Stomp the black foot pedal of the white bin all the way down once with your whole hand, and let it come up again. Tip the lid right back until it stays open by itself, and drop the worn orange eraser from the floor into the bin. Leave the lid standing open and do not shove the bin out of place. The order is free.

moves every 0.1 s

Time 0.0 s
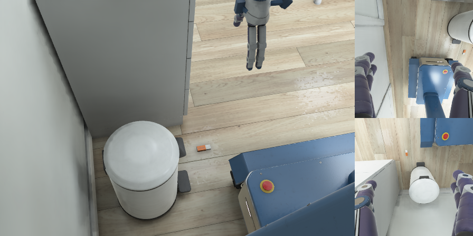C558 R549657408499600500519500402126t500425646i512574647m488574647e588566474 L521657264500600500480500598126t500575645i512426647m488426647e570530274

R507497508 L502499500
R509498509
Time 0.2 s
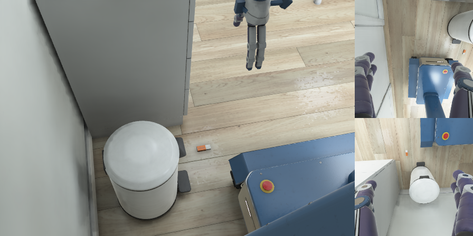C558 R549657408499600500519501402126t500425646i512574647m488574647e586563473 L521656264500600500480500598126t500575645i512426647m488426647e570530274

R508499509500500498500
R509503510499501497500 L502499501
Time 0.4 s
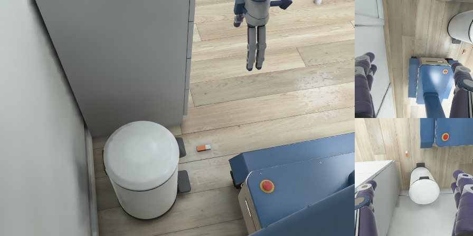C558 R549657408501600500519500402126t500425646i512574647m488574647e585561472 L521657264501600500480500598126t500575645i512426647m488426647e570530273

R510507512498502496500
R511512512496503494500
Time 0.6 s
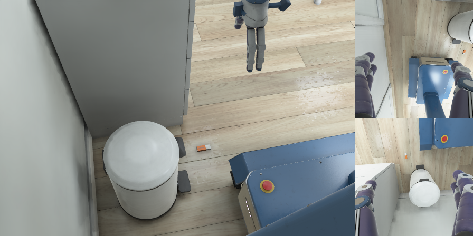C558 R550660409504600498517497401126t500425646i512574647m488574647e584560471 L521657264501600500480500598126t500575645i512426647m488426647e570530274

R510515513496503493500
R509518514496504493500
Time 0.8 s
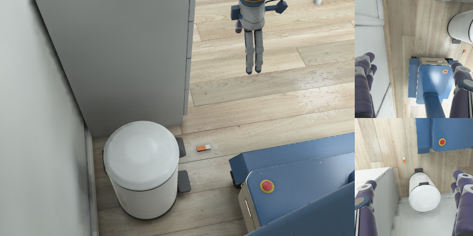C558 R551665410509599495514494401126t500425646i512574647m488574647e582559471 L521656264500600500480500598126t500575645i512426647m488426647e570530274

R506522513496506493500
R503525514495507494500
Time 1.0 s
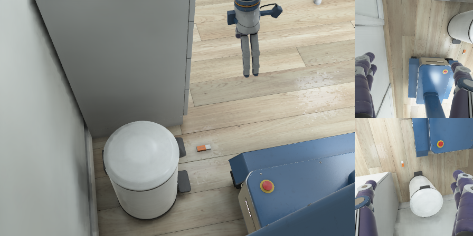C558 R551670412514599492509490401126t500425646i512574647m488574647e578557468 L521657264500600500480500598126t500575645i512426647m488426647e570530274

R499529514496507497500
R495534515496508499500
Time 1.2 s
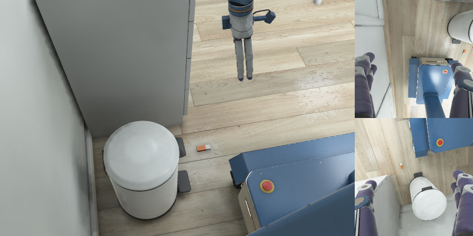C558 R549678414515598488503487401126t500425646i512574647m488574647e571555463 L521657264500600500480500598126t500575645i512426647m488426647e570530274

R491537515497507501500
R485540514499507505500
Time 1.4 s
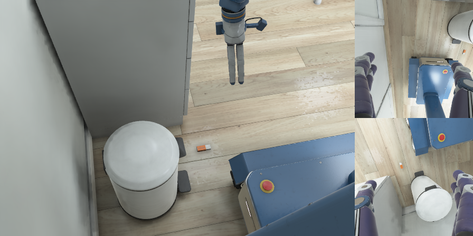C558 R546687417514598485498485401126t500425646i512574647m488574647e562555457 L521657264500600500480500598126t500575645i512426647m488426647e570530274

R481542512500505508500
R479545510500504512500
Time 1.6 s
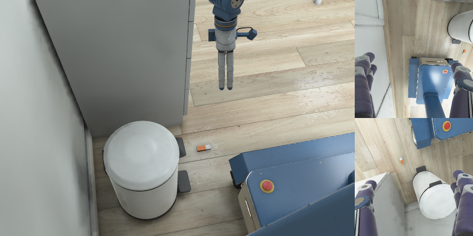C558 R540697419508599485496485401126t500425646i512574647m488574647e553559448 L521657264500600500480500598126t500575645i512426647m488426647e570530274

R476547508501502516500
R472550505502500519500
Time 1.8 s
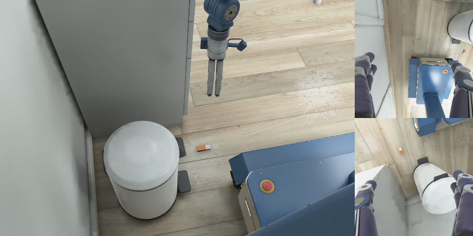C558 R532708421497599485496485401126t500425646i512574647m488574647e546567439 L521657264500600500480500598126t500575645i512426647m488426647e570530274

R471551500503498522500
R473550493504496523500
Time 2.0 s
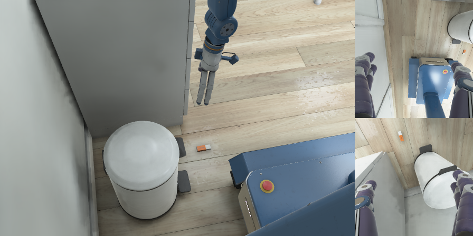C558 R525720421481597487501487401126t500425646i512574647m488574647e541578430 L521657264500600500480500598126t500575645i512426647m488426647e570530274

R478547486503495523500
R484544480502494523500
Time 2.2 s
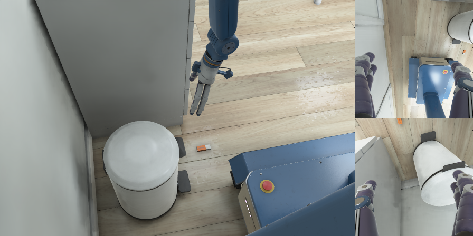C558 R520730418466593488507490401126t500425646i512574647m488574647e540591420 L521657264500600500480500598126t500575645i512426647m488426647e570530274

R492539474501494523500
R499533469500495522500
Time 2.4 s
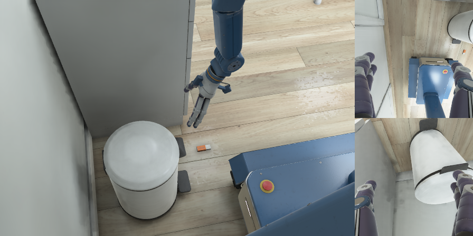C558 R518739412453587487513492401126t500425646i512574647m488574647e542604412 L521657264501600500480500598126t500575645i512426647m488426647e570530274

R506528467500496521500
R512523467500496520500
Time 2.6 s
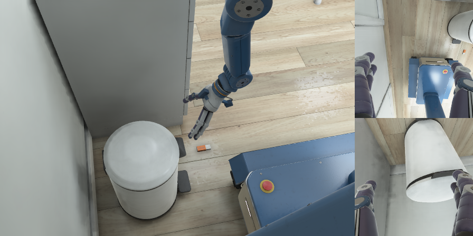C558 R519745404441579485517494402126t500425646i512574647m488574647e547615405 L521657264501600500480500598126t500575645i512426647m488426647e570530274

R516517468500497518500
R519512471500499516500
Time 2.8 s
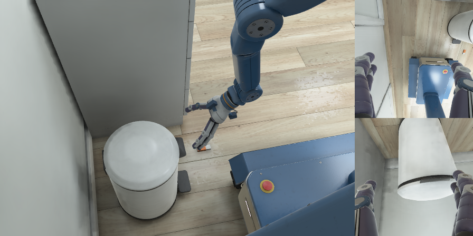C558 R522748397432571483520496402126t500425646i512574647m488574647e553624400 L521657264501600500480500598126t500575645i512426647m488426647e570530274

R521509474500500514500
R520505479500500512500
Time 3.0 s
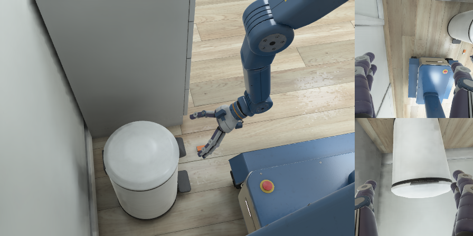C558 R526750392425564483520498402126t500425646i512574647m488574647e559631395 L521657264501600500480500598126t500575645i512426647m488426647e570530274

R517502484500500509500
R514501488500500507500
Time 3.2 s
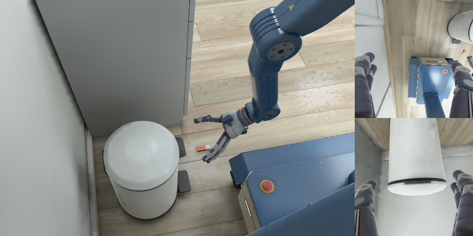C558 R529750388422560483520499402126t500425646i512574647m488574647e564635393 L521657264501600500480500598126t500575645i512426647m488426647e570530274

R509500492500501505500
R505499496
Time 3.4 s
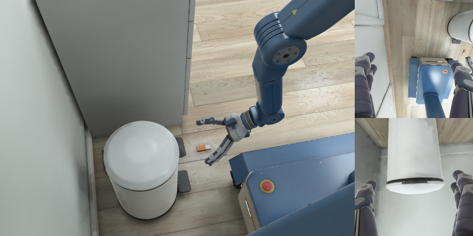C558 R531750387420557484519500402126t500425646i512574647m488574647e567637392 L521657264501600500480500598126t500575645i512426647m488426647e570530274

hold
hold
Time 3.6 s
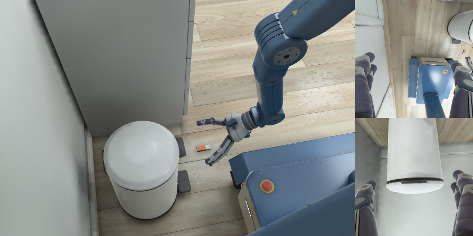C558 R531750387420557484519500402126t500425646i512574647m488574647e567637391 L521657264501600500480500598126t500575645i512426647m488426647e570530274

hold
hold
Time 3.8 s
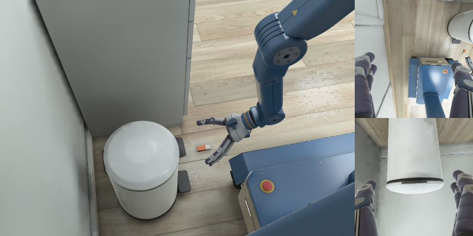C558 R531750387420557484519500402126t500425646i512574647m488574647e567637391 L521657264501600500480500598126t500575645i512426647m488426647e570530274

R501498500
R502497500
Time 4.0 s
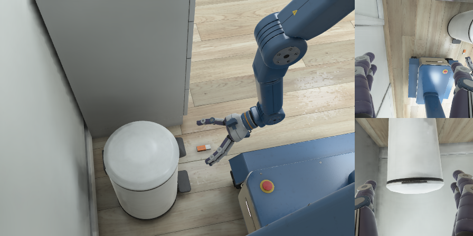C558 R531750387420557484519500402126t500425646i512574647m488574647e567637391 L521657264501600500480500598126t500575645i512426647m488426647e570530274

hold
hold
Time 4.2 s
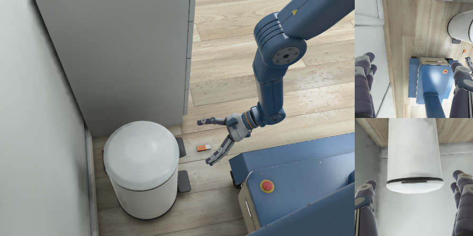C558 R531750387420557484519500402126t500425646i512574647m488574647e566637391 L521657264501600500480500598126t500575645i512426647m488426647e570530274

hold
R500500500 L501501500
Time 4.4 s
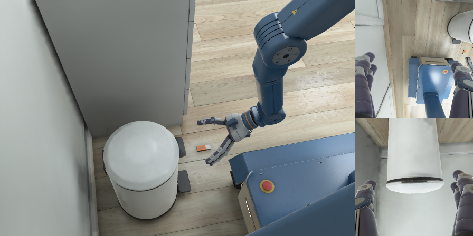C558 R531750387420557484519500402126t500425646i512574647m488574647e566637391 L521657264501600500480500598126t500575645i512426647m488426647e570530274

R500507501e502509501 L501507500e491523498
R501515501e502518501 L502515500e492531498
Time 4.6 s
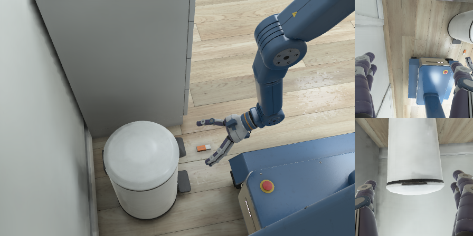C558 R531753387420557484519500402126t500425646i512574647m488574647e567638391 L521659264501600500480500598126t500575645i512426647m488426647e569531273

R502521500e504524501 L502522501e491537498
R501524500e507526501 L501524501e490539498
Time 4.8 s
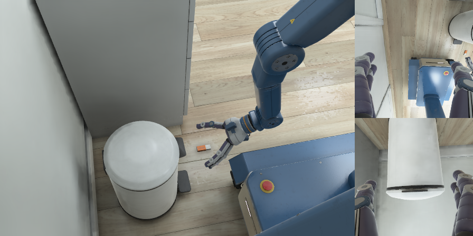C558 R531758387420557484519500402126t500425646i512574647m488574647e567643392 L521664264501600500480500598126t500575645i512426647m488426647e569536273

R501523500e506526501 L501523500e490539498
R501517500e500521500 L501517500e493534498
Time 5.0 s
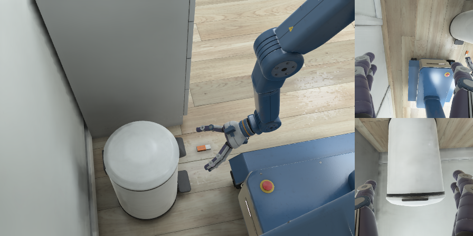C558 R531763387420557484519500402126t500425646i512574647m488574647e569648392 L521669264501600500480500598126t500575645i512426647m488426647e569541273

R500508500e494513499 L502509500e495527499
hold
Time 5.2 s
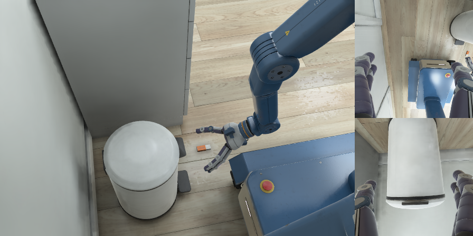C558 R531764387420557484519500402126t500425646i512574647m488574647e567651391 L521671264501600500480500598126t500575645i512426647m488426647e569544274

hold
hold
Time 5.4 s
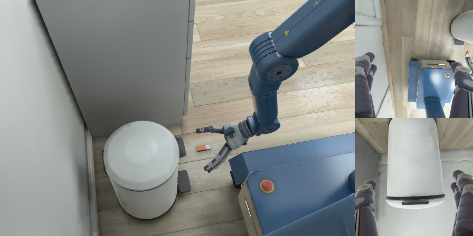C558 R531764387420557484519500402126t500425646i512574647m488574647e566651391 L521671264501600500480500598126t500575645i512426647m488426647e570544274

hold
hold
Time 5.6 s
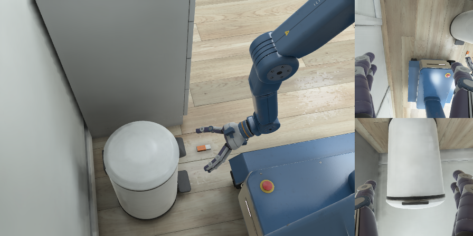C558 R531764387420557484519500402126t500425646i512574647m488574647e566651391 L521671264501600500480500598126t500575645i512426647m488426647e570544274

R501499500t500508503i500496502m500496502
Rt500532510i500481507m500481507
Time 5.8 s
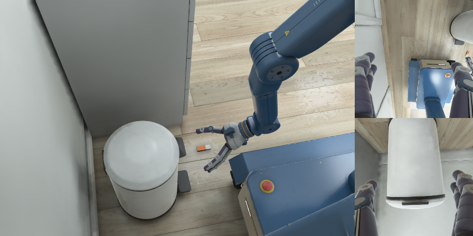C558 R531764387420557484519500402126t500429647i512572648m488572648e566651391 L521671264501600500480500598126t500575645i512426647m488426647e570544273

Rt500565508i500458510m500458510
Rt500589493i500446508m500446508
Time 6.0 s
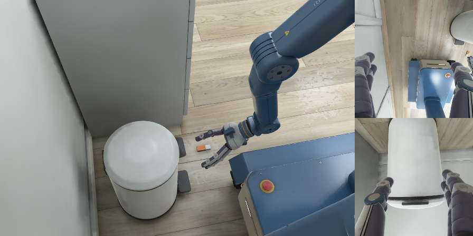C558 R531764387420557484519500402065t500467656i512549655m488549655e566651391 L521671264501600500480500598126t500575645i512426647m488426647e570544273

Rt500586475i500450502m500450502
Rt500557475i500469499m500469499
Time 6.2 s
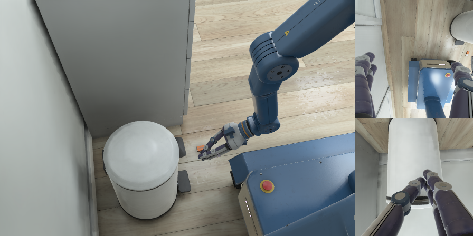C558 R531764387420557484519500402000t500518645i512521657m488521657e566651391 L521671264501600500480500598126t500575645i512426647m488426647e570544273

Rt500522487i500489499m500489499
Rt500510494i500484497m500484497
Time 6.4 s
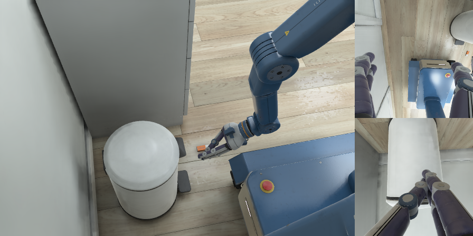C558 R531764387420557484519500402000t500520644i512523658m488523658e566651391 L521671264501600500480500598126t500575645i512426647m488426647e570544273

Rt500508493i500433455m500432454
Rt500498494i500431395m500431393
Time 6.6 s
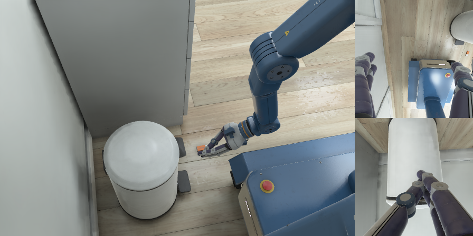C558 R531764387420557484519500402000t500513647i512496649m488496649e566651391 L521671264501600500480500598126t500575645i512426647m488426647e570544273

Rt500494491i500470370m500471368
Rt500497490i500507384m500509383
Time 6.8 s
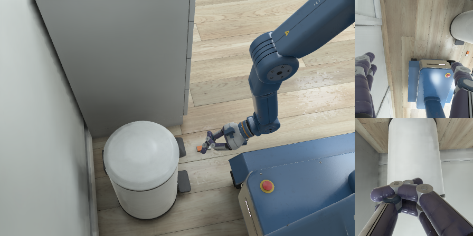C558 R531764387420557484519500402000t500507643i512460586m488459586e566651391 L521671264501600500480500598126t500575645i512426647m488426647e570544273

Rt500500493i500529421
Rt500501495i500529451m500531450
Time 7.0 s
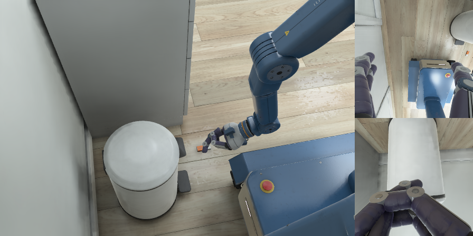C558 R531764387420557484519500402000t500506639i512464567m488464567e566651391 L521671264501600500480500598126t500575645i512426647m488426647e570544273

Rt500501497
Rm500527455
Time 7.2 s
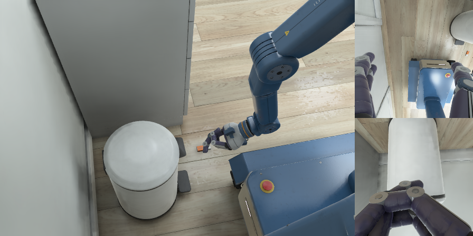C558 R531764387420557484519500402000t500507637i512465567m488465567e566651391 L521671264501600500480500598126t500575645i512426647m488426647e570544273

R493498498t500501498i500525456
R481497495t500500499
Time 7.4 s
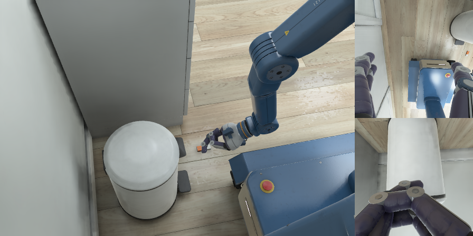C558 R529764386420557484519500402000t500507636i512465566m488465566e566651391 L521671264501600500480500598126t500575645i512426647m488426647e570544273

R472496493
R467496493i500525457
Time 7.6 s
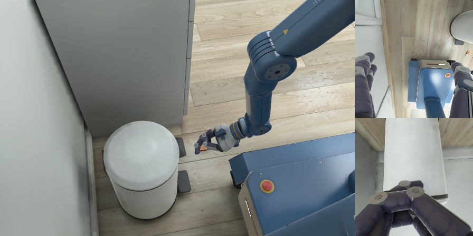C558 R522764385420557484519500402000t500507636i512465566m488465566e565650391 L521671264501600500480500598126t500575645i512426647m488426647e570544273

R468494493500499500500
R470491494
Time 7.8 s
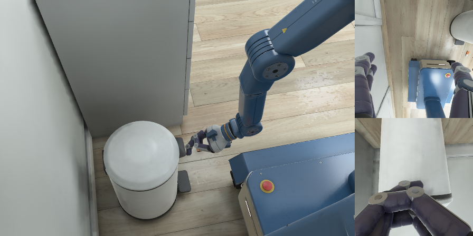C558 R515763383420557483520500402000t500507636i512465566m488465566e563648390 L521671264501600500480500598126t500575645i512426647m488426647e570544273

R479485496
R490478499
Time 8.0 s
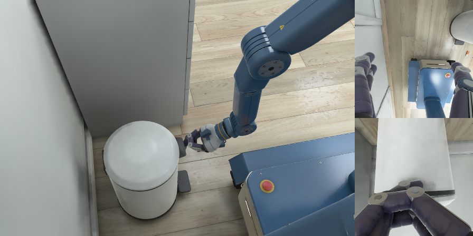C558 R511759382420557483520500402000t500507636i512465566m488465566e560646390 L521671264501600500480500598126t500575645i512426647m488426647e570544273

R497473500
R498469500500500501500
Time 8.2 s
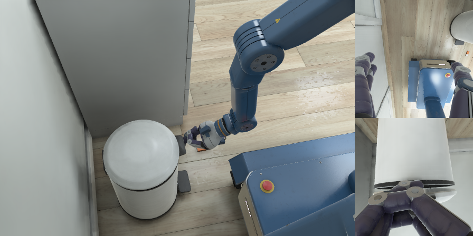C558 R511754382420557483520500402000t500507636i512466565m488465566e555640389 L521671264501600500480500598126t500575645i512426647m488426647e570544273

R495465500
R491461499499500502500
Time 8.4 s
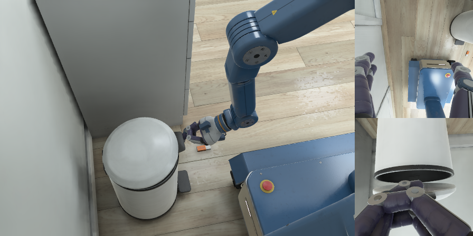C558 R509746382419557483520500402000t500507636i512466565m488465566e550634389 L521671264501600500480500598126t500575645i512426647m488426647e570544274

R486458498
R480457497
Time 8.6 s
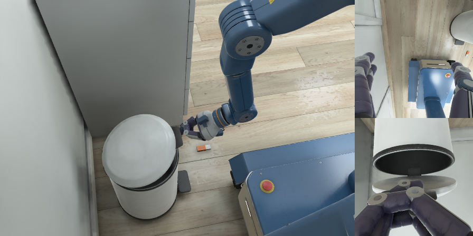C558 R506737382419556483520499402000t500507636i512466565m488465566e545626388 L521671264501600500480500598126t500575645i512426647m488426647e570544274

R476458496500500502500
R473459495t500500501
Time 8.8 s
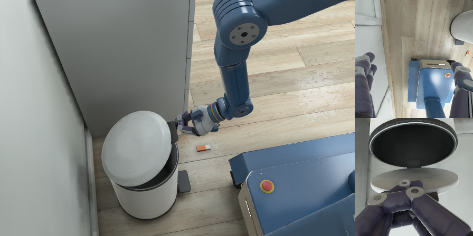C558 R501729381418555483520499402000t500507636i512466565m488465566e541618388 L521671264501600500480500598126t500575645i512426647m488426647e570544274

R468460495500500502500
R465464494
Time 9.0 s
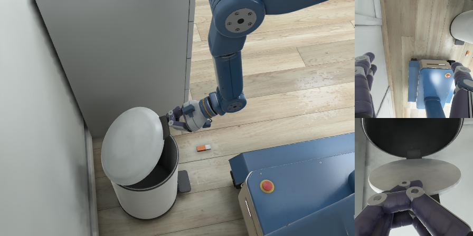C558 R494721380418554483520500402000t500506636i512466565m488465566e538609388 L521671264501600500480500598126t500575645i512426647m488426647e570544274

R464468494500500502500
R462470493
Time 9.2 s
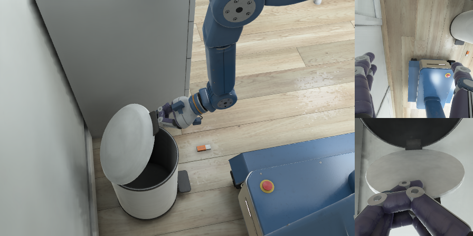C558 R486714378417553483520500402000t500506636i512466565m488465566e536603388 L521671264501600500480500598126t500575645i512426647m488426647e570544274

R459474492499500502500
R457478491t500500499
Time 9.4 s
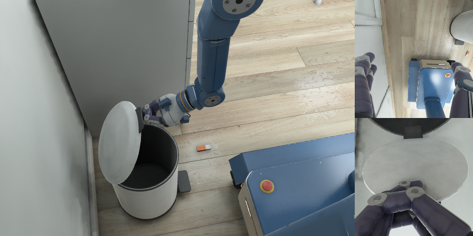C558 R477709377416552483520499402000t500506636i512466565m488465566e535598388 L521671264501600500480500598126t500575645i512426647m488426647e570544273

R459483491500499501500
R459485490
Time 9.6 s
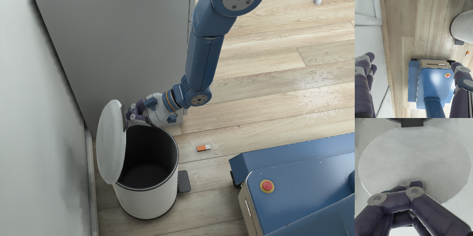C558 R467706375416552482520500402000t500507635i512466565m488465566e535595387 L521671264501600500480500598126t500575645i512426647m488426647e570544273

R465489491500500501500
R470493493
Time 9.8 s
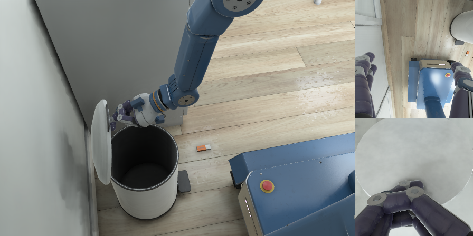C558 R459704373416551482520500402000t500507635i512466565m488465566e535595387 L521671264501600500480500598126t500575645i512426647m488426647e570544273

R475497494500500501500
R477499494t500500501
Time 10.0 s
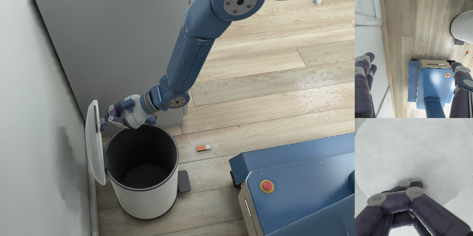C558 R454704371416551482520500402000t500507635i512466564m488465566e536597386 L521671264501600500480500598126t500575645i512426647m488426647e570544273

R479500495499500501500
R482500496
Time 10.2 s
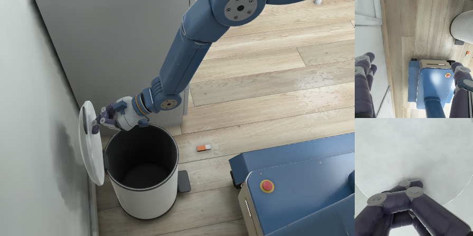C558 R449705370415550482520499402000t500506636i512466564m488465566e536600386 L521671264501600500480500598126t500575645i512426647m488426647e570544273

R490499498
hold
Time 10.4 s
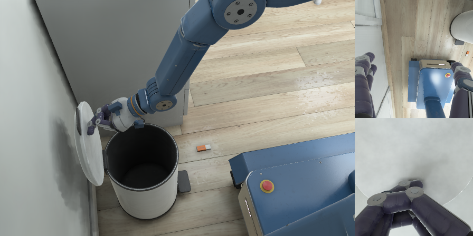C558 R447705370415550482520499402000t500506636i512466564m488465566e536602386 L521671264501600500480500598126t500575645i512426647m488426647e570544273

hold
R502498501
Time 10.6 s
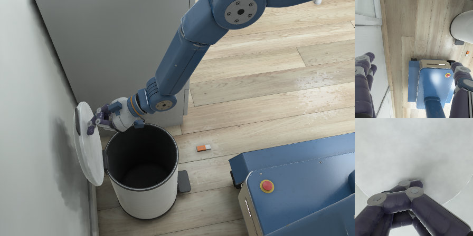C558 R447705370415550482520499402000t500506636i512466564m488465566e536602386 L521671264501600500480500598126t500575645i512426647m488426647e570544273

hold
hold
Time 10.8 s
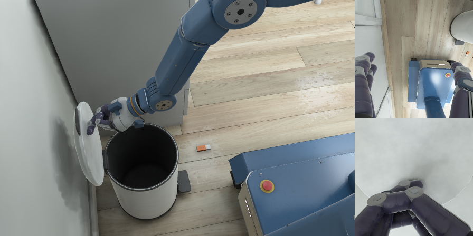C558 R446705370415550482520499402000t500506636i512466564m488465566e536602386 L521671264501600500480500598126t500575645i512426647m488426647e570544273

hold
R514502502
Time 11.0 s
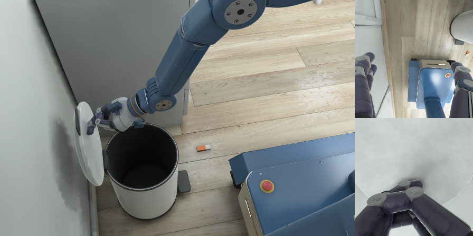C558 R447705370415550482520499402000t500506636i512466564m488465566e536602386 L521671264501600500480500598126t500575645i512426647m488426647e570544273

R526507505500500498500
R535513508500499494500
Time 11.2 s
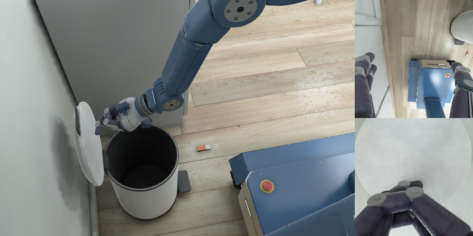C558 R453707371416552482520499402000t500506636i512466564m488465566e536601386 L521671264501600500480500598126t500575645i512426647m488426647e570544273

R539518510500498489500
R541523512500498487500
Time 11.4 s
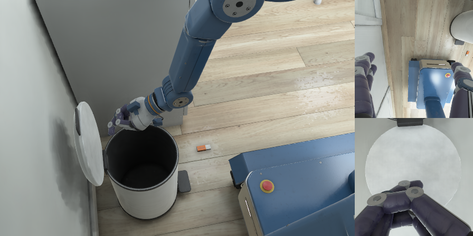C558 R462712373422559481522497402000t500506636i512466564m488465566e536599387 L521671264501600500480500598126t500575645i512426647m488426647e570544273

R541525512499497487500
R543527513499497487500
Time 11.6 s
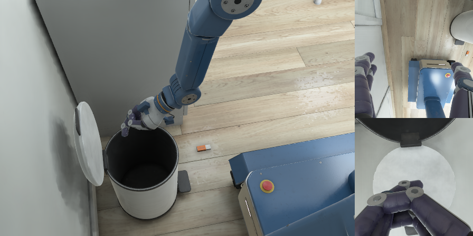C558 R471718376428566479523494403000t500506636i512466564m488465566e535599389 L521671264501600500480500598126t500575645i512426647m488426647e570544273

R543527512499497487500
R544527512498498486500
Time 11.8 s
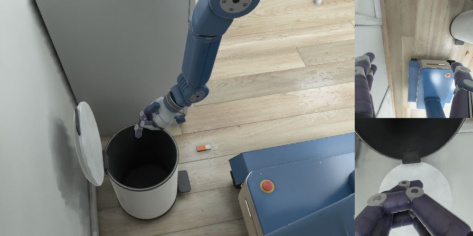C558 R480724379435573477524491403000t500506636i512466564m488465566e535600392 L521671264501600500480500598126t500575645i512426647m488426647e570544273

R543526510498498486500
R542526509499498486500
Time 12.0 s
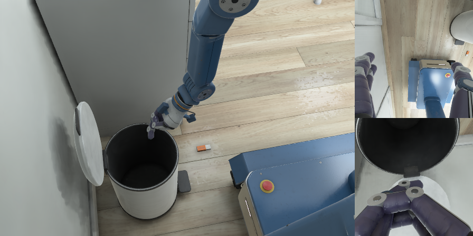C558 R489730381443578475524487404000t500506636i512466564m488465566e536602394 L521671264501600500480500598126t500575645i512426647m488426647e570544273

R543526509499499486500
R544526508499500486500
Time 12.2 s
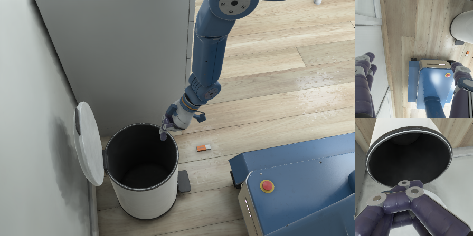C558 R498736383452584475523484404000t500506636i512466564m488465566e536605395 L521671264501600500480500598126t500575645i512426647m488426647e570544273

R543526507500500487500
R540526507501500488500
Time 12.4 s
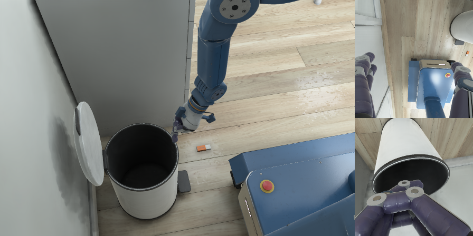C558 R507742384459588475521483404000t500506636i512466564m488465566e537608396 L521671264501600500480500598126t500575645i512426647m488426647e570544273

R535525508501500489500
R526521506501500491500
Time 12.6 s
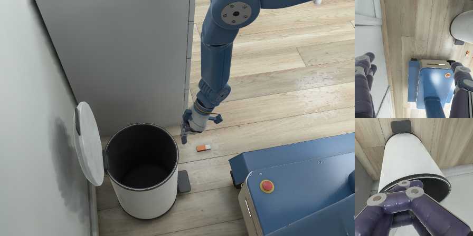C558 R514748386466591476520482404000t500506636i512466564m488465566e538612397 L521671264501600500480500598126t500575645i512426647m488426647e570544273

R518515504502500495500
R511508501501500497500
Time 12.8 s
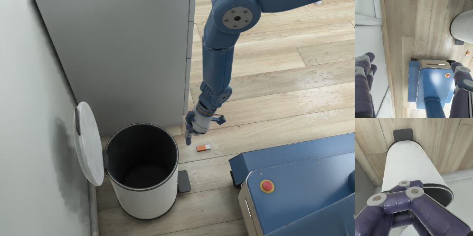C558 R517751387469592477519483403000t500506636i512466564m488465566e539615397 L521671264501600500480500598126t500575645i512426647m488426647e570544273

hold
hold
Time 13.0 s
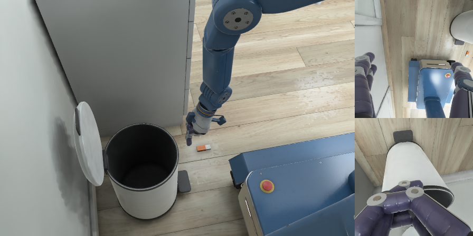C558 R517752387470593477519482403000t500506636i512466564m488465566e539616397 L521671264501600500480500598126t500575645i512426647m488426647e570544273

hold
R503498499
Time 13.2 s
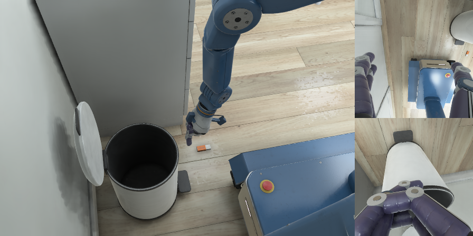C558 R517752387470593477519482403000t500506636i512466564m488465566e539616397 L521671264501600500480500598126t500575645i512426647m488426647e570544273

hold
R502500499e502509498 L501502500e492518499
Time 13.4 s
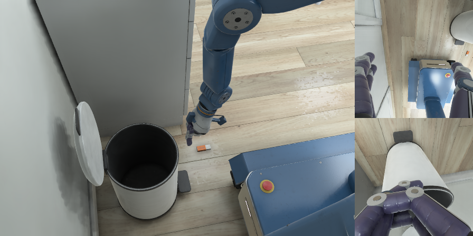C558 R517752387470593477519482403000t500506636i512466564m488465566e539616397 L521671264501600500480500598126t500575645i512426647m488426647e570544273

R502505499e502513498 L501506500e492522499
R502510500e502518498 L501511501e492526499
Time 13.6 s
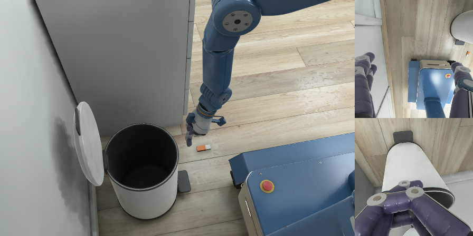C558 R517753387470593477519482403000t500506636i512466564m488465566e539617397 L521673264501600500480500598126t500575645i512426647m488426647e570546273

R502515500e503523498 L501515501e492530499
R502519500e503527497 L502520500e491535498
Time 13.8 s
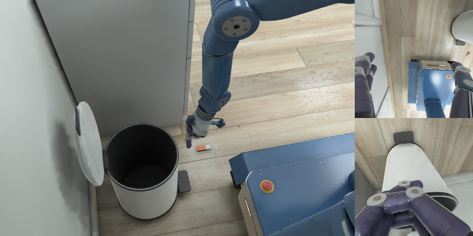C558 R517758387470593477519482403000t500506636i512466564m488465566e539621397 L521677264501600500480500598126t500575645i512426647m488426647e569549274

R503523499e504531497 L502524500e491538498
R502523499e504531497 L501524500e491538498
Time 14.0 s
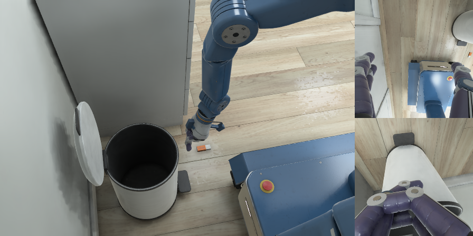C558 R517763387470593477519482403000t500506636i512466564m488465566e540626397 L521683264501600500480500598126t500575645i512426647m488426647e569554273

R502522499e504531497 L501523500e491537498
R502518499e503527498 L501519500e492534498
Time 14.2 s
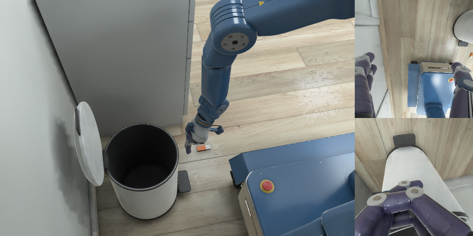C558 R517768387470593477519482403000t500506636i512466564m488465566e540631396 L521688264501600500480500598126t500575645i512426647m488426647e569560273

R502517499e503526498 L501518500e493533499
R502517500e502525498 L502517501e493533499
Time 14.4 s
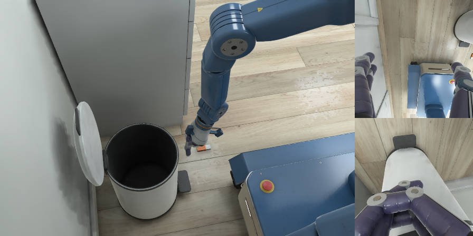C558 R517772387470593477519482403000t500506636i512466564m488465566e540635396 L521692264501600500480500598126t500575645i512426647m488426647e569564273

R502519500e502527498 L502519501e493534499
R502519499e503528498 L501520500e493535498
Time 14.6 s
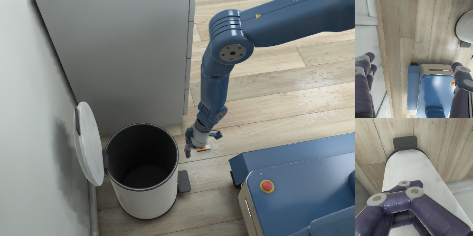C558 R517777387470593477519482403000t500506636i512466564m488465566e540640396 L521696264501600500480500598126t500575645i512426647m488426647e569568273

R502519499e503527498 L501520500e492535498
R502518499e503526498 L501518500e493533499
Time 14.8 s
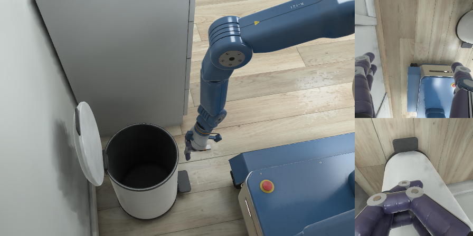C558 R517781387470593477519482403000t500506636i512466564m488465566e540644396 L521701264501600500480500598126t500575645i512426647m488426647e569573273

R502519500e503527498 L501519500e493534499
R502519500e502527498 L501519500e493534499
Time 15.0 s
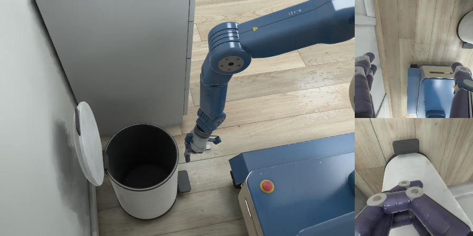C558 R517786387470593477519482403000t500506636i512466564m488465566e540649396 L521705264501600500480500598126t500575645i512426647m488426647e569577273

R502519500e502527498 L502520500e493535499
R502519499e502527498 L502521501e493535499
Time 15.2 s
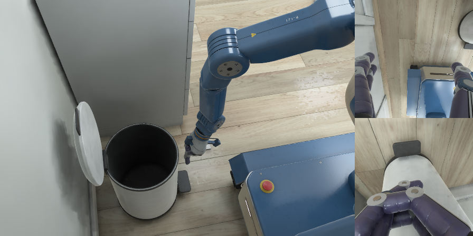C558 R517790387470593477519482403000t500506636i512466564m488465566e540653396 L521710264501600500480500598126t500575645i512426647m488426647e569582273

R502521499e503529498 L501522501e492536499
R502520499e503529498 L501521500e492535499
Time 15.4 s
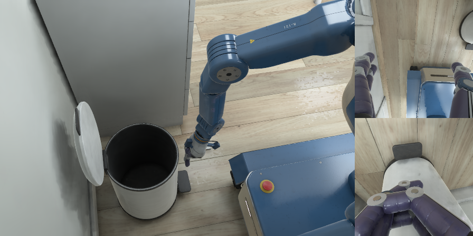C558 R517795387470593477519482403000t500506636i512466564m488465566e540658396 L521715264501600500480500598126t500575645i512426647m488426647e569587273

R502518499e503526498 L501519500e493533498
R501517500e502525498 L502517500e493532498
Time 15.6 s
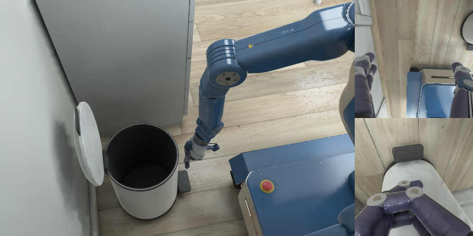C558 R517799387470593477519482403000t500506636i512466564m488465566e540662396 L521719264501600500480500598126t500575645i512426647m488426647e569591273

R502519500e503527498 L502519500e493534499
R501519500e503527498 L501520500e493534499
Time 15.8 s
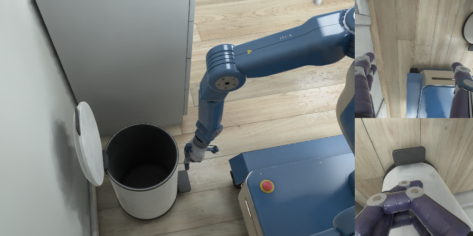C558 R517804387470593477519482403000t500506636i512466564m488465566e540667396 L521723264501600500480500598126t500575645i512426647m488426647e569595273

R502518499e503526498 L501519500e493533499
R502517499e502525498 L501518501e493533499
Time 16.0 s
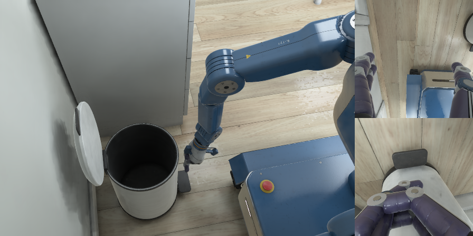C558 R517808387470593477519482403000t500506636i512466564m488465566e540671396 L521727264501600500480500598126t500575645i512426647m488426647e569600273

R502514499e501522498 L501515501e495530499
R501509500e500517499 L501510500e496526499
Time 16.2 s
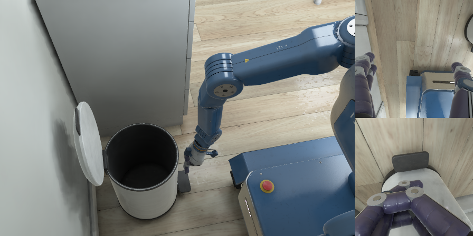C558 R517811387470593477519482403000t500506636i512466564m488465566e540675396 L521731264501600500480500598126t500575645i512426647m488426647e569604273

R501504500 L501505500
hold
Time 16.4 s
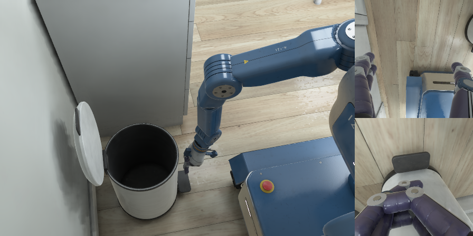C558 R517812387470592477519482403000t500506636i512466564m488465566e539676397 L521731264500600500480500598126t500575645i512426647m488426647e569605273

hold
R501513497
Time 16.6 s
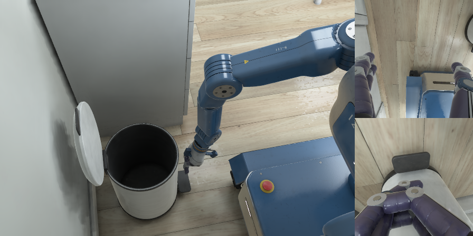C558 R517812387470593477519482403000t500506636i512466564m488465566e539676397 L521731264501600500480500598126t500575645i512426647m488426647e569605274

R500526496501499500500
R501534495
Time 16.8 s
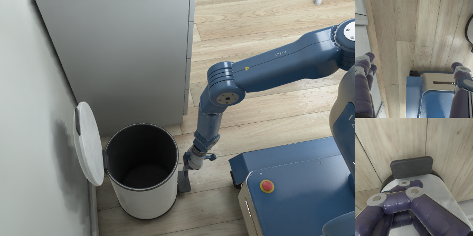C558 R516819386470593477520483404000t500506636i512466564m488465566e542682395 L521731264501600500480500598126t500575645i512426647m488426647e569605274

R501534494
R502532497
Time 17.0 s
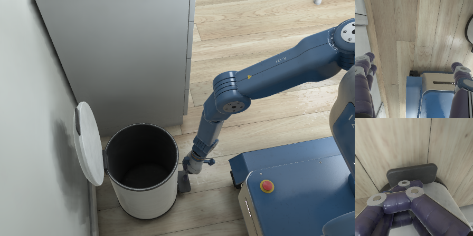C558 R516827385471593477520483404000t500506636i512466564m488465566e547691394 L521731264501600500480500598126t500575645i512426647m488426647e569605274

R502527499
R503522499500499500500
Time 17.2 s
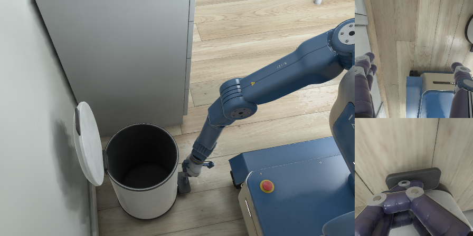C558 R516834385471593477520483404000t500506636i512466564m488465566e553699395 L521731264501600500480500598126t500575645i512426647m488426647e569605273

R504516499
R504507500
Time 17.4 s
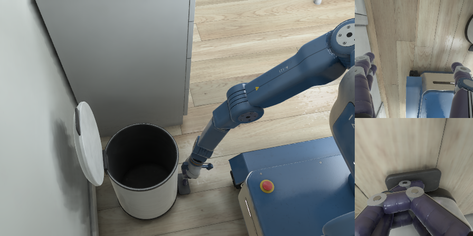C558 R515837385471593477521483404000t500509634i512466564m488465566e559705395 L521731264500600500480500598126t500575645i512426647m488426647e569605273

Rt500499501
hold
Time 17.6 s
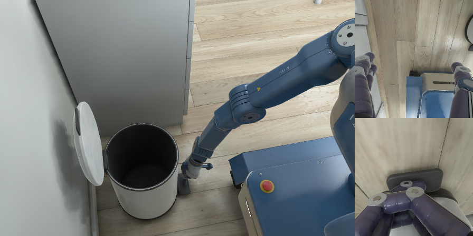C558 R515838385471593478521483404000t500510633i512466564m488465565e560706396 L521731264500600500480500598126t500575645i512426647m488426647e569605273

Rt500496503
hold
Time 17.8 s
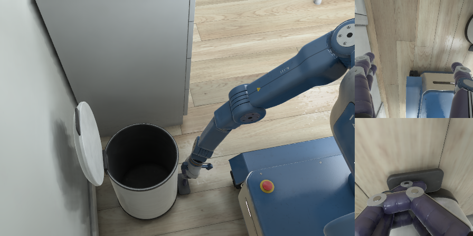C558 R515838385471593478521484404000t500511632i512466564m488465565e560706396 L521731264500600500480500598126t500575645i512426647m488426647e569605273

R506490497t500495504
R507483498t500494504
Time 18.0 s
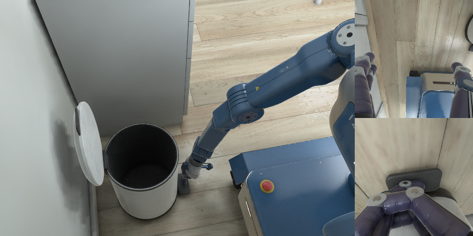C558 R516837385471593478521483404000t500507635i512466564m488465565e559705395 L521732264501600500480500598126t500575645i512426647m488426647e569606273

R507474500499500501500t500495504
R507468500t500496503 L502498500
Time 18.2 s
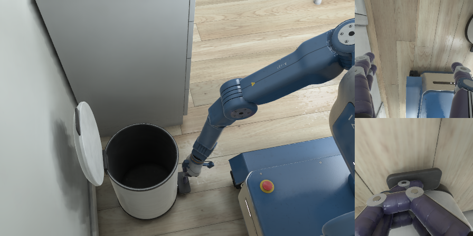C558 R516831385470593478521483404000t500505637i512466564m488465565e553699395 L521731264501600500480500598126t500575645i512426647m488426647e569605274

R511468500
R514470502500500500500t500499501
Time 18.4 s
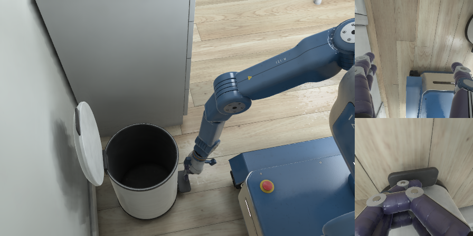C558 R518825386470593478521483404000t500504638i512466564m488465565e548692395 L521731264501600500480500598126t500575645i512426647m488426647e569605273

R515476502t500502499
R513483501
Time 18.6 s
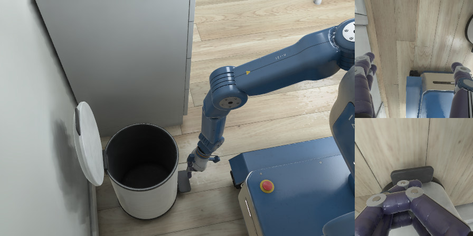C558 R521821386470593478520484403000t500505637i512466564m488465565e544686395 L521731264501600500480500598126t500575645i512426647m488426647e569605273

R507490500t500502498
hold
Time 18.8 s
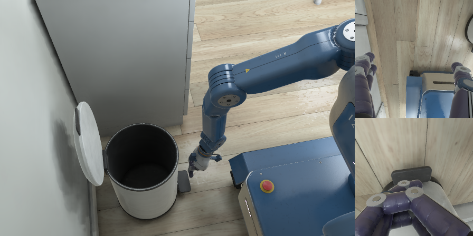C558 R522819386470593478521484404000t500506636i512466564m488465565e543684395 L521731264501600500480500598126t500575645i512426647m488426647e569605273

hold
R502499500
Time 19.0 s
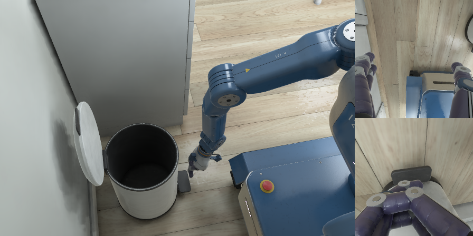C558 R522819386470593478521483404000t500506636i512466564m488465565e543684395 L521731264501600500480500598126t500575645i512426647m488426647e569605273

hold
hold
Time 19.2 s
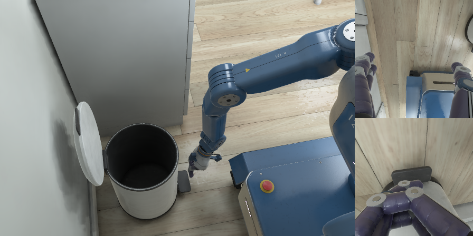C558 R522819386470593478521483404000t500506636i512466564m488465565e543684395 L521731264501600500480500598126t500575645i512426647m488426647e569605273

R502499499
hold
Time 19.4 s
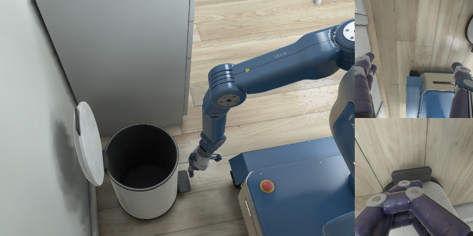C558 R522820386470593478521483404000t500506636i512466564m488465565e543684395 L521731264501600500480500598126t500575645i512426647m488426647e569605273

hold
hold
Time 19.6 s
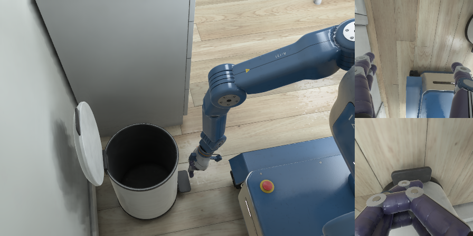C558 R522820386470593478521483404000t500506636i512466564m488465565e543684395 L521731264501600500480500598126t500575645i512426647m488426647e569605273

Rt500502501i500514464m500515461
Rt500511501i500497481m500498478
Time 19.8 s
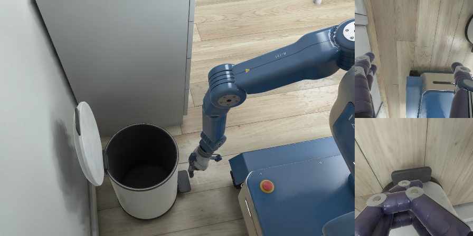C558 R522820386470593478521483404000t500506637i512465565m488464566e543684395 L521731264501600500480500598126t500575645i512426647m488426647e569605273

Rt500525497i500483525m500483521
Rt500532493i500517576m500516573
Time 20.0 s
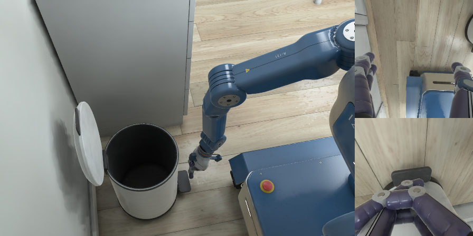C558 R522820386470593478521483404000t500508644i512454578m488454579e543684395 L521731264501600500480500598126t500575645i512426647m488426647e569605273

Ri500552582m500550581
Rt500535482i500551570m500550569
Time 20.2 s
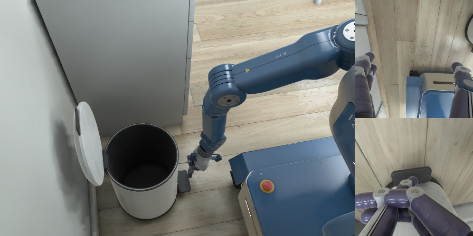C558 R522820386470593478521483404000t500501651i512447601m488448605e543684395 L521731264501600500480500598126t500575645i512426647m488426647e569605273

Rt500540479i500554560m500552559
Rt500520489i500534526m500534525
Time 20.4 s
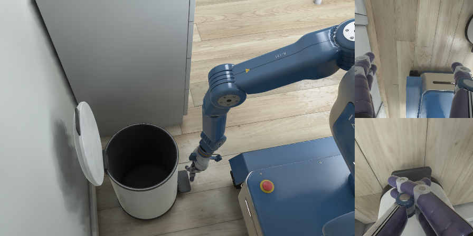C558 R522820386470593478521483404000t500521644i512469636m488469636e543684395 L521731264501600500480500598126t500575645i512426647m488426647e569605273

Rt500506496i500531510m500531510
Rt500495499i500532494m500533494
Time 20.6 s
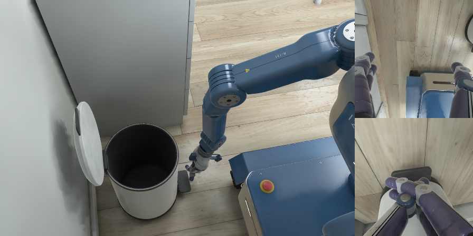C558 R522820386470593478521483404000t500519644i512465627m488466628e543684395 L521731264501600500480500598126t500575645i512426647m488426647e569605273

Rt500486501i500540482m500541481
Rt500482503i500546487m500546487
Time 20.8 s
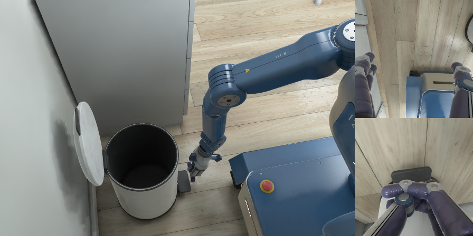C558 R522820386470593478521483404000t500534630i512475602m488475602e543684395 L521731264501600500480500598126t500575645i512426647m488426647e569605273

Rt500470512
Rt500464520i500529510m500528509
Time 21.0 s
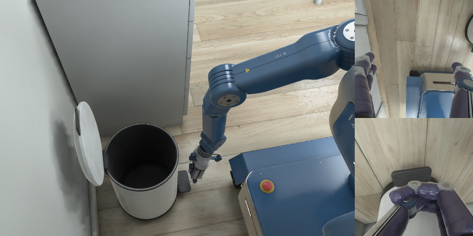C558 R522820386470593478521483404000t500541621i512485596m488485597e543684395 L521731264501600500480500598126t500575645i512426647m488426647e569605273

Rt500461525i500524512m500527514
Ri500522511m500526511
Rt500460526i500523515m500526515
Rt500442532i500528529m500531529
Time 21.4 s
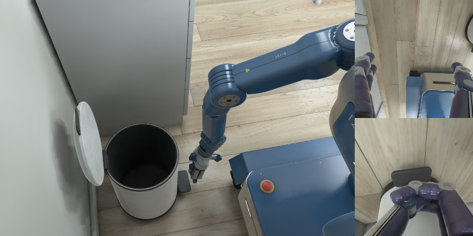C558 R522820386470593478521483404000t500542619i512485597m488486597e543684395 L521731264501600500480500598126t500575645i512426647m488426647e569605273

Rt500417534i500548548m500550547
Rt500389528i500578550m500579549
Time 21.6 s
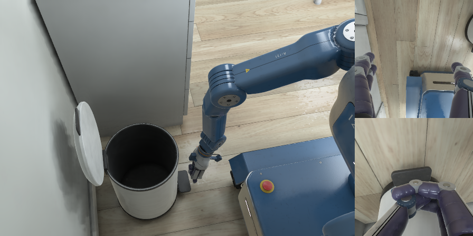C558 R522820386470593478521483404000t500540622i512484608m488484609e543684395 L521731264501600500480500598126t500575645i512426647m488426647e569605273

Rt500394526i500588539m500579541
Rt500394522i500578522
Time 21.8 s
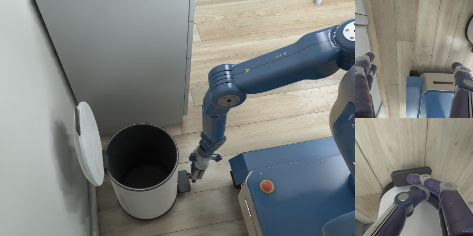C558 R522820386470593478521483404000t500522638i512515648m488516648e543684395 L521731264501600500480500598126t500575645i512426647m488426647e569605273

Rt500411511i500550501m500556499
Rt500463491i500521494m500525494
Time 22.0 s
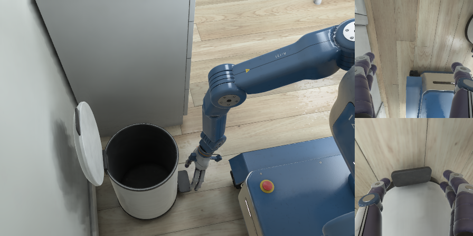C558 R522820386470593478521483404104t500440651i512562650m488560651e543684395 L521731264501600500480500598126t500575645i512426647m488426647e569605273

hold
R502495505501499499500
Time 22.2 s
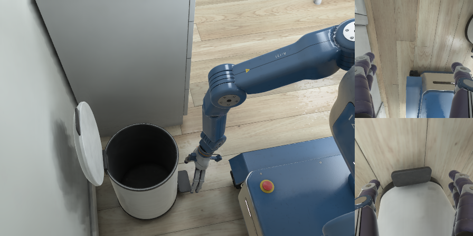C558 R522820386470593478521483404126t500428647i512570647m488572647e543684395 L521731264501600500480500598126t500575645i512426647m488426647e569605273

R503488516504498496500i500504499
R508487529506497494500
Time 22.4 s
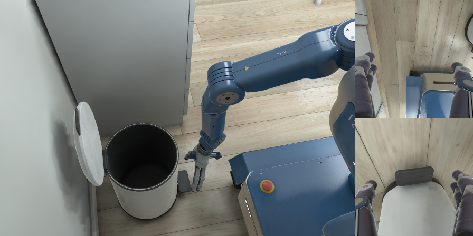C558 R522818389473594480522485403126t500425645i512573646m488574647e542681397 L521731264501600500480500598126t500575645i512426647m488426647e569605273

R515492540507496493500
R522502545507497493500t500512500i500487500m500488500
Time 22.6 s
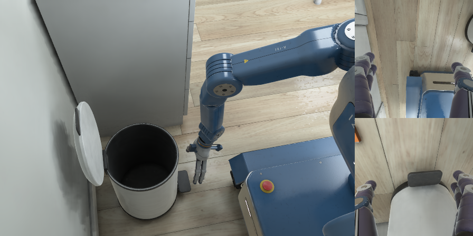C558 R525816398478596484524489403126t500425645i512574646m488574647e541679402 L521731264501600500480500598126t500575645i512426647m488426647e569605273

R523510546506498495500t500513500
R522512545506500496500t500512500i500489500m500489500
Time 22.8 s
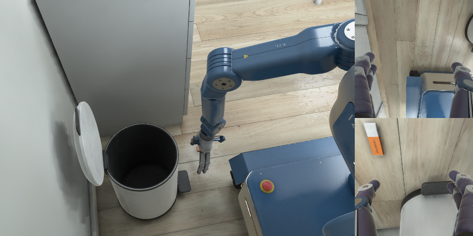C558 R530819408482598488525492403113t500434646i512564647m488564647e542680407 L521731264501600500480500598126t500575645i512426647m488426647e569605273

R521509543506501496500t500508500i500489500m500490500
R517505536505502497500t500506500i500488500m500489500
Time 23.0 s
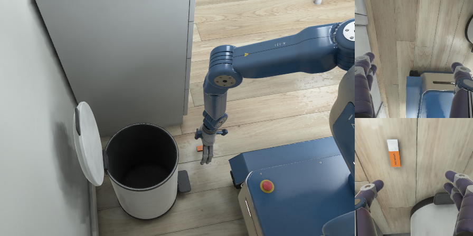C558 R534821418485599492524496403104t500439646i512559647m488560647e544683412 L521731264501600500480500598126t500575645i512426647m488426647e569605273

R514505527504502499500t500506500i500489500m500489500
R510504515503501500500t500506499i500489499m500489499
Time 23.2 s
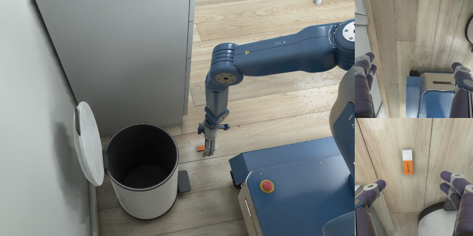C558 R537823424486599495523498403092t500443646i512551647m488552647e545684415 L521731264501600500480500598126t500575645i512426647m488426647e569605273

R505501506t500507500i500488494m500489496
Rt500507500i500488490m500488492
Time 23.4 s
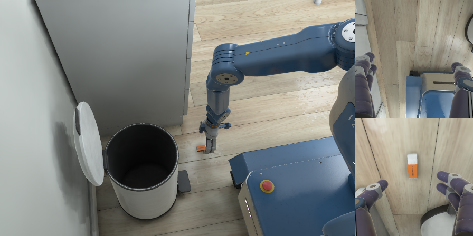C558 R538823426486599496523500403081t500447645i512544645m488546646e546685415 L521731264501600500480500598126t500575645i512426647m488426647e569605273

Rt500508500i500487485m500486485
Rt500509496i500489489m500488487
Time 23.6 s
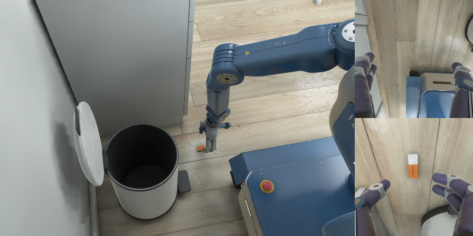C558 R537823426486599496522500403068t500451646i512535637m488537639e546685415 L521731264501600500480500598126t500575645i512426647m488426647e569605273

Rt500509493i500495494m500491492
Rt500509490i500497498m500497497
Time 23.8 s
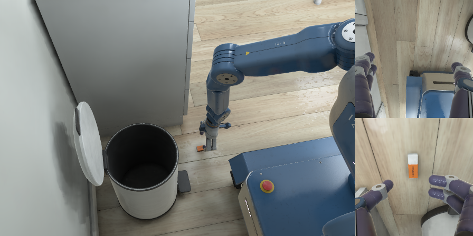C558 R537823426486599497522500403055t500457642i512530631m488530631e546685415 L521731264501600500480500598126t500575645i512426647m488426647e569605273

Rt500512487i500497499m500497499
Rt500511490
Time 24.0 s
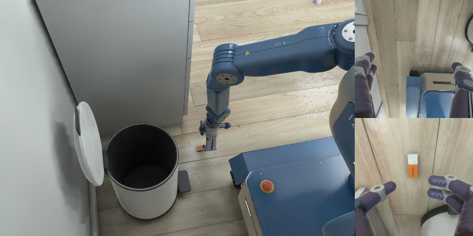C558 R537823426486599497522500403048t500464635i512529631m488528631e546685415 L521731264501600500480500598126t500575645i512426647m488426647e569605273

Rt500507497
Rt500503503i500493498m500493498
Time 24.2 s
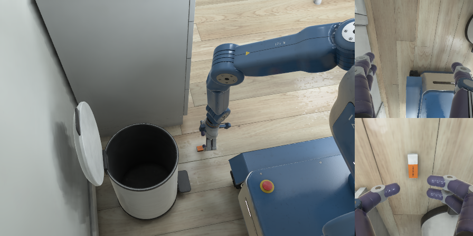C558 R537823426486599497522500403040t500470630i512527630m488527630e546685415 L521731264501600500480500598126t500575645i512426647m488426647e569605273

Rt500497502i500499500m500500501
Rt500499498m500501501
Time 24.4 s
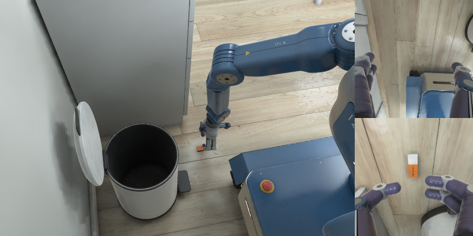C558 R537823426486599497522500403037t500470633i512524630m488524630e546685415 L521731264501600500480500598126t500575645i512426647m488426647e569605273

R502500499t500500497i500503501m500503501
R503509499
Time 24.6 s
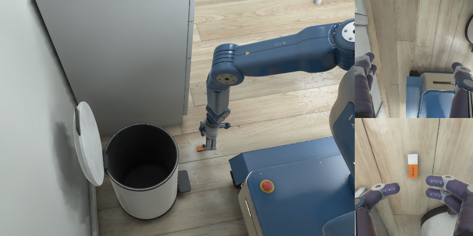C558 R537824426486599497522500403040t500470631i512526630m488526631e546686415 L521731264501600500480500598126t500575645i512426647m488426647e569605273

R504520499500501500500t500503498i500500501m500500499
R504525498t500502499i500501500
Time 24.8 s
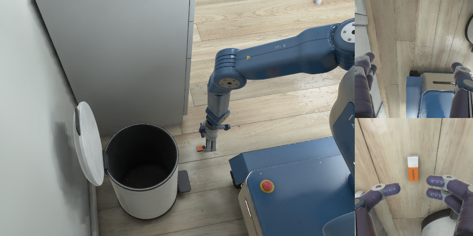C558 R538828427486599497522500402039t500471630i512527631m488527631e549691414 L521731264501600500480500598126t500575645i512426647m488426647e569605273

R504525498500501500500
R504521499m500501501
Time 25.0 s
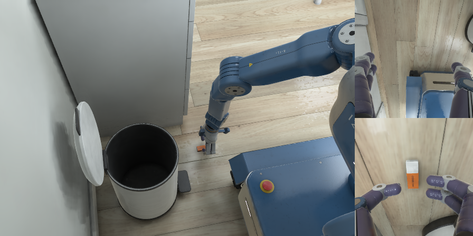C558 R538835426487599497521499402038t500472629i512527631m488526630e553697412 L521731264501600500480500598126t500575645i512426647m488426647e569605273

R504516498
R504512499500500500500
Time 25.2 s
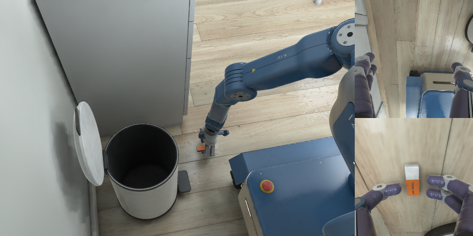C558 R538839426487599497521499402038t500472629i512527630m488527631e558702412 L521731264501600500480500598126t500575645i512426647m488426647e569605273

R503507499
R503501498
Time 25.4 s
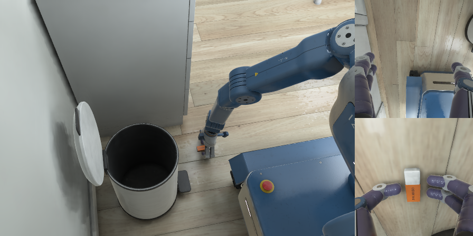C558 R538842426487599496521499402038t500472629i512527630m488527631e561706411 L521731264501600500480500598126t500575645i512426647m488426647e569605273

Ri500500501
Ri500500502
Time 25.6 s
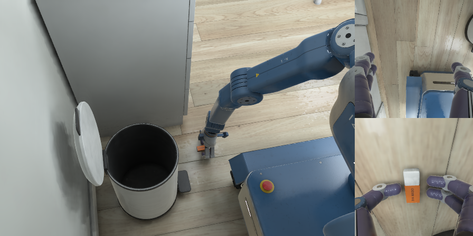C558 R538842426487599496521499402038t500472629i512527629m488527631e562706411 L521731264501600500480500598126t500575645i512426647m488426647e569605273

Rt500505500i500497502m500494499
hold
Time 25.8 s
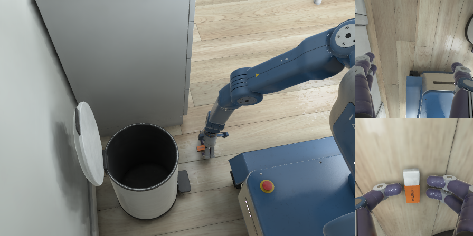C558 R538842426487599496521499402035t500474629i512526629m488525631e562706411 L521731264501600500480500598126t500575645i512426647m488426647e569605273

Ri500496502
Rm500495500
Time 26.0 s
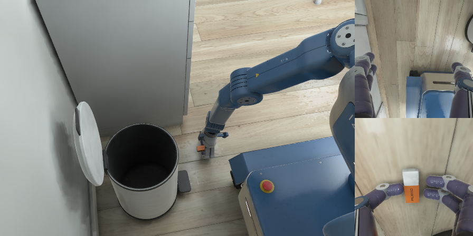C558 R538842426488599496521499402030t500476629i512526629m488522630e561706411 L521731264501600500480500598126t500575645i512426647m488426647e569605273

Rt500502500m500495500
Ri500496501
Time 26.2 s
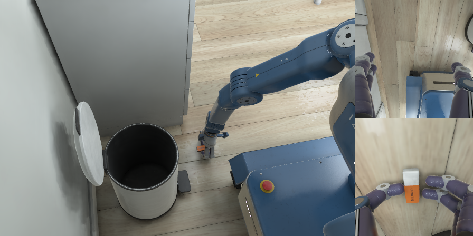C558 R538842426488599496521499402028t500477629i512525629m488519630e561706411 L521731264501600500480500598126t500575645i512426647m488426647e569605273

Rt500497500i500501501m500495500
Rm500495500
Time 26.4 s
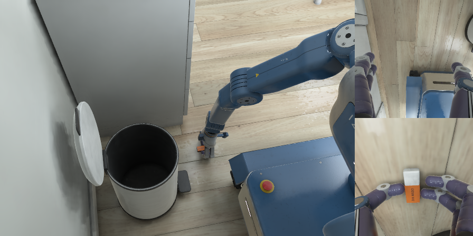C558 R538842426488599496521499402027t500477629i512525629m488517630e561706411 L521731264501600500480500598126t500575645i512426647m488426647e569605273

Rm500495500
R504496500m500495500
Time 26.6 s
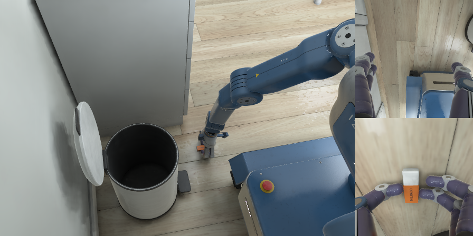C558 R538842426487599496521499402028t500475629i512526629m488514630e562706411 L521731264501600500480500598126t500575645i512426647m488426647e569605273

Ri500502502m500495500
Rm500495500
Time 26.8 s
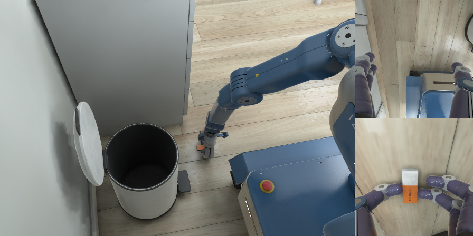C558 R538842426487599496521499402027t500475629i512526629m488511631e562706411 L521731264501600500480500598126t500575645i512426647m488426647e569605273

Rt500501501m500500499
Rt500506499i500498501m500498498
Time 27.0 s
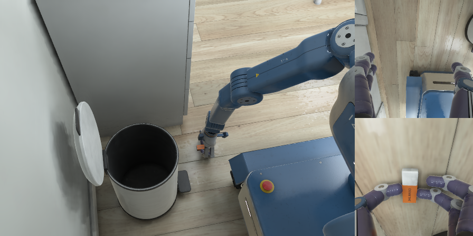C558 R538842426487599496521499402027t500475629i512526629m488511631e562706411 L521731264501600500480500598126t500575645i512426647m488426647e569605273

Rt500511496i500494499m500494496
Rt500514494i500490498m500490495
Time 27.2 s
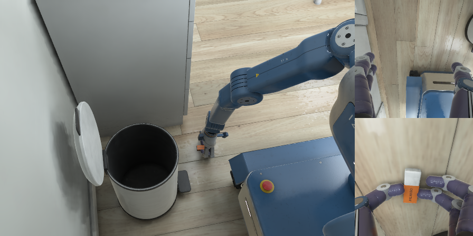C558 R538842426487599496521499402023t500478628i512524628m488512630e562706411 L521731264501600500480500598126t500575645i512426647m488426647e569605273

Rt500511495
Rt500512495i500493499m500487494
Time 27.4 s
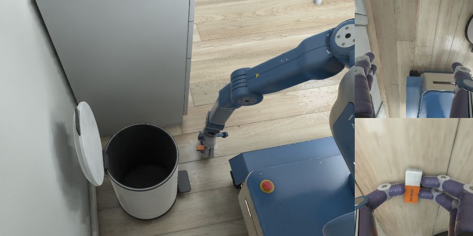C558 R538842426487599497521499402019t500479628i512518627m488513631e562706411 L521731264501600500480500598126t500575645i512426647m488426647e569605273

Rt500512495m500486493
Ri500497500m500485493
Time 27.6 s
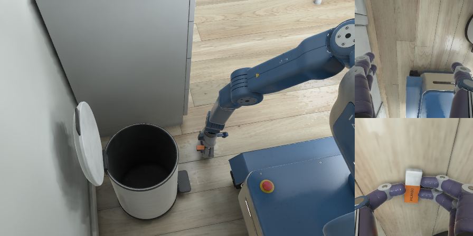C558 R538842426487599497521499402018t500480629i512517628m488513631e562706411 L521731264501600500480500598126t500575645i512426647m488426647e569605273

Ri500497499
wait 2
R505492498
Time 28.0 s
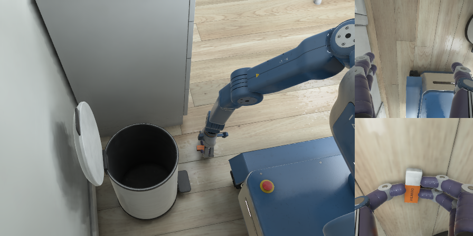C558 R538842426487599497521500402018t500480629i512517628m488513631e562706411 L521731264501600500480500598126t500575645i512426647m488426647e569605273

R505488498
R504482499t500510495i500498500
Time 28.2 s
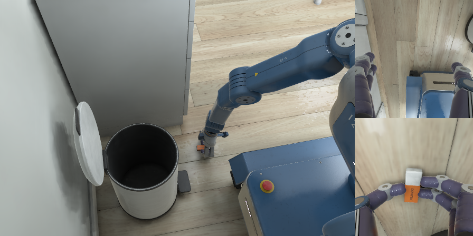C558 R538841426487599497521499402018t500480629i512517628m488513631e560704411 L521731264501600500480500598126t500575645i512426647m488426647e569605273

R504477499t500508496i500500501m500487494
R503474498
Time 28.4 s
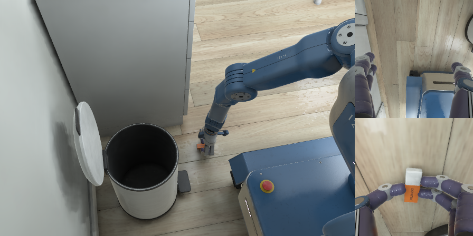C558 R538837427487599497521499402018t500480629i512517628m488513632e556700412 L521731264501600500480500598126t500575645i512426647m488426647e569605273

R503475498i500499499
R504483498t500510495i500498498m500486492
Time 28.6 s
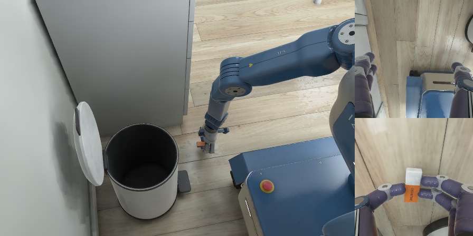C558 R537832427487599497521500402018t500480629i512518629m488512632e551695413 L521731264501600500480500598126t500575645i512426647m488426647e569605273

R504492498500500500500t500509496i500499499m500487493
Rt500508496
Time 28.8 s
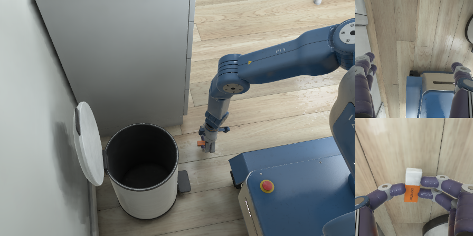C558 R538831427487599497521500402018t500480629i512517628m488512632e550693413 L521731264501600500480500598126t500575645i512426647m488426647e569605273

hold
R503494498500501501500
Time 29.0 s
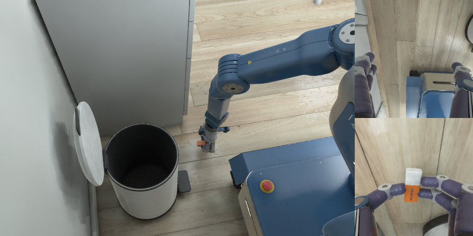C558 R538831427487599497521500402018t500480629i512517628m488512632e551693413 L521731264501600500480500598126t500575645i512426647m488426647e569605273

R499481495499504502500
R495466493499508503500
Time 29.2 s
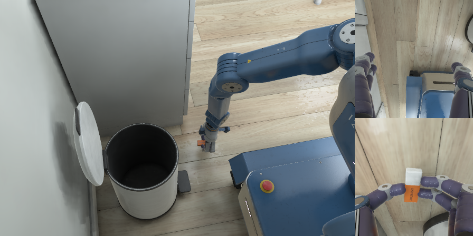C558 R537828426485599497519500402018t500480629i512517628m488512632e549691413 L521731264501600500480500598126t500575645i512426647m488426647e569605273

R491454491499510504500t500509496
R490448490499511504500t500510495i500498499m500486492
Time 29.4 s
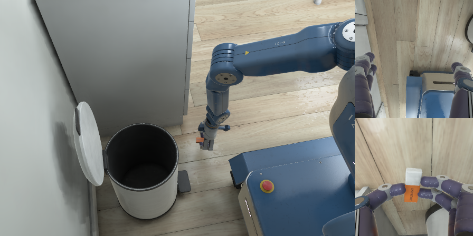C558 R535819424482598498511500401018t500480629i512517628m488512632e544681415 L521731264501600500480500598126t500575645i512426647m488426647e569605273

R489445488498512505500t500512494i500497498m500485491
R489445487498512505500i500496498
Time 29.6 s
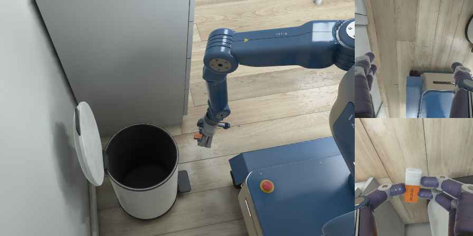C558 R532808422479598499503499400018t500480629i512517628m488512632e540670417 L521731264501600500480500598126t500575645i512426647m488426647e569605273

R489446489498511504500t500514493i500495498m500482490
R488446491498512504500
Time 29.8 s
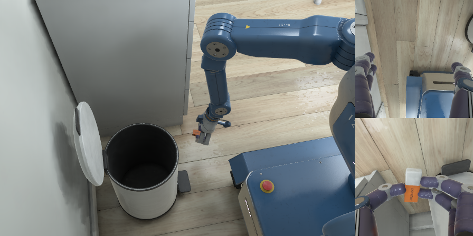C558 R530797420475597499494498400018t500480629i512517628m488512632e538659420 L521731264501600500480500598126t500575645i512426647m488426647e569605273

R488447491498512505500
R488448491498512505500
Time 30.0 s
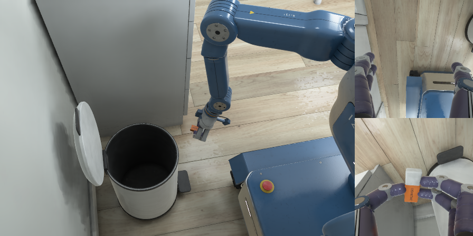C558 R527785418472596501486496401018t500480630i512517628m488512632e538648424 L521731264501600500480500598126t500575645i512426647m488426647e569605273

R489449490498512504500
R488448490498512504500
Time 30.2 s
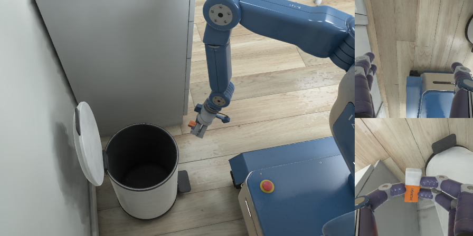C558 R525775416469595502477494403018t500480630i512516628m488512632e540639427 L521731264501600500480500598126t500575645i512426647m488426647e569605273

R488448490498512505500
R486447489498512505500
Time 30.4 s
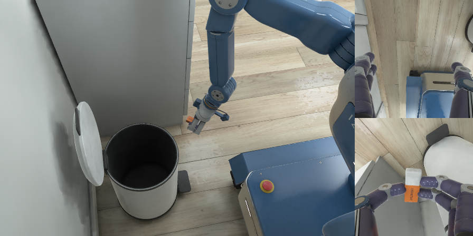C558 R522764413466594503469492405018t500480630i512516628m488512632e543629430 L521731264501600500480500598126t500575645i512426647m488426647e569605273

R484450487498513505500
R482454485498513505500
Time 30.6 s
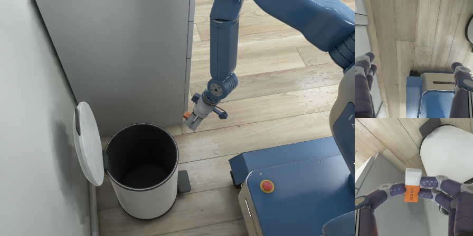C558 R519753410463593505461490409018t500480630i512516628m488512632e546621430 L521731264501600500480500598126t500575645i512426647m488426647e569605273

R477459479498513506500
R472465473498514506500t500512494i500497500m500483491
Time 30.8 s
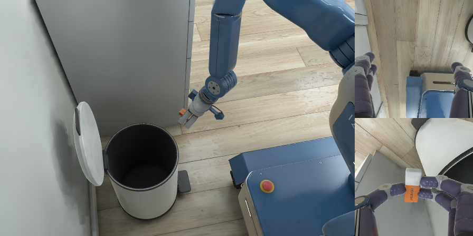C558 R514744406460591507453486413018t500480630i512516628m488512632e546612423 L521731264501600500480500598126t500575645i512426647m488426647e569605273

R466476469499514505500t500511495i500499500m500484491
R462487467498513505500t500512494i500498499
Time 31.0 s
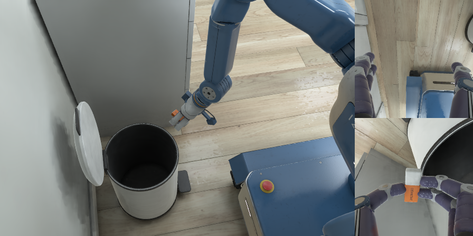C558 R507739400458590511444484419018t500480630i512517628m488512632e545606406 L521731264501600500480500598126t500575645i512426647m488426647e569605273

R461497465498511505500t500513493i500496498m500483489
R464503466498510504500t500514492m500482489
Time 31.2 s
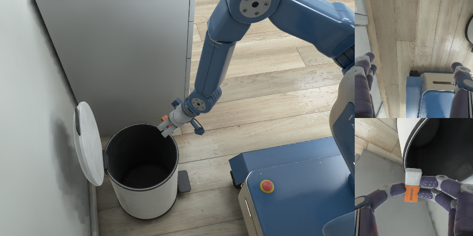C558 R498738392456589514437481424018t500480630i512517628m488512632e545607391 L521731264501600500480500598126t500575645i512426647m488426647e569605273

R468509468498509503500
R472515472498507503500
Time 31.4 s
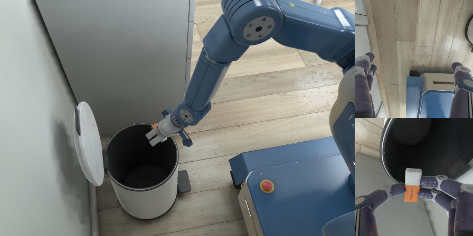C558 R490740385455588517432479429018t500480630i512516628m488512632e545611381 L521731264501600500480500598126t500575645i512426647m488426647e569605274

R477522477499505503500
R482525483499503502500
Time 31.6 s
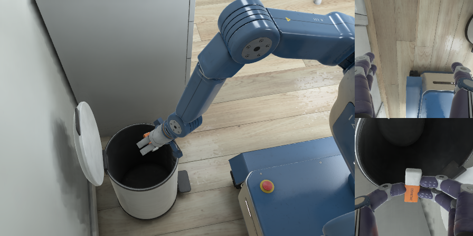C558 R484744380455587518430477433018t500480630i512516628m488512632e543617375 L521731264500600500480500598126t500575645i512426647m488426647e569605273

R487523488499502501500
R492517492499501501500
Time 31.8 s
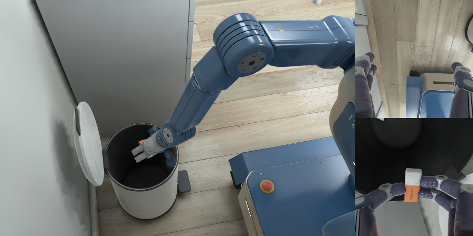C558 R481750376455587519428477434018t500480630i512516628m488512632e542623373 L521731264501600500480500598126t500575645i512426647m488426647e569605273

R498508496
R502502500500500501500t500512494i500498500m500483490
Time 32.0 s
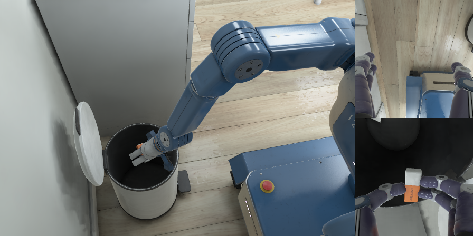C558 R479752375454587519428476435018t500480630i512516628m488512632e541626372 L521731264501600500480500598126t500575645i512426647m488426647e569605273

Rt500510495i500499500m500485491
hold
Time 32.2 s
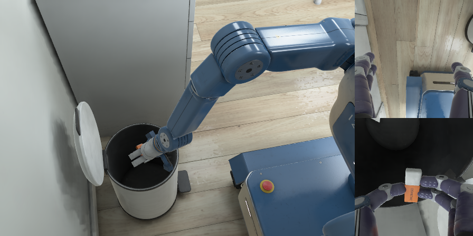C558 R479752375454587519428476435018t500480630i512517629m488512632e541626372 L521731264501600500480500598126t500575645i512426647m488426647e569605273

hold
hold
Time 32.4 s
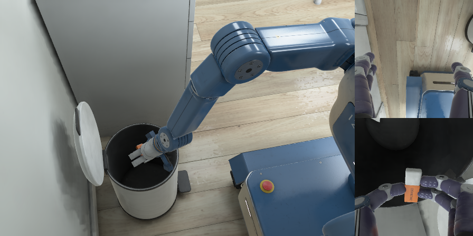C558 R479752375454587519428476435018t500480630i512517629m488512632e541626372 L521731264501600500480500598126t500575645i512426647m488426647e569605273

R504499503
hold
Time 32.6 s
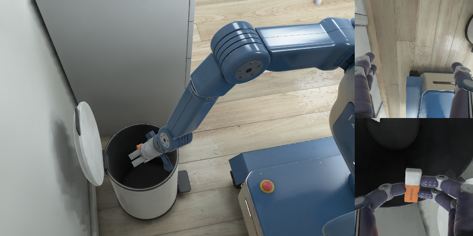C558 R479752375454587519428476435018t500480630i512517629m488512632e541626372 L521731264501600500480500598126t500575645i512426647m488426647e569605273

hold
hold
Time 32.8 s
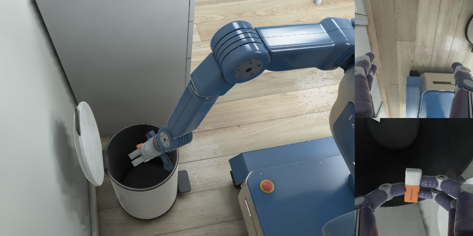C558 R479752375454587519428476435018t500480630i512517629m488512632e541626372 L521731264501600500480500598126t500575645i512426647m488426647e569605273

R504497502t500505498i500499500m500492496
R505495502t500500499i500499500m500499500
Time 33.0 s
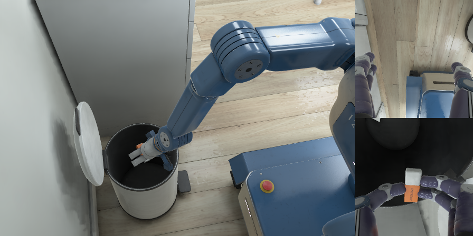C558 R479752375454587519428476435018t500480630i512517629m488512632e541626372 L521731264501600500480500598126t500575645i512426647m488426647e569605273

R505494501t500498500i500502500m500502500
R504494501t500499500i500501500m500501500
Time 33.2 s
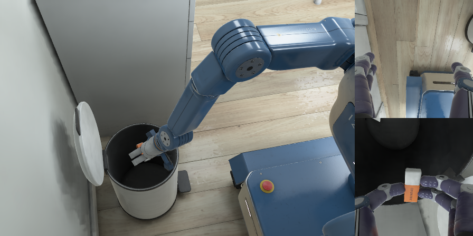C558 R479750375454587519428476435020t500478630i512517629m488513633e541625372 L521731264501600500480500598126t500575645i512426647m488426647e569605273

R504491502t500498500i500503500m500502500
R505487502t500500499i500501500m500500499
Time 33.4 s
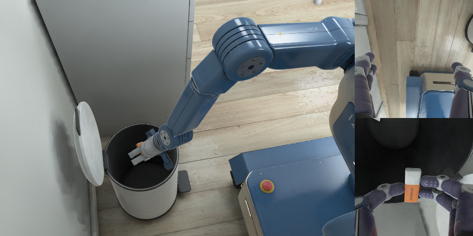C558 R479749375454587519428476435022t500478630i512518629m488514633e542623372 L521731264501600500480500598126t500575645i512426647m488426647e569605273

R506479502t500488499i500513502m500519498
R509471502t500496499i500507501m500510498
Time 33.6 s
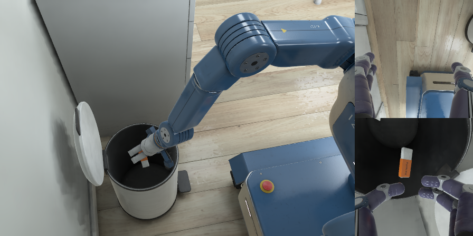C558 R479745375454587519428476435026t500475630i512521629m488517632e543620372 L521731264501600500480500598126t500575645i512426647m488426647e569605273

R519465504t500490502i500517510m500519503
R527462506t500498502i500510508m500505502
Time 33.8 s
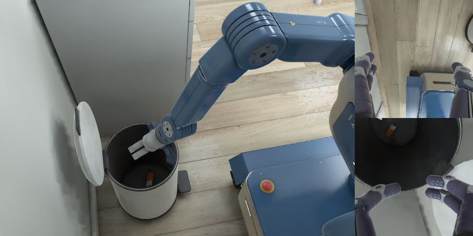C558 R482737376454587519428476435040t500471630i512528632m488527632e547612371 L521731264501600500480500598126t500575645i512426647m488426647e569605273

R529465506t500493505i500515513m500513509
R527470506t500492508i500510509m500509508
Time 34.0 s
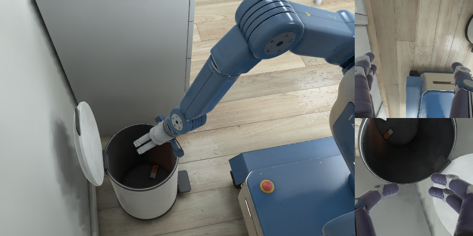C558 R488729376454587518428476434050t500467632i512537640m488532635e552604370 L521731264501600500480500598126t500575645i512426647m488426647e569605273

R523478506t500483513i500514506m500516510
R519485505t500477510i500521503m500524507
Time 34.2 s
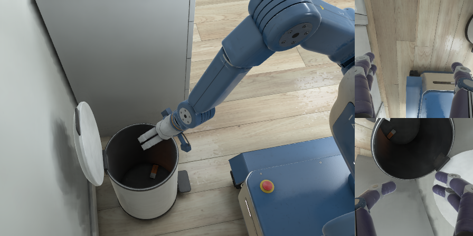C558 R492724377454587519428476434067t500460639i512545645m488541642e556599369 L521731264501600500480500598126t500575645i512426647m488426647e569605273

R512493503t500469507i500525502m500532505
R507498502t500475502
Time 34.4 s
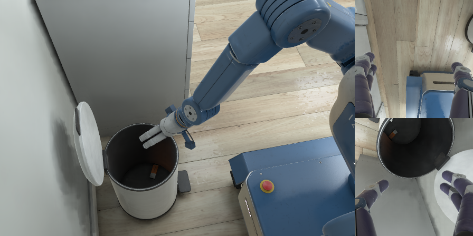C558 R494721378454587519428476434101t500442646i512560647m488560647e558597369 L521731264501600500480500598126t500575645i512426647m488426647e569605273

Rt500484500i500512500
Rt500493499i500506499m500504499
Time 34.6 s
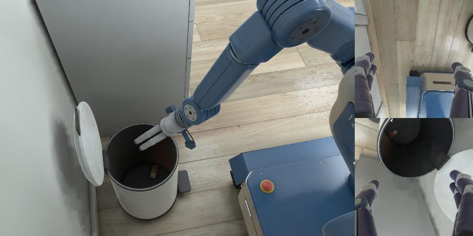C558 R494721378454587519428476435126t500428646i512570647m488573647e559596369 L521731264501600500480500598126t500575645i512426647m488426647e569605273

Rm500501500
Ri500502500
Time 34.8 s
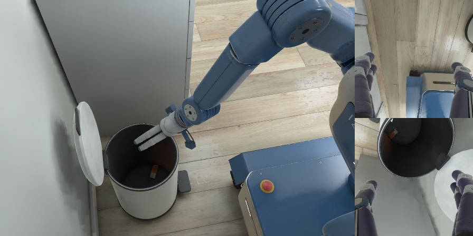C558 R494721378454587519428476435126t500425645i512573647m488574647e558596369 L521731264501600500480500598126t500575645i512426647m488426647e569605273

hold
hold
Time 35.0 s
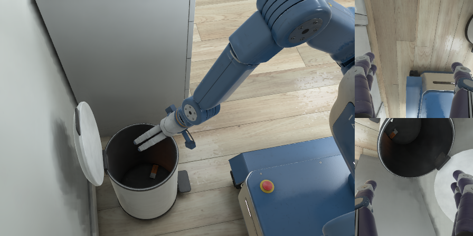C558 R494721378454587519428476435126t500425645i512574647m488574647e558597369 L521731264501600500480500598126t500575645i512426647m488426647e569605273

hold
hold
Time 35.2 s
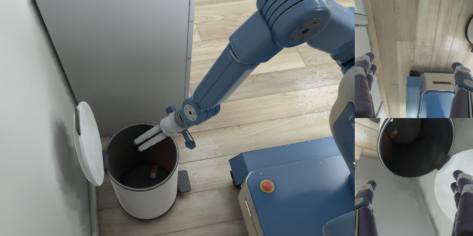C558 R494721378454587519428476435126t500425645i512574647m488574647e558597369 L521731264501600500480500598126t500575645i512426647m488426647e569605273

hold
hold
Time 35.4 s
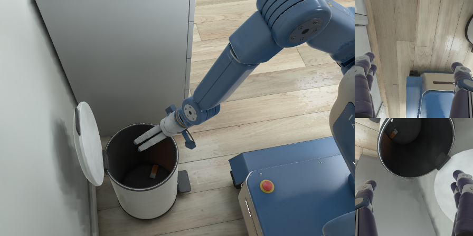C558 R494721378454587519428476435126t500425645i512574647m488574647e558597369 L521731264501600500480500598126t500575645i512426647m488426647e569605273

hold
hold
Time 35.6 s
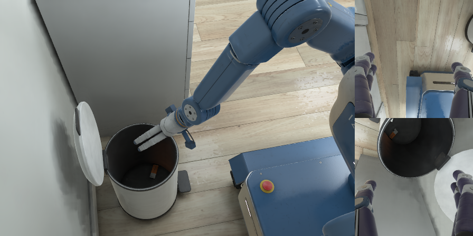C558 R494721378454587519428476435126t500425645i512574647m488574647e558597369 L521731264501600500480500598126t500575645i512426647m488426647e569605273

hold
hold
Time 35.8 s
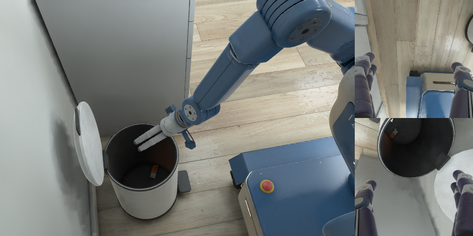C558 R494721378454587519428476435126t500425645i512574647m488574647e558597369 L521731264501600500480500598126t500575645i512426647m488426647e569605273

hold
hold
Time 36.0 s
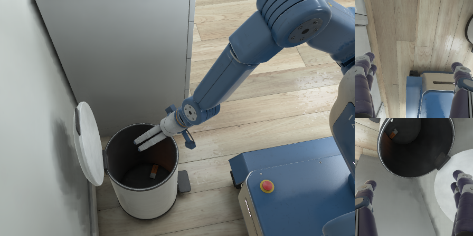C558 R494721378454587519428476435126t500425645i512574647m488574647e558597369 L521731264501600500480500598126t500575645i512426647m488426647e569605273

done
